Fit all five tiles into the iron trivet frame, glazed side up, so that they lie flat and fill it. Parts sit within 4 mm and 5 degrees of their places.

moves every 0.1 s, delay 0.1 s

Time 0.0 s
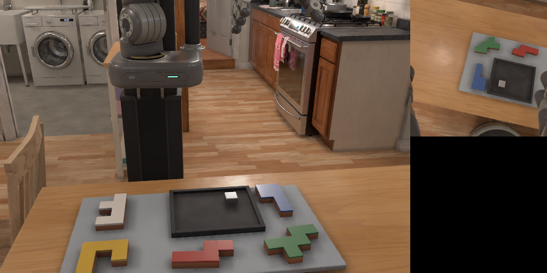C524 R540523464519575437404500471152t500408676i530590678m500590678r470590678e451443565

hold
Ri500503499r500503499
Ri500513494r500513494
Ri500520490r500520490
Ri500528483r500528483
Ri500521485r500521485
Ri500511491r500511491
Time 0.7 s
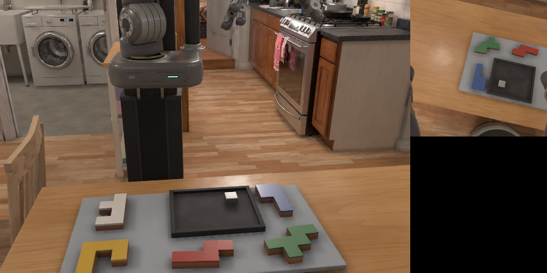C524 R540523464519575437404500471152t500407676i530619662m500590678r470619662e451443565

Ri500505496r500505496
Ri500509492r500509492
Rt500501500i500507494m500499500r500507494
R500504499500498500500t500509500m500491500
R500512497500494500500t500512500m500488500
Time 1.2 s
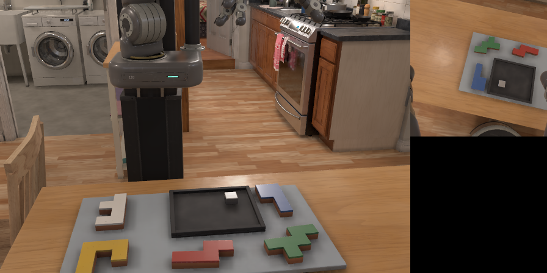C524 R540524464520575437405500470152t500410676i530624657m500587679r470624657e451443565

R499523494501488501500t500511499m500489499
R500535491501482502500t500504501m500497501
R500536491501482501500t500512503i500497502m500480503r500497502
R500530493501485501500t500501500i500500499m500498500r500500499
R500525494501487501500i500501499r500501499
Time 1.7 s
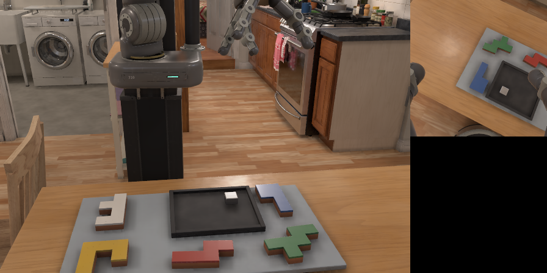C524 R540540460534577446417498445120t500424678i530622659m500567681r470622659e454443560

R500523494501488500500t500498499m500503499
R500521495500490500500t500510501i500496503m500482501r500496503
R500517496500491501500t500501499i500500501m500503499r500500501
R500516497501492501500i500501499r500501499
R500516496501492500500
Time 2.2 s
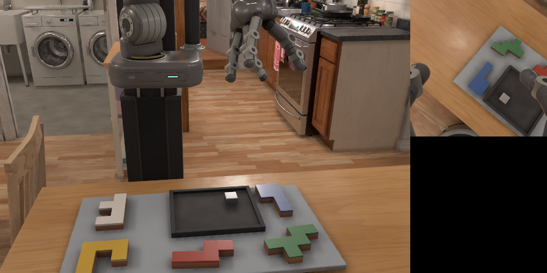C524 R540551458542578454429497430123t500425677i530623658m500571679r470623658e459443553

R500516495500492500500m500505499
R500516495500491501500
R500518496500490501500
R500519495500490500500
R500520495501490500500
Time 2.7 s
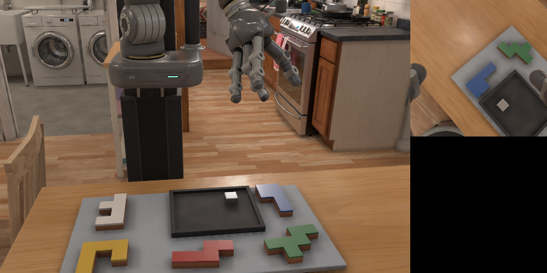C524 R541561455548579462442497419129t500423676i530624657m500575678r470624657e463445545

R501521494501488501500
R501527492501485501500e503510464
R500534491501483501500
R500539489501481501500
R502542489501479501500
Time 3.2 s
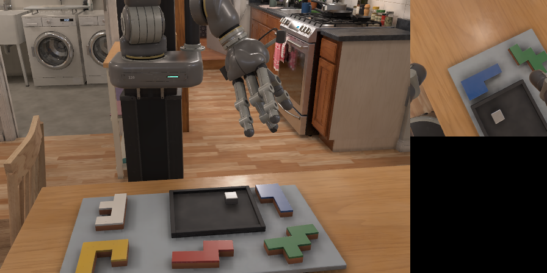C524 R541578451555581480469497405129t500423676i530624657m500575678r470624657e466452524

R502547488501478501500
R501551488501478502500
R500550489501481502500
R500546492501484501500
R500533495500490500500
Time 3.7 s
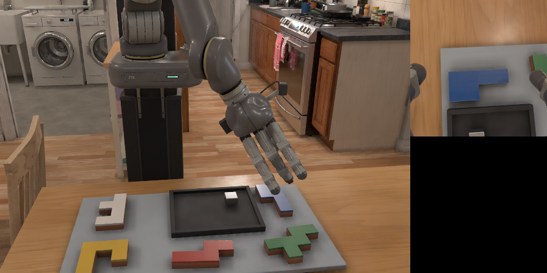C524 R542605445556583504508499400129t500423676i530624657m500575678r470624657e469471496

R500517498
R500506501
R500502501500500501500
hold
hold
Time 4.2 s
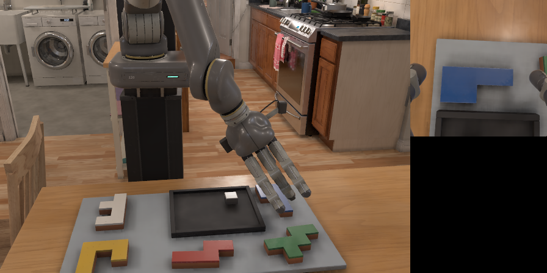C524 R542610445555583506511499401129t500423676i530624657m500575678r470624657e470475492

R499501501
R499504500
R499510500
R500514500499499499500
R500516500
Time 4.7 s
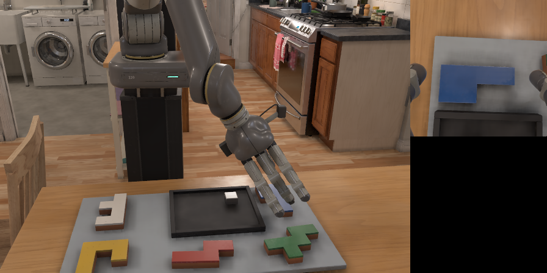C524 R542614445556583505512499401129t500423676i530624657m500575678r470624657e469478490

R499518499
R499517500
R500515500
R500510500
R500506500
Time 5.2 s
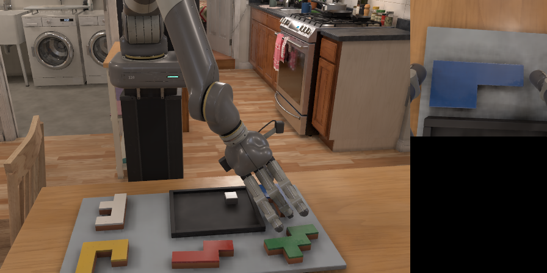C524 R542622445556583505512498401129t500423676i530624657m500575678r470624657e468484485

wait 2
R499500500
hold
Rt500506500m500496500
Rt500507500m500495500
Rm500495500
Rt500502500m500495500
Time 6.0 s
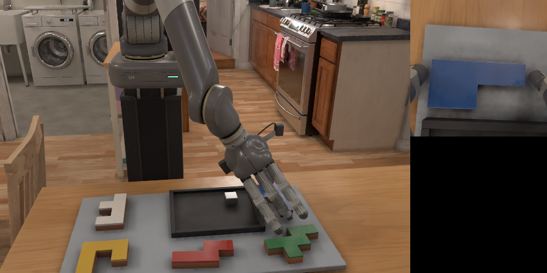C524 R542623445556583505512498401121t500428676i530624657m500572678r470624657e468484484

Rt500501500m500495500
Rt500496500m500495500
Rt500503501i500499501m500491501r500499501
Rt500517502i500494505m500472501r500494505
Rt500531501i500493506m500454496r500493506
Rt500534499i500492506m500450493r500492506
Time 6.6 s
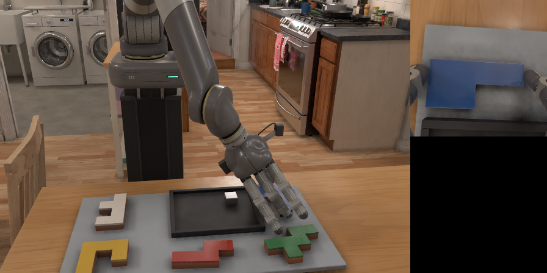C524 R542623445556583505512498401113t500428676i530621660m500565678r470621660e468484484

Rt500537498i500492506m500448491r500492506
Ri500492506r500492506
Ri500492505m500447491r500492505
Ri500492505r500492505
Ri500492505r500492505
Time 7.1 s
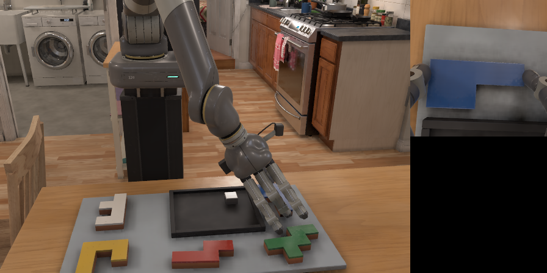C524 R542623445556583505512498401112t500430676i530609668m500565678r470610668e468484484

R500498501i500492505r500492505
R500496501i500492504r500492505
R500492500i500493504r500492505
R500488500i500494503r500492504
R500485500
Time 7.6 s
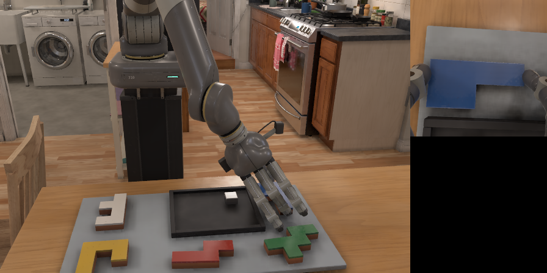C524 R542621445556583505512498401112t500430676i530598675m500565678r470601674e468482486

R500484500e506489510
R500486500t500535499r500497501e506491509
R501491501e503494506
R499496500e501497502
Re500499500
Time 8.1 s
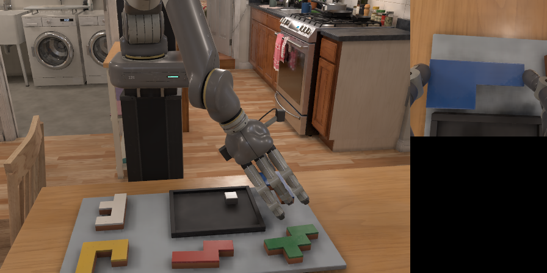C524 R542614445556583505512498401112t500430676i530595676m500565678r470595676e470478490

R500499500
hold
Ri500508496r500509496
Ri500517490r500517490
Ri500517490r500517490
Ri500516489r500516489
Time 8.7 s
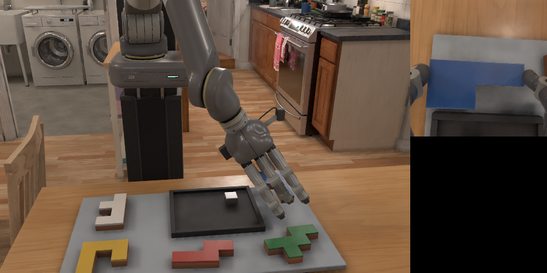C524 R542614445556583505512498401112t500429676i530606670m500565678r470606670e470478490

Ri500515488r500513490
Ri500512490r500511492
hold
Rm500448492r500505496
hold
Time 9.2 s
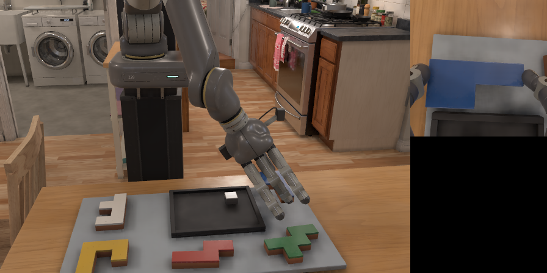C524 R542614445556583505512498401111t500429676i530624656m500564678r470624657e470478490

hold
R497495498500505500500
R493490496500511501500
R487490493500518500500
R484493490500523500500
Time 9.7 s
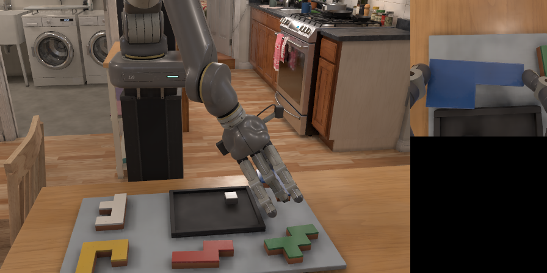C524 R539611443556583496495498400112t500429676i530625656m500564678r470626656e467474493

R484497490501524500500
R487499492500522500500
R488500493500519500500
R490499494500514500500e470504493
R492501497501510501500e487502498
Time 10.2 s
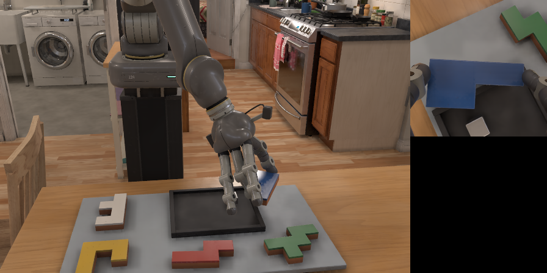C524 R532610438550583475458499409112t500429676i530625656m500564678r470626656e455472493

R493501498500509500500
R497499497499509500500
R495497495499510500500
R493498495500510500500
R490499493500514500500
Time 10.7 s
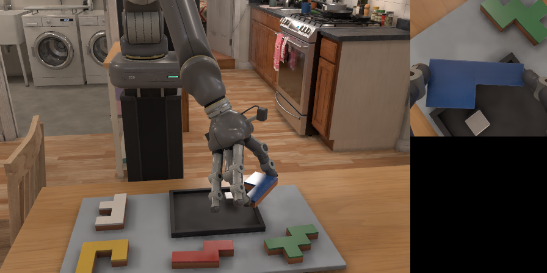C524 R528611435545583467442499418112t500429676i530625656m500564678r470626656e467468499

R489500492500519500500
R488499491500522501500
R486498489499524501500
R484499488499526501500
R484501488500528501500
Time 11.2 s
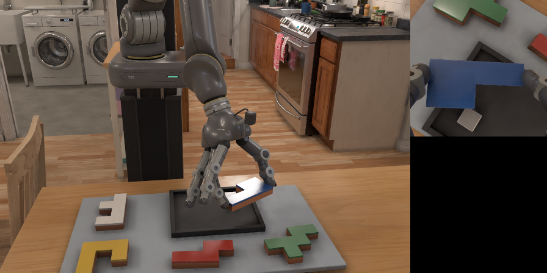C524 R520611430528583452414499450112t500429676i530625656m500564678r470626656e487467509

R484503487500528501500
R486507488499525501500
R489510492499520501500
R494509495499512501500
R497506498
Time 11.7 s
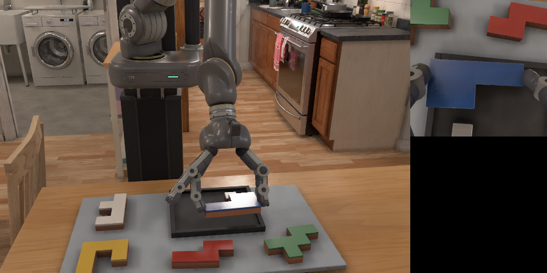C524 R513615424506583445401499487112t500429676i530625656m500564678r470626656e507474516

hold
hold
hold
R500500500500501500500
R500502500501501499500
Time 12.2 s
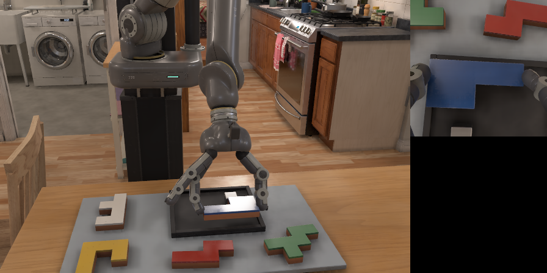C524 R513616424505583445401498489112t500429676i530625656m500564678r470626656e508476517

R501504500e503504498
R500506500
R501508501
R499508500
R499506500
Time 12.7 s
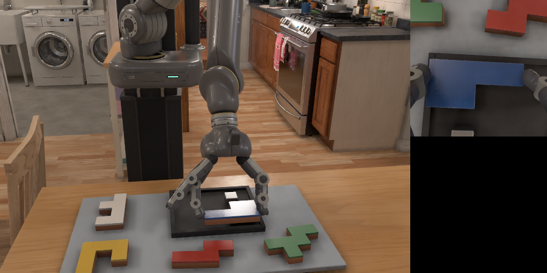C524 R513619424505584445401499489112t500429676i530625656m500564678r470626656e511479516

R500504500
R501502499e506504502
R502500499e506504503
Re502501502
hold
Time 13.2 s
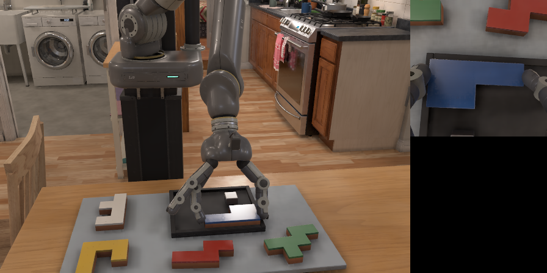C524 R513621424505584445401499489112t500429676i530625656m500564678r470626656e513481516

R501499500500501500500
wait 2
Rt500510502i500501499m500483501
Rt500490499m500511499
Rt500489499m500514498
Rt500488498m500516497
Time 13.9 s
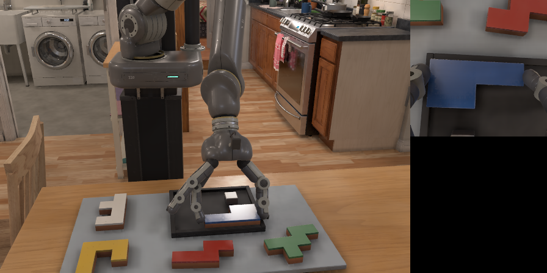C524 R514621424505584445401499489119t500426676i530625655m500569678r470626656e513481516

R499501500t500491499m500510499
Rt500499500m500500501
Rt500504501m500495502
Rt500506500m500494501
Rt500504500
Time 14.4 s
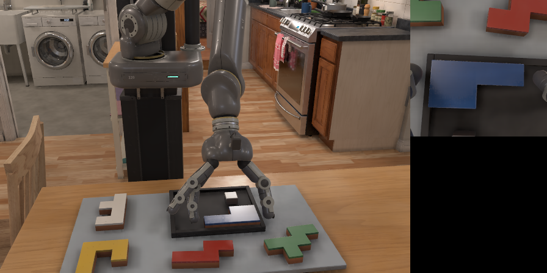C524 R514621424505584445401499490134t500420676i530626655m500577678r470626656e513481516

Rt500502500
hold
hold
R500493500t500502500i500499502m500495500r500499501
R499485500t500511500m500487500
R496478498m500487500e486483505
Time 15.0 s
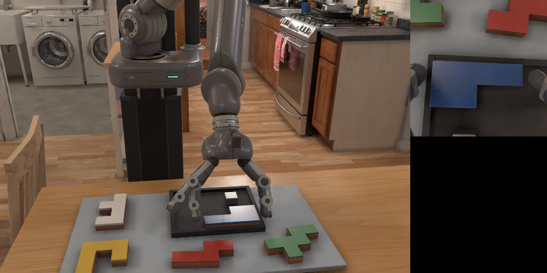C524 R514618424505583445401499490120t500426676i530626656m500569678r470625656e511478517

R491476496501500500500t500510500m500494500e479480501
R481482492503500500500t500506500m500496500e469481490
R471491488504500501500t500498501m500495501
R469496487504499501500t500507501i500497502m500477499r500495504
R473498489504499500500t500503500i500500499m500499500r500500501
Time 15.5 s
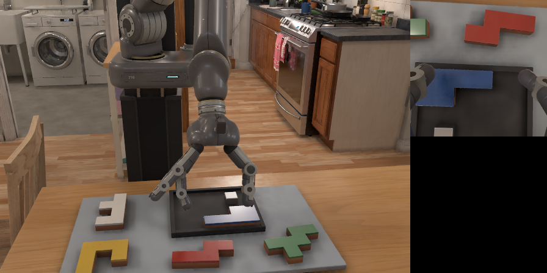C524 R502610419504586449401498489099t500433677i530624658m500555678r470624657e495470511

R476499490503500500500t500506500i500501499m500498500
R477499490503500500500t500501499i500503497m500511500
R477500491503500500500
R476499490503500500500i500505496
R477500491503500500500i500505496
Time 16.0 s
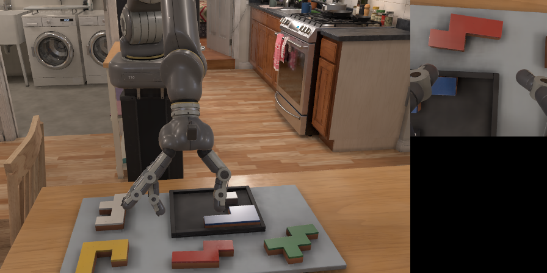C524 R489609414504589454401498489098t500438676i530620661m500559678r470624657e472468501

R477499490503500500500
R474500489504500500500i500503497m500501500
R470499488504500500500
R468500487504499500500
R464500485505499500500
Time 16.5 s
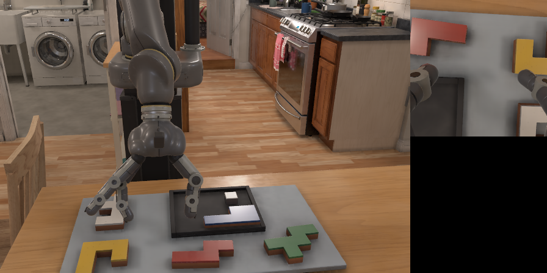C524 R473609407503592460401498488099t500438676i530624657m500560678r470624657e448470494

R458501483505500500500
R456503482505500500500
R461506483505500500500
R473506488504500500500
R486505494
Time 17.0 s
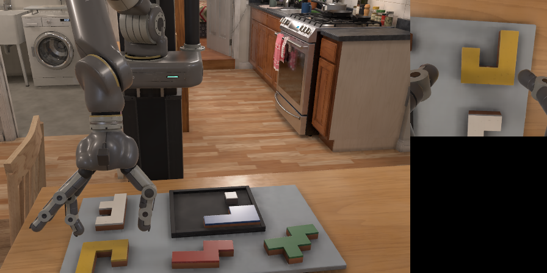C524 R453611399502595469401499488099t500438676i530625657m500560678r470624657e425480490

R495502498
hold
hold
hold
R500503501
R500507501
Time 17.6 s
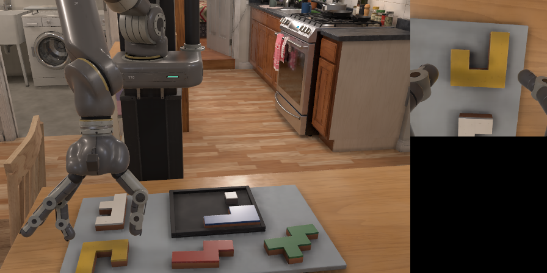C524 R451612399502595469401499488099t500438676i530625657m500560678r470624657e424481490

R500512501
R500516500500501501500
R499519500
R500518500500500500500
R500513500e505506494
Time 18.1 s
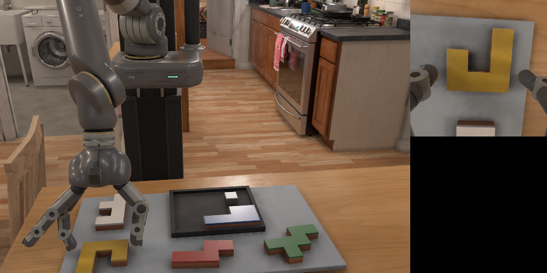C524 R451620399501595469401498489099t500438676i530625657m500560678r470624657e426486486

R499508500
R501504501
hold
hold
hold
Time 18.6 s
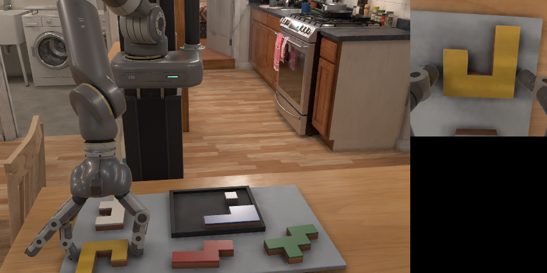C524 R451623399502595469401498488099t500438676i530625657m500560678r470624657e427486485

Rt500504500m500496500
Rt500505500m500495500
Rm500495500
Rm500495500
Rt500502500m500495500
Rt500502500m500499500
Rt500503500m500501500
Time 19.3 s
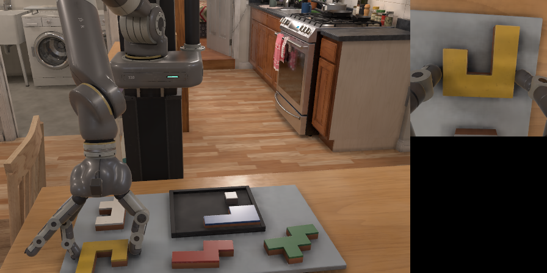C524 R451623399502595469401498488089t500442676i530625657m500554678r470624657e427486485

Rt500504500
Rt500505500
Rt500501500m500498500
Rt500512499i500496503m500480498r500497503
Rt500524497i500493506m500462493r500493506
Rt500534494i500492506m500451487r500493506
R500498500i500492506m500453488r500492506
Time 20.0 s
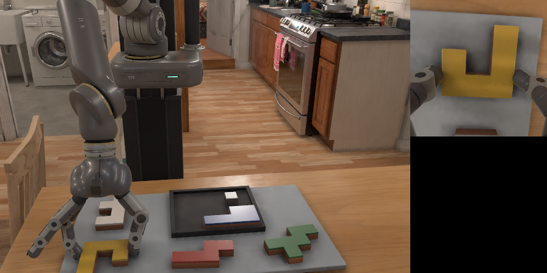C524 R451623399502595469401498488082t500445675i530619662m500551678r470619662e427486485

R500496500t500536493i500492506m500451486r500492506
R500491500i500492505r500492506
R500487500i500492505r500492505
R500484500i500492505r500492505
R500483500i500492505r500492505
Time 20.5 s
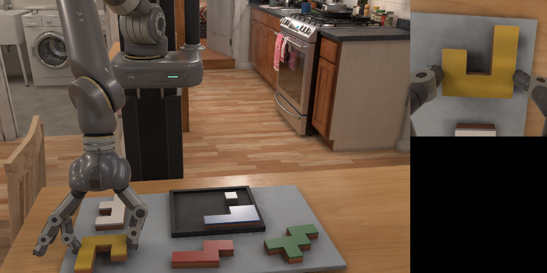C524 R451618399502595469401498488082t500446675i530607670m500551678r470607670e426484487

R500487500i500492505r500492505
R500491500i500491504r500494503
hold
hold
Ri500498501r500497501
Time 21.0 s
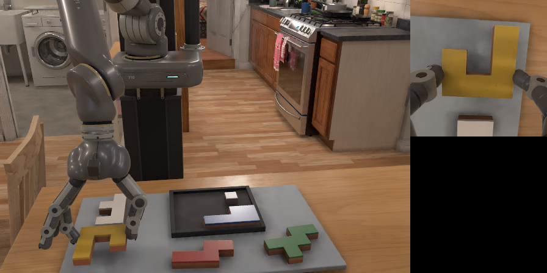C524 R451614399502595469401498488082t500446675i530595676m500551678r470598675e425482489

hold
R500499500i500508497r500509495
Ri500517490r500517490
Ri500517490r500517490
R500499500i500516489r500516489
Ri500513491r500514489
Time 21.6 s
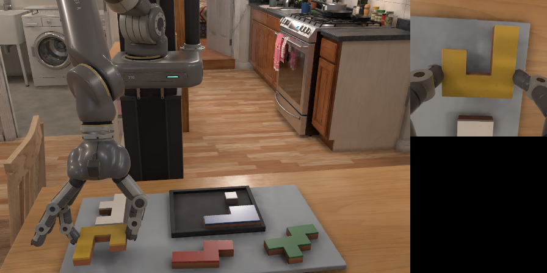C524 R451614399502595469401498488082t500446676i530613666m500551678r470615665e425482489

Ri500510492r500511491
Ri500508494r500507494
Ri500506495
hold
hold
R504495503500494500500
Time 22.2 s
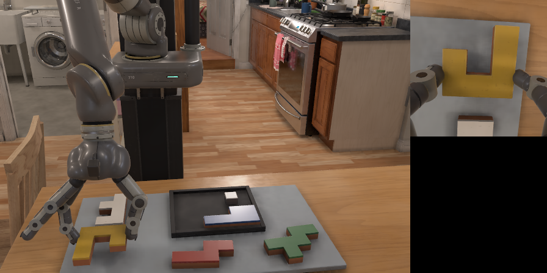C524 R451614399502595469401498488082t500447676i530626656m500552678r470626655e425482489

R508491506500488500500
R514491510500479500500
R520494513500471500500
R521497514500468499500
R522499515500467499500e470518502
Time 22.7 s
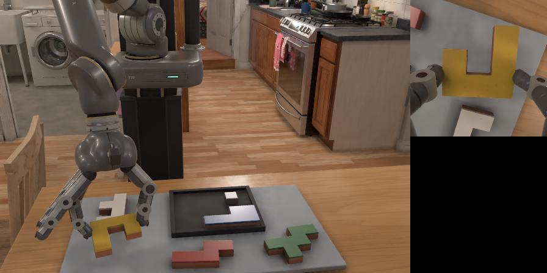C524 R459611404512595472412497453082t500447675i530626655m500552678r470627655e413484492

R523500515500467499500e474521499
R524500514501467499500e475525497
R523500514501467499500
R522500514500467499500
R523499514500467499500
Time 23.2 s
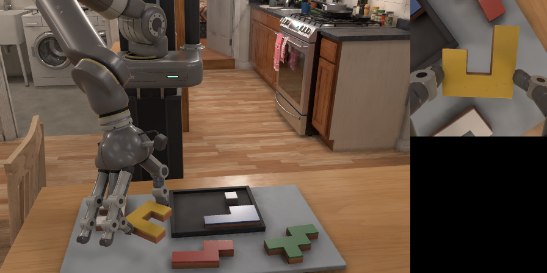C524 R472611412527595485459498409082t500447675i530626655m500552678r470627655e401498491

R524499514501467500500
R524500514501467500500
R524500514500468500500
R524500514500468500500
R525500514501467500500e512525484
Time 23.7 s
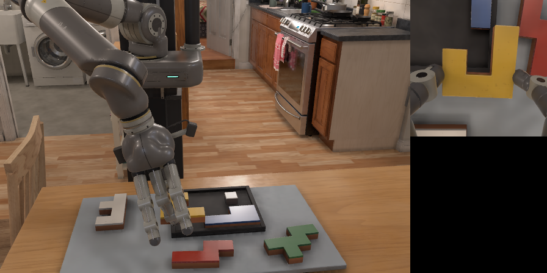C524 R485611420530595505522498402082t500447675i530626655m500552678r470627655e402511484

R525500514501467500500e513531483
R525500514500467500500e514535484
R525500515500467500500e518535484
R525500515501468500500e522537484
R525499514501468500500e525542485
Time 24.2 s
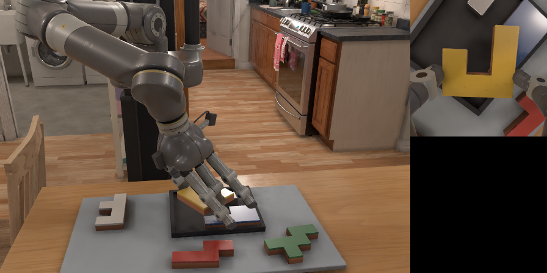C524 R499611429522595523577498436082t500447675i530626655m500552678r470627655e411531475

R525500514500467500500e530535486
R525502515500467501500
R526503516500468501500e536533490
R523506514500472500500e532544494
R517512510500478500500e527533497
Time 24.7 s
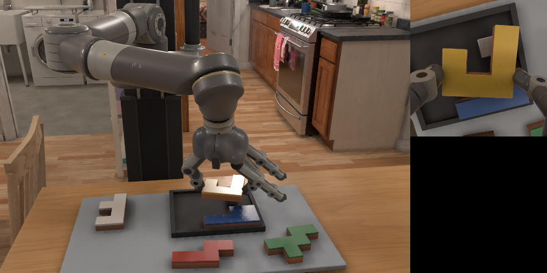C524 R513612437504595531600498494082t500447675i530626655m500552678r470626655e428550469

R510510506500486501500
R505507503500494501500
hold
hold
hold
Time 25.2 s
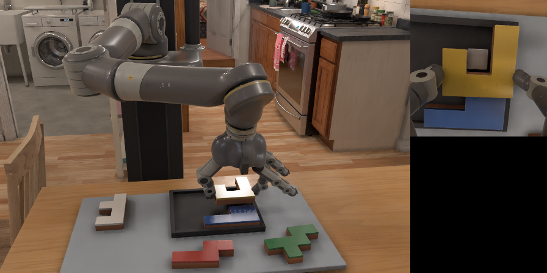C524 R516616439497595532599499512082t500447675i530626655m500552678r470626655e433554468

hold
R499500501500501499500
R498501501
R498502501
R499504500
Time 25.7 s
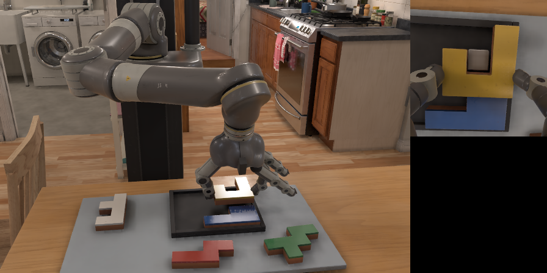C524 R516617439499595532599498511082t500447675i530626655m500552678r470626655e432555468

R500505500
R500504500
R500504500
R500504500
R500503500
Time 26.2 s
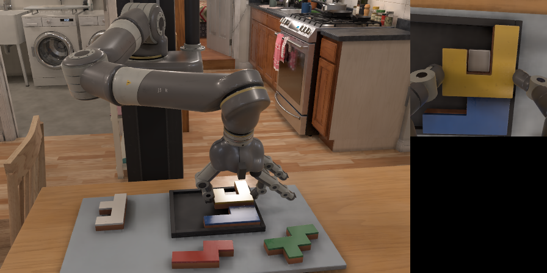C524 R516620439498595532599498511082t500447675i530626655m500552678r470626655e432557469

R500502500
R501501501
hold
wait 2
Rt500484499m500513500
Rt500477498m500518499
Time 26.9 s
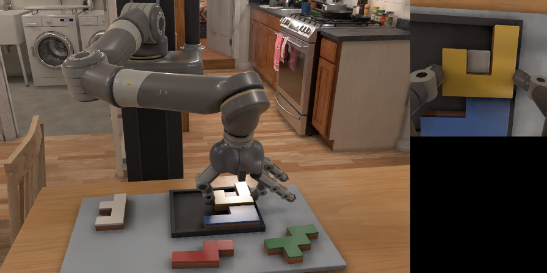C524 R516620439499595532599498511083t500445675i530626655m500552678r470626655e432558469

Rt500474496
R500501500t500487498m500510499
Rt500504501m500498501
R500500500t500511502m500494501
Rt500511502m500494501
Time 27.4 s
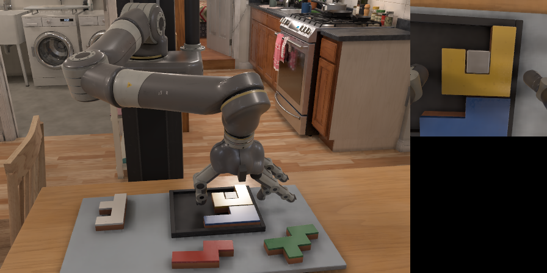C524 R516620439499595532599498511111t500431674i530626655m500565678r470626655e432558469

Rm500496500
hold
hold
hold
hold
R503500500
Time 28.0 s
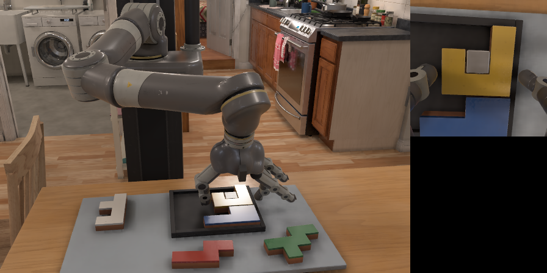C524 R516620439499595532599498511101t500436676i530626655m500561678r470626655e432558469

R505500501
R505500501
R503500500
R502499500t500502500
Rt500503501
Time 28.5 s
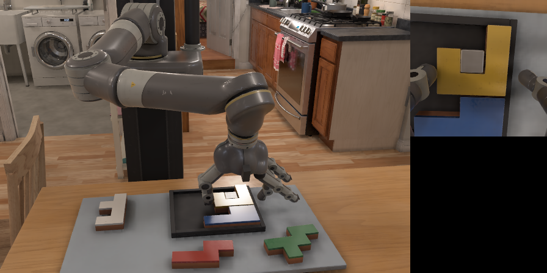C524 R518620439498595532599498511102t500436676i530626655m500561678r470626655e434557468

R499500500t500506501
R497500500t500507501
R497500500t500507500
hold
Rt500503499
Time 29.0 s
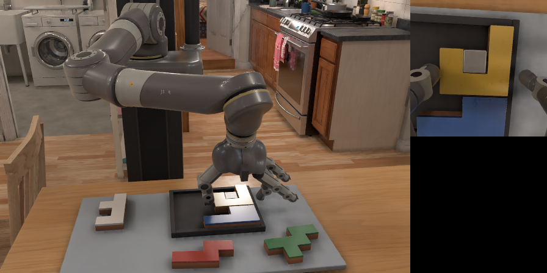C524 R517620439499595532599498511097t500441676i530626655m500561678r470626655e433557468

Rt500499499
R501499500t500497500i500499501m500495500r500498502
R501493500m500487500
R500486500500501500500
R499479499500502500500t500502500i500499501m500499500e499488498
R497476495501505500500t500513500i500496503m500490500r500498502
R495482488503513500500t500504500i500500501m500496500r500500499
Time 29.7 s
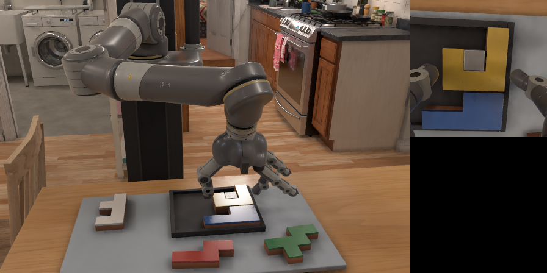C524 R517613439500595532600498508089t500439676i530625657m500551678r470625657e433552468

R493492482504520500500t500509500m500495500
R491498478505523500500t500506500i500501500m500489499r500500499
R491499477506525499500t500518498i500495504m500471494r500499501
R491499476505526498500t500505500i500501500m500502500r500505496e488505504
R490500476505526497500r500505496
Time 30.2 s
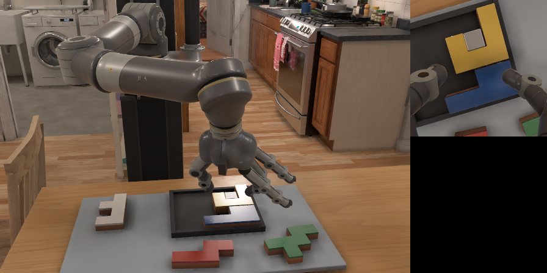C524 R513609428514592537595498467051t500454675i530621660m500529675r470619662e429549468

R490501477505526497500r500505496
R490500477504526497500r500503497
R490500477503526496500
R490500478503526496500r500502498
R491500478503526496500r500503497
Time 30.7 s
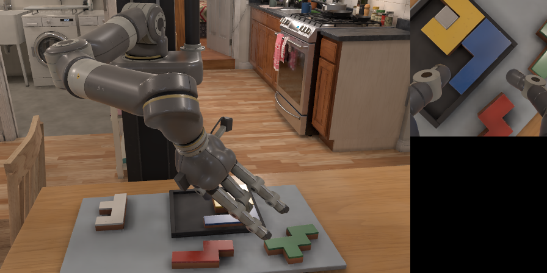C524 R508610415538587532567498425069t500453676i530625657m500545678r470622659e420552471

R491500478502526495500e477510510
R490500478502526495500e476515513
R491501479501525494500r500504496e477514512
R492504480500524494500
R493506483500522495500
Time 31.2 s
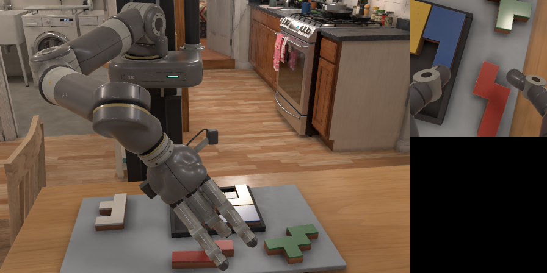C524 R503610402557581512523498403070t500453676i530625657m500545678r470622659e408558477

R495506489500515497500
R498506494500508498500
hold
hold
R499499500499500500500
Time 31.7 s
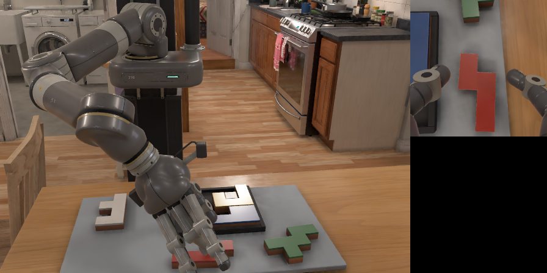C524 R502612397562579501503499400070t500453676i530625657m500545678r470622659e405560480

R500500500
hold
hold
hold
R500502500
R499506500
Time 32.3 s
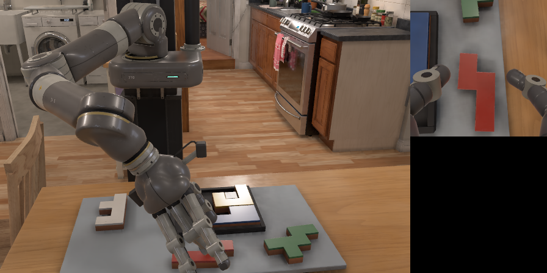C524 R502612397562579500503498400070t500453676i530625657m500545678r470622659e404561480

R499512500
R499517500
R500519500
R500518500
R500513500
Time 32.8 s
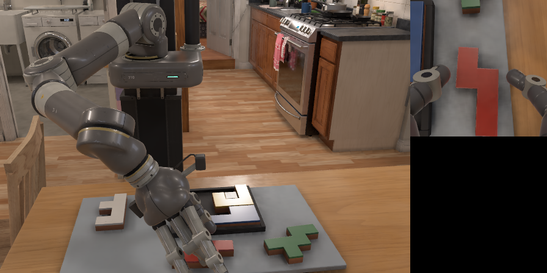C524 R501620397562579500503498400070t500453676i530625657m500545678r470622659e405565480

R500508500
R500503500
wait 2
Rt500505500m500495500r500503497
hold
Rt500505500m500495500
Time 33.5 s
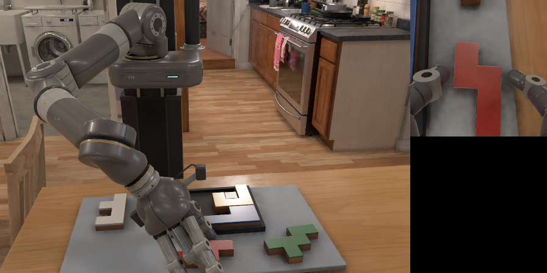C524 R501623397562579500503498400066t500454676i530625657m500543678r470622660e406566481

Rt500505500m500495500r500503497
Rt500505500m500495500
Rt500505500m500495500
Rt500500499m500500501
Rt500511497i500497503m500484496r500502498
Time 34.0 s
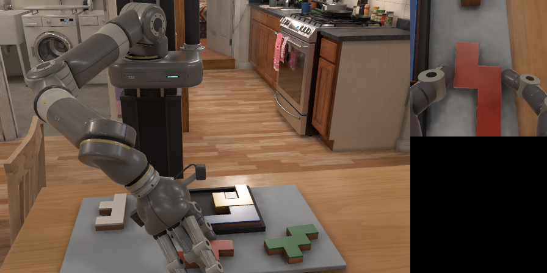C524 R501623397562579500503498400057t500459676i530625657m500538678r470621661e406566481

Rt500523494i500493506m500466489r500499501
Rt500532490i500493506m500454481r500495504
R500500500i500492506r500493505
Rt500532490i500492506m500455481r500492506
Ri500492506r500492505
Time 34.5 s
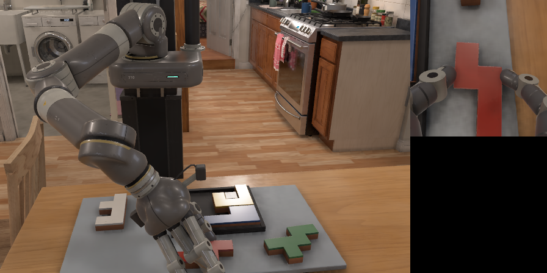C524 R501624397562579500503498400052t500461675i530615665m500536677r470613666e406566481

Ri500492505m500454481r500492505
R500499500i500492505r500493504
R500497500i500492505r500493504
R500494500i500492505r500493504
R500489500i500493504r500494503
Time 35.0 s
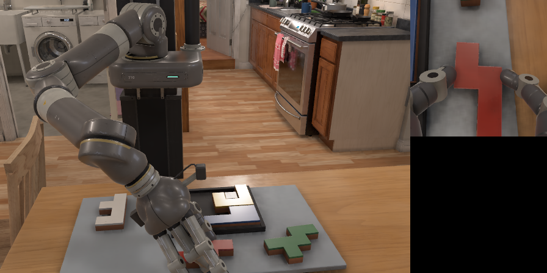C524 R501622397562579500503498400052t500461675i530603673m500536678r470602673e406565480

R500486500
R500484500r500497501
R500485501i500498501r500497501
R500489500
R500493500
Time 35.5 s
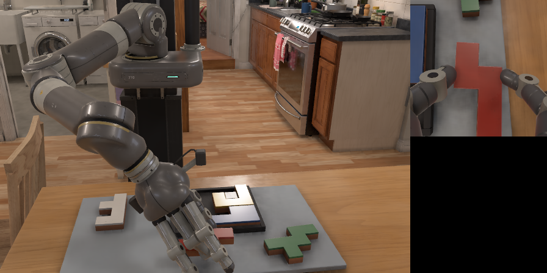C524 R501615397562579500503498400052t500461675i530598675m500536678r470596676e404561480

hold
hold
hold
Ri500514491r500514492
Ri500517490r500517490
Ri500517489r500517490
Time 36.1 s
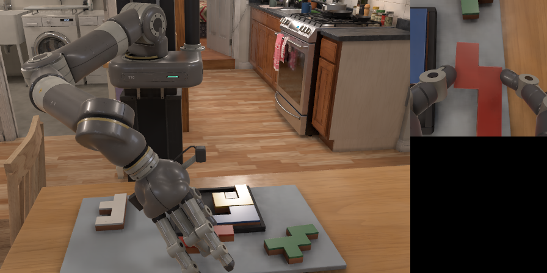C524 R501615397562579500503498400052t500461675i530608669m500536678r470606670e404561480

Ri500516488r500516489
Ri500512490r500513490
Ri500509492r500511491
hold
hold
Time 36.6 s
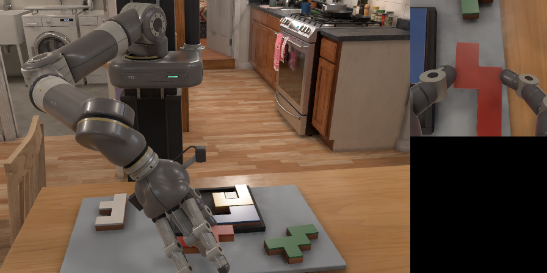C524 R501615397562579500503498400052t500461675i530625656m500536678r470625656e404561480

hold
R500495503500505500500e493501504
R500491507500511501500
R499490512500518500500
R499494515500523500500
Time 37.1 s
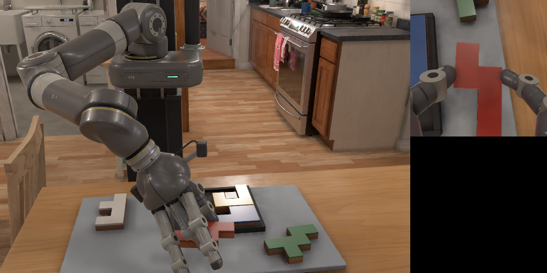C524 R501612400560579490486498401052t500461675i530626655m500536678r470626656e398559484

R499497517500526500500e472486517
R500498518500526500500e478484514
R501498516500524500500e484469508
R501499514500522500500e492462502
R500500513500521500500
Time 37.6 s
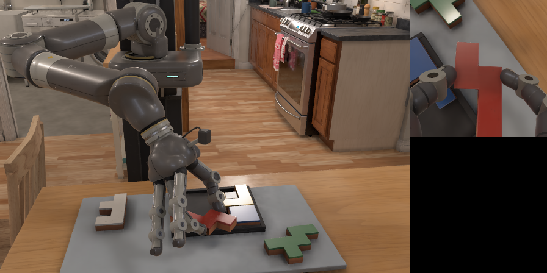C524 R501611408549579463442498418052t500461675i530626655m500536678r470626656e387546490

R500500513500520500500
R500500513501520500500
R501500513501521500500e506493494
R501499513500523500500e511497491
R502499514500524500500e517496487
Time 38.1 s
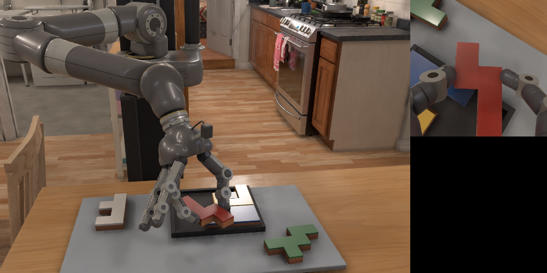C524 R501611415531579447414499448052t500461675i530626655m500536678r470626656e389540488

R502499514500524501500e521492484
R502499514500525501500e527487481
R501499514500527501500e533483479
R502500516500528501500e542481477
R502500515501528501500e547479478
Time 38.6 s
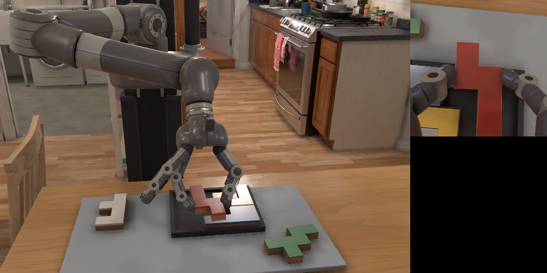C524 R501611423502579439400499495052t500461675i530626655m500536678r470626656e404533478

R502500515501528501500e548475481
R501500515501529502500e551472484
R502499515501529502500e553472487
R503499515501528501500e551474491
R501499515501528501500e549476495
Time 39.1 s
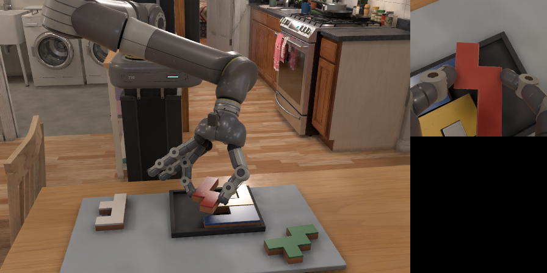C524 R501611431471579447412499547052t500461675i530626655m500536678r470626656e430519470

R501499515501529501500e546479498
R502499515501529501500e543481501
R502499514501529501500e539482503
R501499514502529501500e534487503
R501500514502528500500e529491503
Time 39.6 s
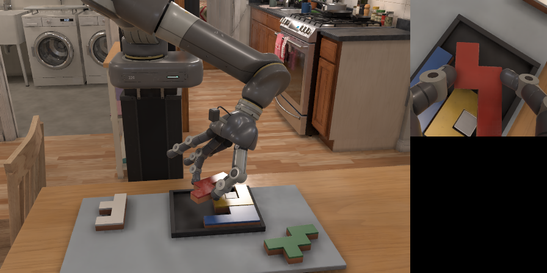C524 R501611440447579470450499586052t500461675i530626655m500536678r470626656e451510470

R501503514501528500500e525494503
R500506513501525500500e520499502
R500510510501520500500e514504500
R500510506501513500500e508506499
R500506503500506500500e504504499
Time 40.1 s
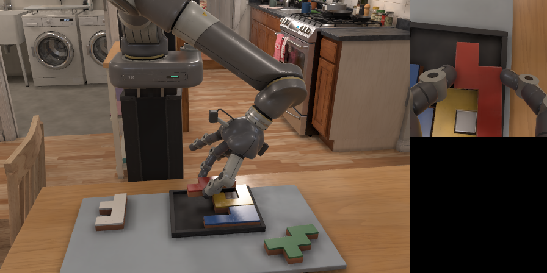C524 R501615446440579495489498599052t500461675i530626655m500536678r470626656e461510470

R500502501
R500500500
R500500500
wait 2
R499500501501499498500
R499502501501499497500
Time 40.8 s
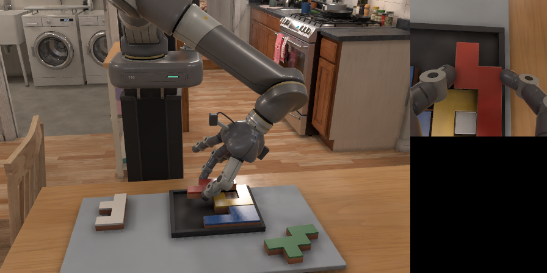C524 R501616446440580495490498599052t500461675i530626655m500536678r470626656e460510470

R499503501
R500505501500500499500
R500505500
R499503500
hold
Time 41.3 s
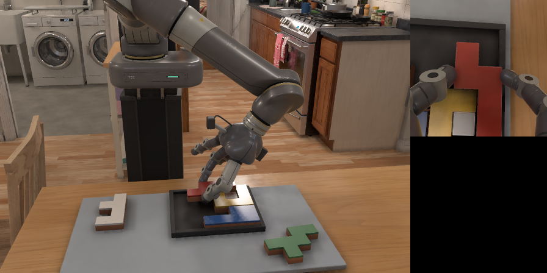C524 R501619447442581496489498599052t500461675i530626655m500536678r470626656e459511470

hold
hold
R500501500
R501503500
R501503500
R500503500
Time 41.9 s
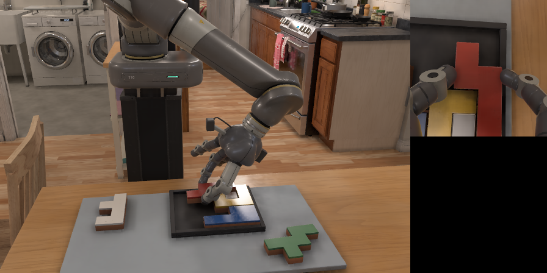C524 R501620447442581496489498599052t500461675i530626655m500536678r470626656e459512470

R500503500
hold
R501501500500501500500
hold
R501501500500501500500
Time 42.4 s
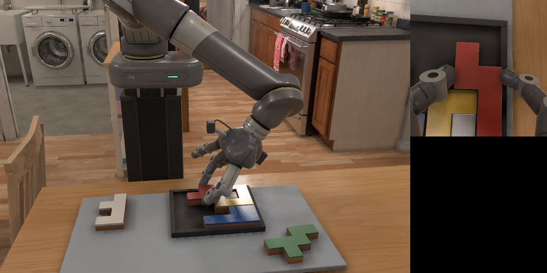C524 R501621447442581496490497599052t500461675i530626655m500536677r470626656e460513469

hold
hold
hold
Rt500490500m500511500
Rt500484499m500513500
Rt500480499m500514500
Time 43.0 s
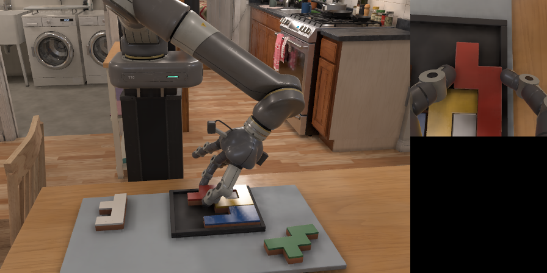C524 R501621446442581497491497600062t500456675i530626655m500541677r470626656e460513469

R500501501t500488499m500516500
Rt500501501m500503501
Rt500508501m500496500
Rm500492500
hold
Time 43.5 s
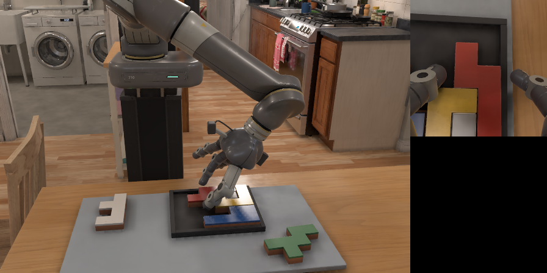C524 R501621447442581497491497600074t500451675i530626655m500548678r470626656e460513469

hold
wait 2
R500493500i500499501m500501500r500499501e497498500
R500485500
R503479497500500499500
R508476493500500498500i500499501r500499501
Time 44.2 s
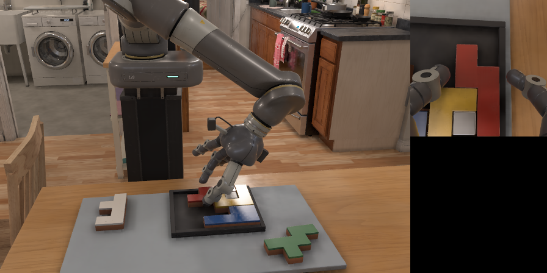C524 R502617447442581496491498600070t500452676i530625656m500546678r470625656e459509470

R520481485501499497500e506497502
R531490475501498495500e513511498
R538497470501498493500e518517497
R540499468501498493500e521522497
R541499468500498492500e523523498
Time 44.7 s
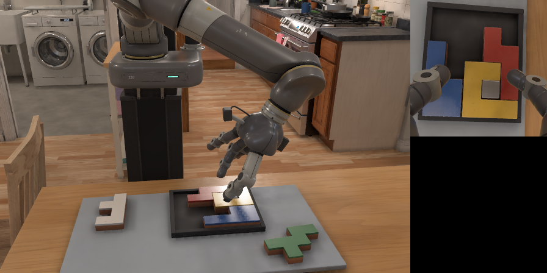C524 R517610434450586497488497599070t500452676i530625657m500546678r470625657e467515470

R541500468500497492500e525523500
R541500468500497492500e530525502
R541501468500498492500
R536503471499498492500
R531505475499497493500
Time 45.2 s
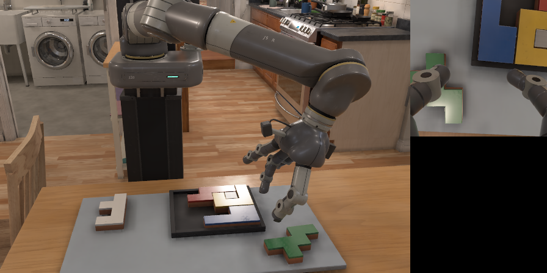C524 R539610417463593498484496599070t500452676i530625657m500546678r470625657e486529472

R524505481499498495500
R515506488499499497500
R508504494498499498500
hold
R500500499
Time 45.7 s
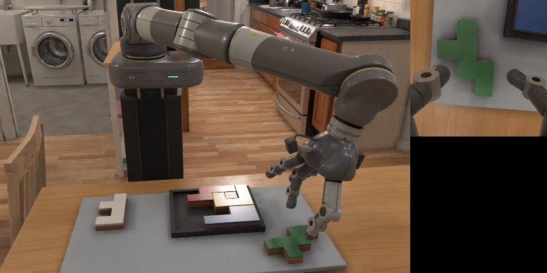C524 R549612409469595497482497598070t500452676i530625657m500546678r470625657e496535476

hold
hold
R500502500
R500506499
R500512499
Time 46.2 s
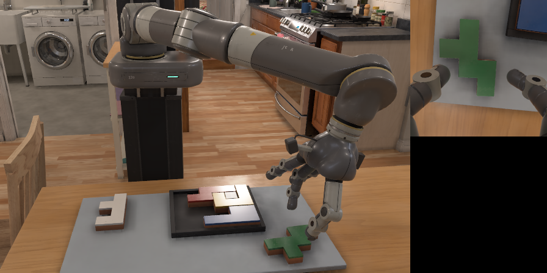C524 R549613409469595496482498598070t500452676i530625657m500546678r470625657e496536476

R500517500500500499500
R500519500
R500517500
R501513501500499500500
R500508500
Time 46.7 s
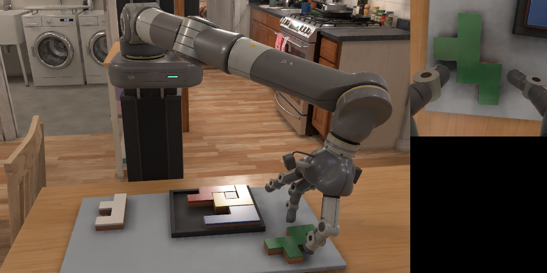C524 R549622409470595496481498598070t500452676i530625657m500546678r470625657e497541477

hold
hold
Rt500504500m500496500
Rt500505500m500495500
hold
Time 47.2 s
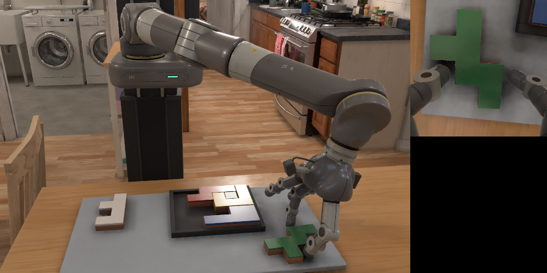C524 R549623409470595496481498598067t500454675i530625657m500544678r470625657e497541477

Rt500505500m500495500
Rt500505500m500495500
Rm500495500
Rt500505500m500501500
Ri500499501m500492499r500499501
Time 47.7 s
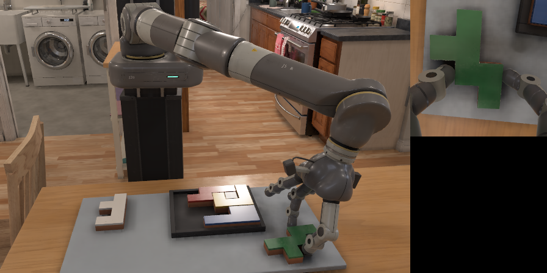C524 R549623409470595496481498598056t500460676i530624657m500540678r470625657e497541476

Rt500516496i500494505m500474493r500496503
Rt500527492i500493506m500457485r500493506
Rt500530490i500492506m500455482r500493506
Rt500532490i500492506m500454481r500492506
Ri500492506r500492506
Ri500492505r500492506
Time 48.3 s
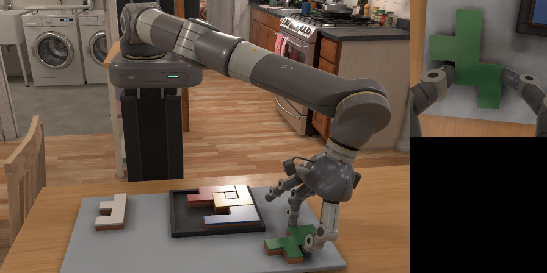C524 R549623409470595496481498598052t500461675i530613666m500537678r470614666e497541476

Ri500492505r500492505
R500498500i500492505r500492505
R500496500i500492505
R500491500i500492505r500494503
R499487500i500493503
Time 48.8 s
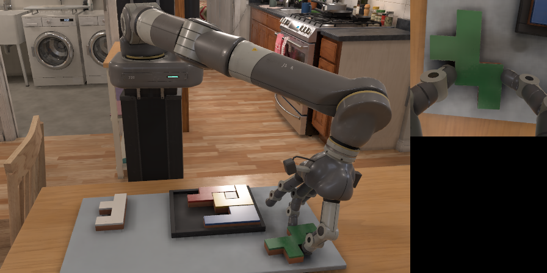C524 R549622409470595496481498598052t500462675i530601674m500537678r470604672e497540476

R499485500r500495502
R500484501i500497501r500495502
R500486501i500498501r500495502
R500490500
hold
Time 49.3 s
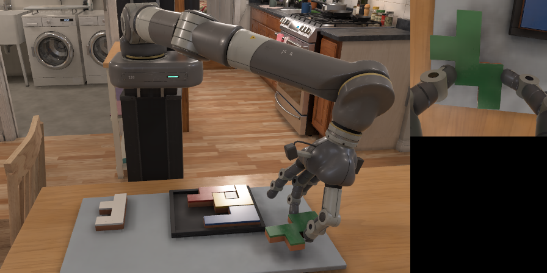C524 R549614409470595496481498598052t500462675i530595676m500537678r470596676e495536476

hold
hold
Ri500515492r500514493
Ri500517490r500517490
Ri500517490r500517490
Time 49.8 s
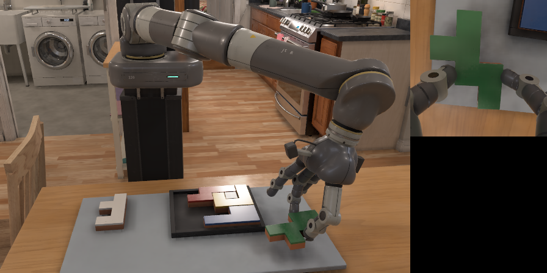C524 R549614409470595496481498598052t500462675i530606671m500537678r470606671e496536476

Ri500516489r500516488
Ri500513490r500514489
Ri500511491r500511491
hold
hold
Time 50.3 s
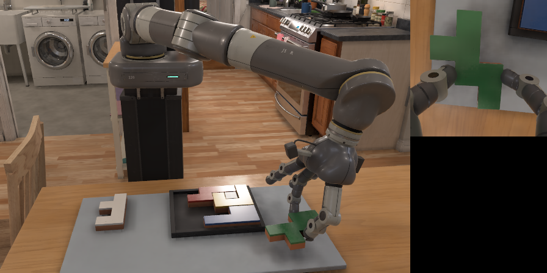C524 R549614409470595496481498598052t500462675i530625657m500537678r470625656e496536476

hold
R496494501500494500500
R492490502500488500500
R486490504500481500500e463483485
R484494506500475500500e455487484
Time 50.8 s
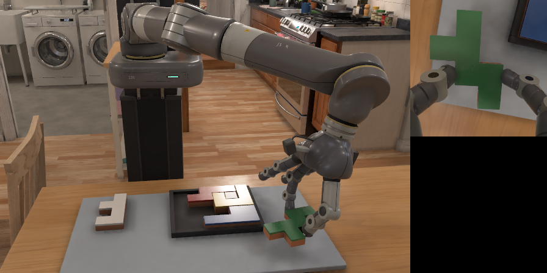C524 R545612410471595491464498593052t500462675i530626656m500537678r470626656e485530472

R482496505500471500500
R479498506501468500500
R477499507501466500500
R477500507500465500500e446502493
R477500507500465500500e445507496
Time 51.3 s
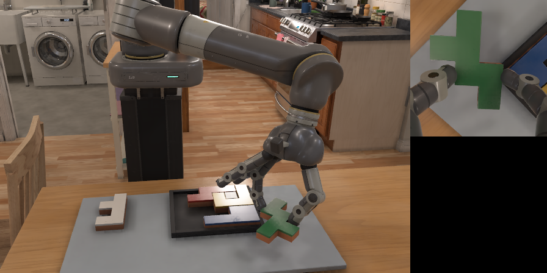C524 R534611413482595474415498553052t500462675i530626656m500537678r470626656e457527466

R477500507501465500500e446511499
R477499506501466500500e448514502
R477500506500466500500e449518505
R477499506500465500500e450521508
R476499506500465500500e452523511
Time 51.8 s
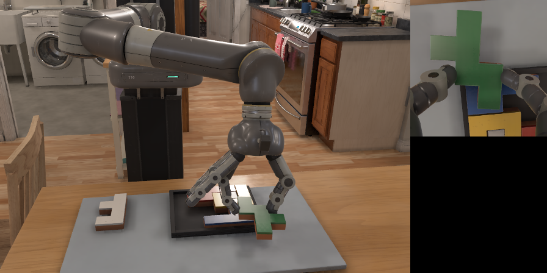C524 R522611416502595469401498487052t500462675i530626656m500537678r470626656e427535468

R476500505500465500500
R477500505500465500500e458526516
R477500505500465500500e463528517
R477500505500465500500e468529518
R477500504500465500500e474526517
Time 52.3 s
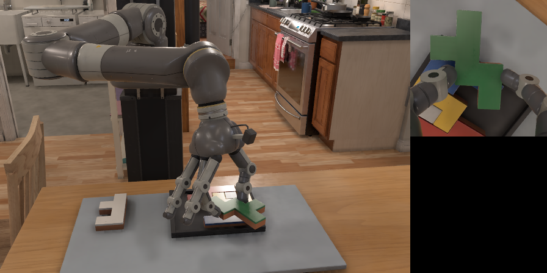C524 R509611419521595476431497427052t500462675i530626656m500537678r470626656e405550477

R478500504501465500500e479520515
R478500504501465500500e484519513
R478501505500465500500e489518511
R479505504500467500500e494516508
R482509503501472500500
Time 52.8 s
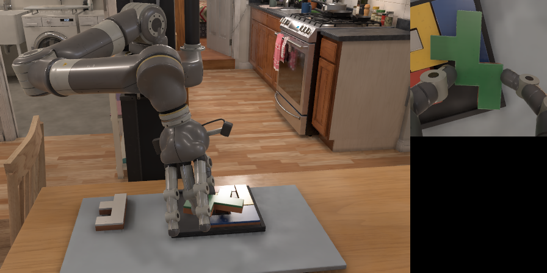C524 R497612422532595495492497400052t500462675i530626656m500537678r470626656e397561485

R488510502501480500500
R495507501500490500500
R499503501
hold
hold
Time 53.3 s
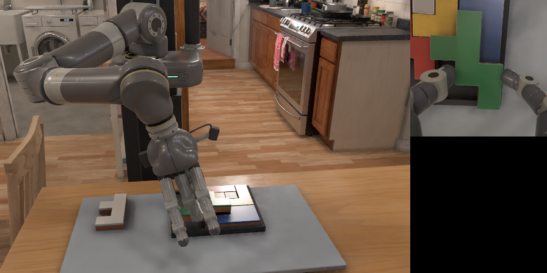C524 R494615423532595501511497401052t500462675i530626656m500537678r470626656e397564485

hold
R498501500501500498500
R497502500501500497500
R498503500
R499503500500500499500
R500504500
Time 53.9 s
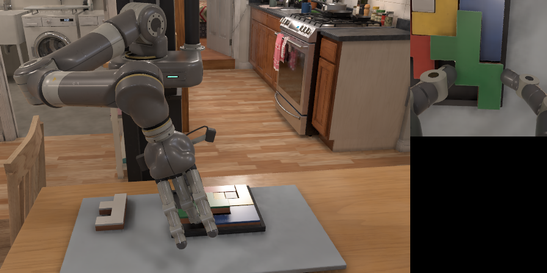C524 R494617423535594502511498401052t500462675i530626656m500537678r470626656e396566487

R500503500
R500502501
R500502501
hold
hold
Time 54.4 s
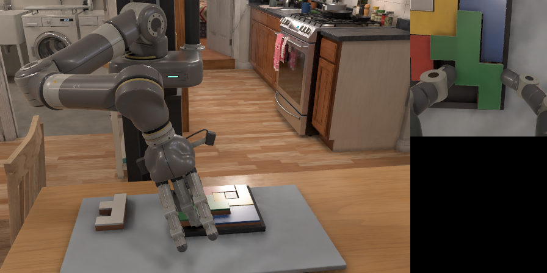C524 R494618423535594502511498401052t500462675i530626656m500537678r470626656e396567487

hold
R500501500
R500503499e502505500
R500504499e503506500
R500503500
R501501500
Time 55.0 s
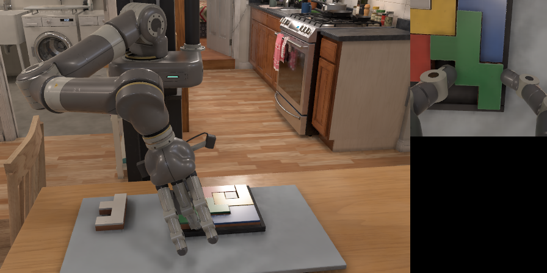C524 R494620423535594502511498401052t500462675i530626656m500537678r470626656e397569487

R501500499
R501500499
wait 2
Rt500490500m500512500
Rt500485500m500513500
Rt500481499m500514500
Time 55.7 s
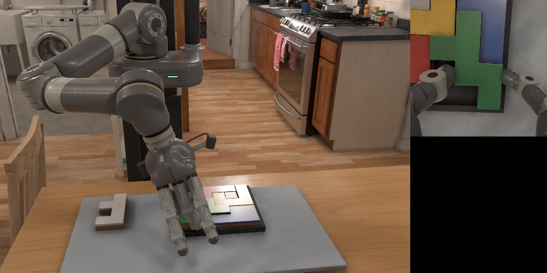C524 R494620423535594502511498401062t500456675i530626656m500542678r470626656e397569487

Rt500488500m500511500
R500500501500499500500t500501500m500501500
Rt500509501m500496500
Rt500515501m500494500
R500500500t500509500
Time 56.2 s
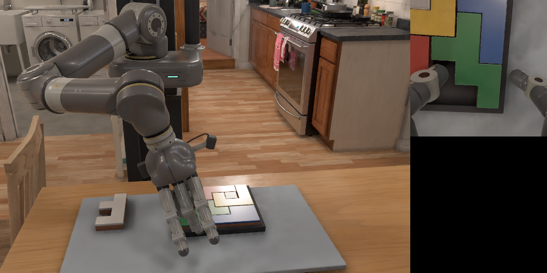C524 R494620423535594502512498401069t500454676i530626656m500547678r470626656e397569487

Rt500501500
Rt500496500
Rt500493500
Rt500496500
R500499500
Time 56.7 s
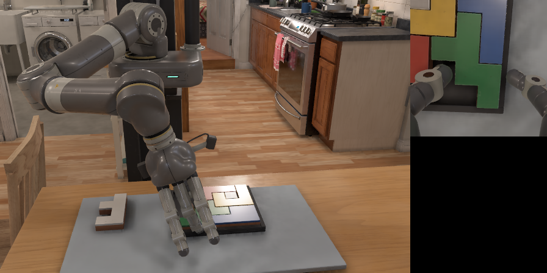C524 R494620423535594502512498401069t500453676i530626656m500545678r470626656e397569487

R500493500
R500487500
R500484500
R500484500
R500490500
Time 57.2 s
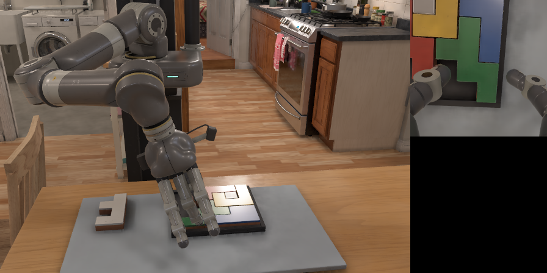C524 R494614423535594502512498401069t500453676i530626656m500545678r470626656e396564486

R500497500e501502500
hold
hold
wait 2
Rt500493502m500506502
Rt500479505m500521504
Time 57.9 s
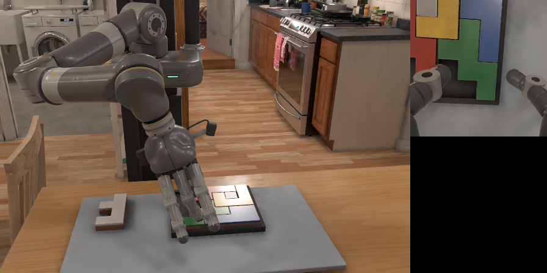C524 R494613423535594502512498401069t500453676i530626656m500545678r470626656e397564486

Rt500465503i500499501m500530503r500499501
Rt500462498m500537498
Rt500473496
Rt500487497m500515497
Rt500494498
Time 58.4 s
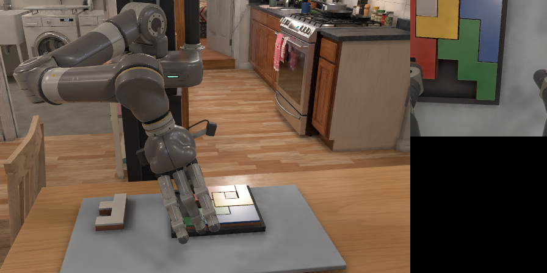C524 R494613423535594502512498401152t500412678i530625657m500587679r470625656e397564486

Rt500495498
R499499500500501500500t500502499m500496500
R495495501500506501500t500511499m500488500
R489492502500511501500
R481493504500519501500t500510499m500490499
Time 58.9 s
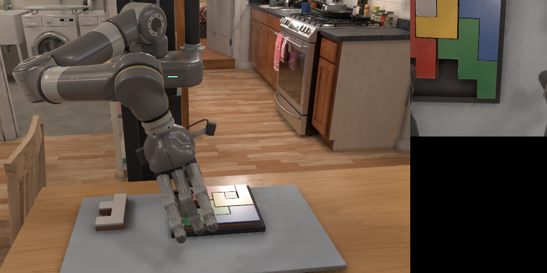C524 R492612423534594500505498400143t500416677i530625657m500582679r470625656e394562487

R474495506499527502500t500508499m500490499e474492519
R471497506499531502500t500507500m500489500e474489520
R471500506500531502500t500507500m500488500e476486519
R471501506501531502500t500507500m500488500e480482516
R471501506501531503500t500507500m500488500e483481514
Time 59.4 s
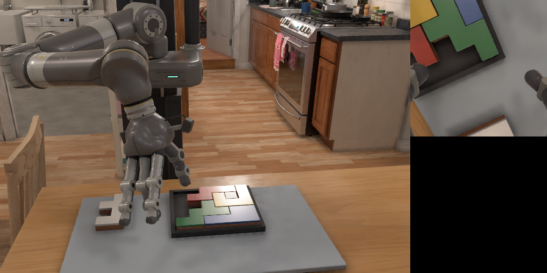C524 R478610426526595482453497412115t500427676i530625657m500565678r470625656e380555498

R471500506501531503500t500507500m500488500e486479512
R471500505502531502500t500508500m500488500e487476511
R471501505502531502500t500509500m500488497e491475508
R471502505502531502500t500509500m500488491e494474506
R473505504502529502500t500510500m500487485e495478505
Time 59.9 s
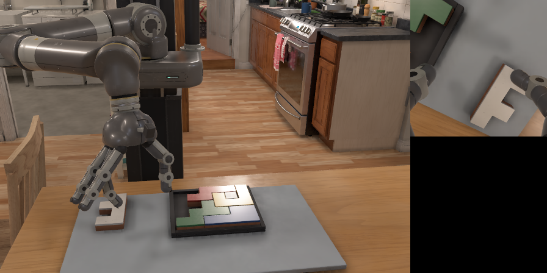C524 R461611429508596474411496455086t500438676i530625657m500546676r470625656e374542504

R476507504502526502500t500510500m500488486e497484503
R483506502502518501500t500509500m500489491e500488501
R491505501501509501500t500511494m500491496e500494500
Rt500511489m500498499
Rt500511485m500496499
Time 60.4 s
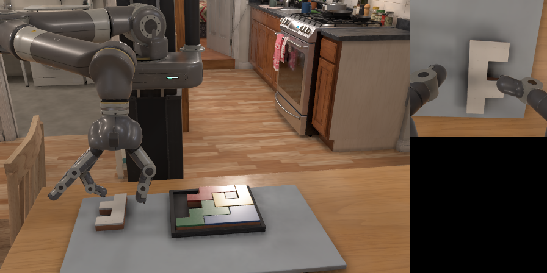C524 R451614430498597475401495488053t500453674i530625657m500528660r470625656e373537505

Rt500513486m500498500
R500500500500500500500t500510491
Rt500508496m500499500
Rt500506500
Rt500496504i500499501m500495498r500498502
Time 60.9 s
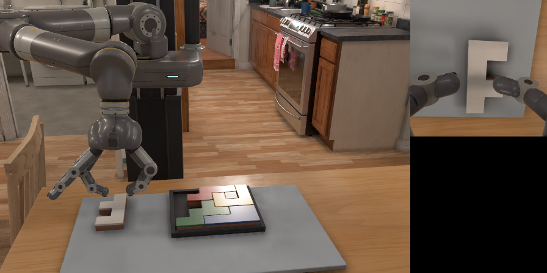C524 R451614430498597475401495488034t500469657i530625657m500526660r470625656e373537505

R500501500t500502501i500499500m500499500r500499500
R500503500i500500499
R500506500i500501499m500502501r500501499
R500512500
R500517500
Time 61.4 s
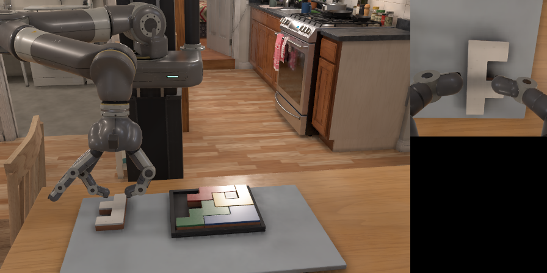C524 R451616430498597475401495488031t500471658i530625656m500525660r470625656e373539505

R500519501
R500518501e501516500
R500513500
R500507500
R500503500
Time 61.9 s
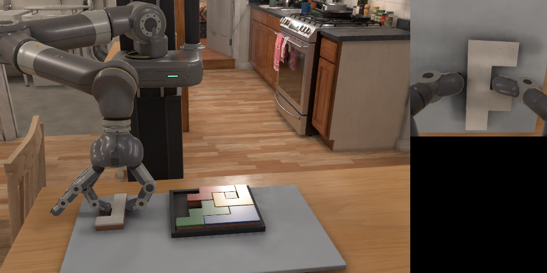C524 R451625430498597476401495488031t500471658i530625657m500526660r470625657e373545505

hold
hold
Rm500499500
Rt500505500m500495500
hold
Rt500505500m500495500
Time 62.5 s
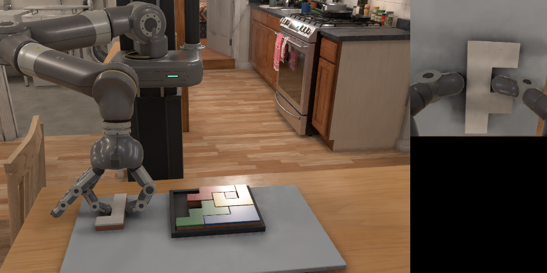C524 R451625430498597475401495488027t500473658i530625657m500523660r470625657e373545505

Rt500504500m500499500
Rt500499499m500499499
Rt500501498i500497503m500495497r500497503
R500500500t500502498i500495504m500493497r500495504
Ri500495504r500494505
Rr500495504
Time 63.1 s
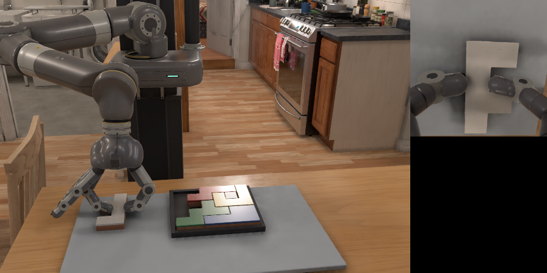C524 R451625430498597475401495488022t500476658i530621660m500521659r470621660e373545505

Rt500503499i500496503m500493498r500496503
R500499500t500504498i500496503
R500497500i500496503m500492497r500497502
R500494500t500506498i500497503m500491496r500497502
R500489500t500506497i500497503m500490495r500497503
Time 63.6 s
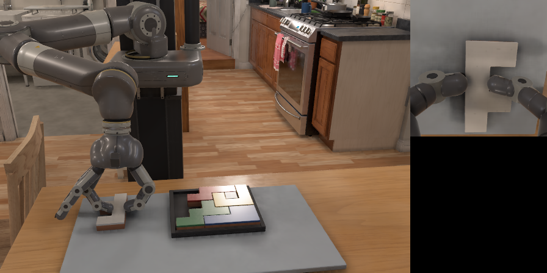C524 R451624431498597475401495488021t500476658i530616664m500520660r470615664e373544505

R500486500t500507497i500496503m500489495r500497502e501492499
R500484500i500499501m500488494r500496503e499492499
R500485500t500508496i500499500m500487493
R500489500t500509496i500499500m500486493r500497502
R500493500i500499500
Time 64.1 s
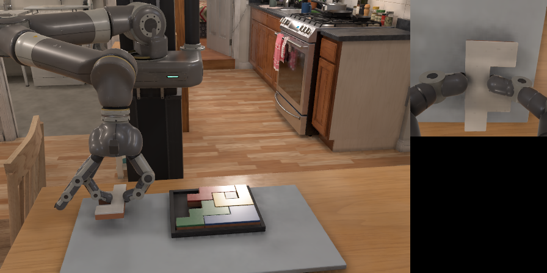C524 R451616430498597475401495488021t500476658i530612667m500520660r470611668e373539505

Rt500510495i500496502m500485492r500498501
R500499500m500484491
Rt500511495i500497502m500483491r500499501
Ri500502499m500482490r500502499
Ri500513490r500514489
Rt500511494i500514489r500516488
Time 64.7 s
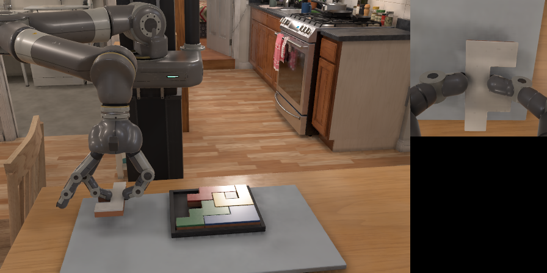C524 R451616431498597475401495488021t500476659i530610668m500520661r470610668e373538505

Ri500512491r500514489
hold
Ri500504497
Rm500483491
hold
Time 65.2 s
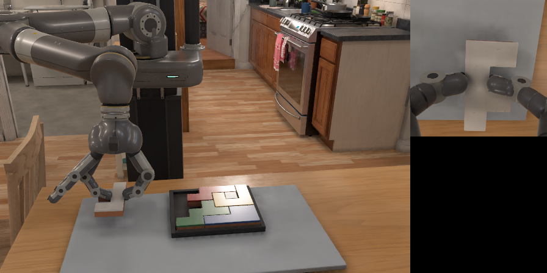C524 R451616431498597475401495488021t500476659i530627655m500520661r470627655e373538505

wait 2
R502494501500495500500
R504490502500488500500e498504503
R507490503500479500500e497510504
R511493503501472500500e496515505
R512496503501468500500e498521504
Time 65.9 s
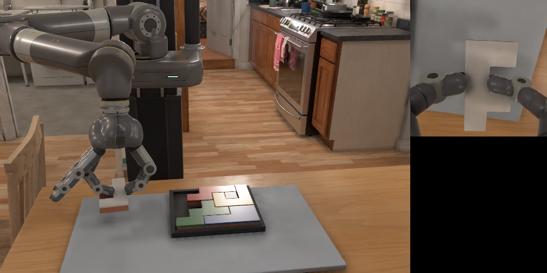C524 R454613432504597476407495464021t500476659i530627655m500520661r470627655e372542507

R512498503500467500500e499520503
R512500504500467500500e501520501
R512499504501467500500e504520498
R513499503501467500500
R513500503501468500500
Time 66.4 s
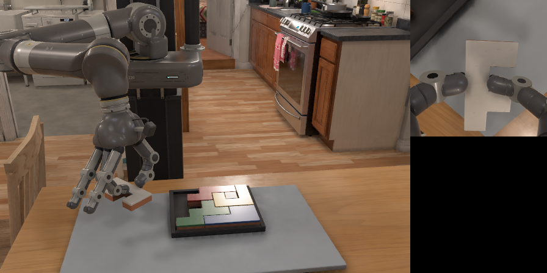C524 R461612433517597484447495415021t500476659i530627655m500520661r470627655e373553506

R512500503500468500500e509514492
R512499503500467500500e510515491
R513500504500467500500e512510488
R513500503500468500500e514507486
R514500503501467500500e516507484
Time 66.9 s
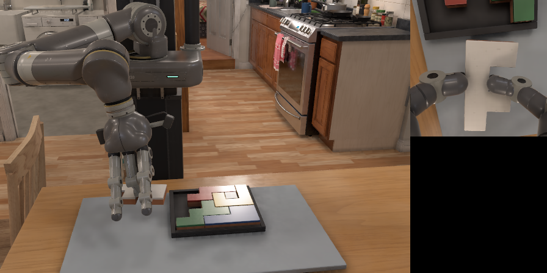C524 R468612435523597497508495400021t500476659i530627655m500520661r470627655e379559501

R513499503500467501500e517504483
R513499503500468501500e517502483
R513499503500468501500e518501483
R514500503500467501500e519501483
R514500503500467500500e520501483
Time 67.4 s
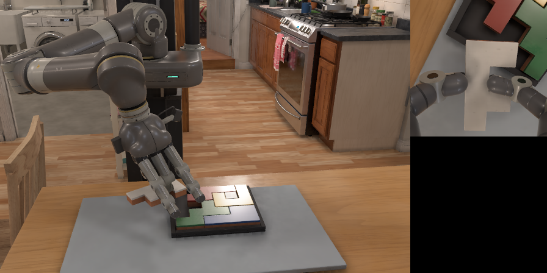C524 R475612437519597512567496425021t500476659i530627655m500520661r470627655e389561491

R514499503500468500500e520501484
R514499504499468501500e522501484
R514501504499467501500
R514503504500468500500
R512507503500472500500
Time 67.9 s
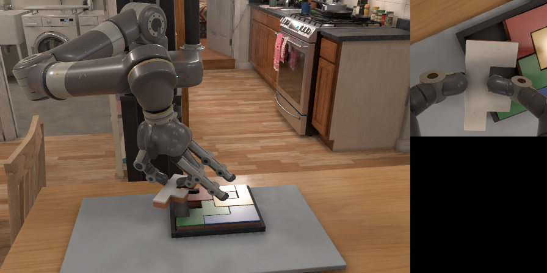C524 R483613440508598520598496481021t500476659i530627655m500520661r470627655e400562483

R509510503500477501500e517510493
R505509502499486501500e511511497
R503506501499495500500e504507500
R501502500e501502500
R500501500500500500500
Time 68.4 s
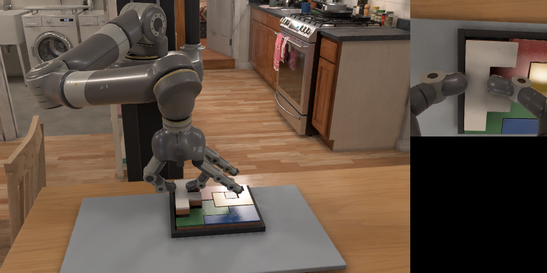C524 R486617441501598521599497510021t500476659i530627655m500520661r470627655e405566481

R500500500
hold
hold
R499500501
R498501502
R498503502
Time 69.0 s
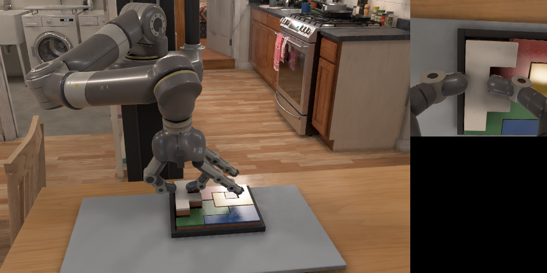C524 R486617441501598521599497510021t500476659i530627655m500520661r470627655e405567481

R499505501
R500504500
R500502499
R500501499
R500500500
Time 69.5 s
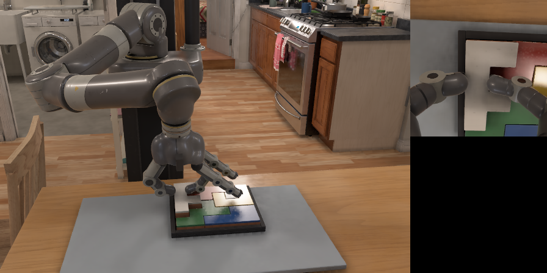C524 R486619441501598521599497510021t500476659i530627655m500520661r470627655e405568482

hold
hold
R500501500499499501500
R500502500
R500503500
R500503500
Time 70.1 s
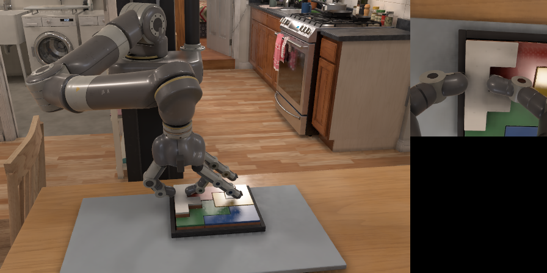C524 R486620441500598521599498511021t500476659i530627655m500520661r470627655e405569482

R500503500
R500502500
R500501501
hold
hold
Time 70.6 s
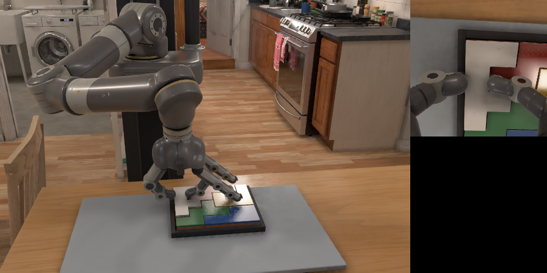C524 R486622441500598521599498511021t500476659i530627655m500520661r470627655e405570482

hold
R499500500t500506497m500491496
Rt500499500m500499500
Rt500498500m500501500
Rt500497500m500503500
Rt500495500m500506500
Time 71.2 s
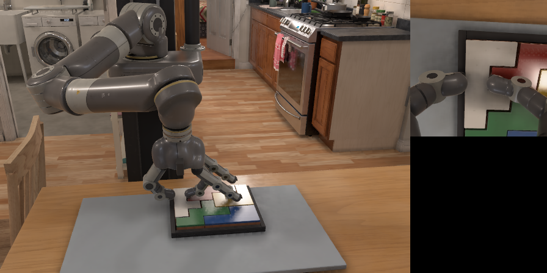C524 R486622441500598521599498511023t500474659i530627655m500520661r470627655e405570482

Rt500498500i500499501r500499501
Rt500499499m500503499
hold
Ri500499501r500499501
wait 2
Rt500501500
hold
R500496500t500492500m500508500
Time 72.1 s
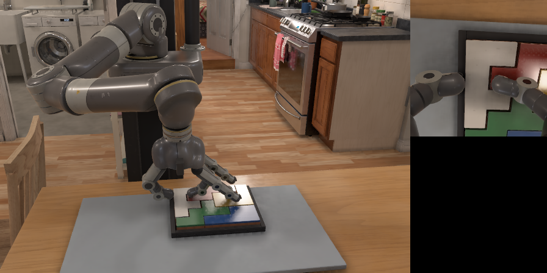C524 R486622441500598521599498511029t500473658i530625657m500525660r470625657e405570482

R500489500
R500480501m500507500
R499471503e496476495
R497465509e492471497
R495462518e488469500
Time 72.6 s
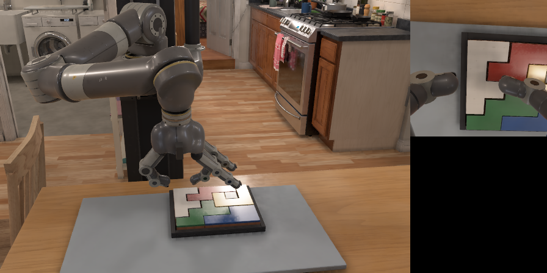C524 R485609443500598520599498511045t500465657i530625657m500533660r470625657e402559481

R493465525e484469504
R492471528e484472506
R491476528e484476508
R492477527e485479509
R493480523e489482507
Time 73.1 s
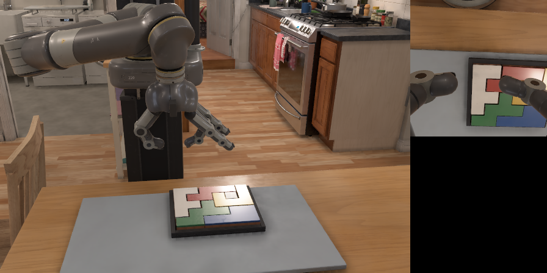C524 R481593458500598519599498511046t500464658i530625657m500533660r470625657e393545485

R495487517e491487504
R497493510502500501500e497492502
Re499494499
R500501501501500500500
hold
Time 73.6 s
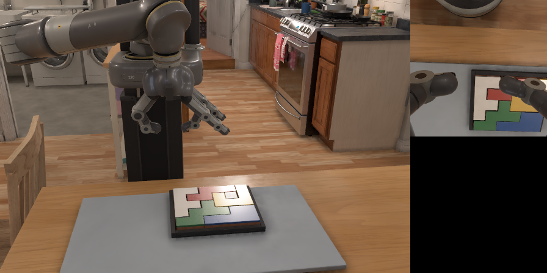C524 R480590463499598521599498511046t500464658i530625657m500533660r470625657e391541486

hold
Rt500496507m500509512
Rt500486517m500513516
Rt500479517m500522515
Rt500474510m500525507
Rt500473504m500528503
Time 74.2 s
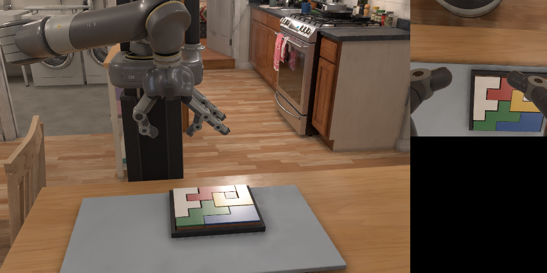C524 R480589463500598521599498511081t500448674i530625657m500552677r470625657e391541486

Rt500473501m500528500
Rt500475500m500523500
Rm500516499
Rt500490500
Rt500494499m500502500
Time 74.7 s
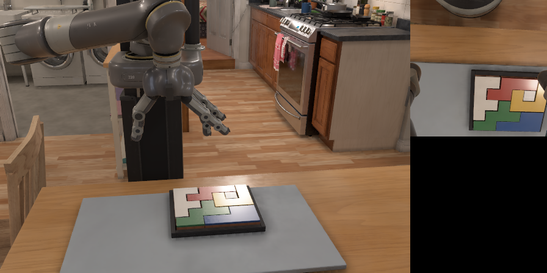C524 R480589463500598521599498511152t500412677i530625657m500590678r470625657e391541486

hold
hold
hold
hold
hold
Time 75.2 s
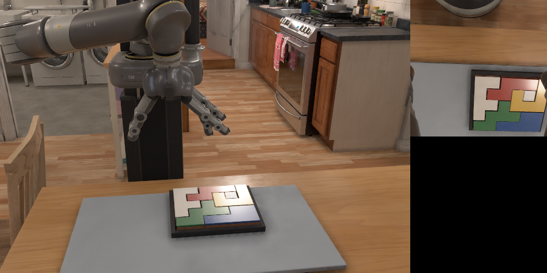C524 R480589463500598521599498511152t500407676i530625657m500590678r470625657e391541486

hold
hold
hold
hold
hold
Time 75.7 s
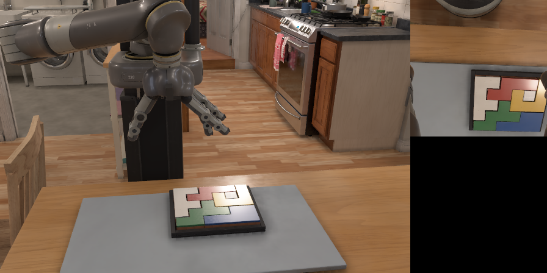C524 R480589463500598521599498511152t500407676i530625657m500590678r470625657e391541486

done
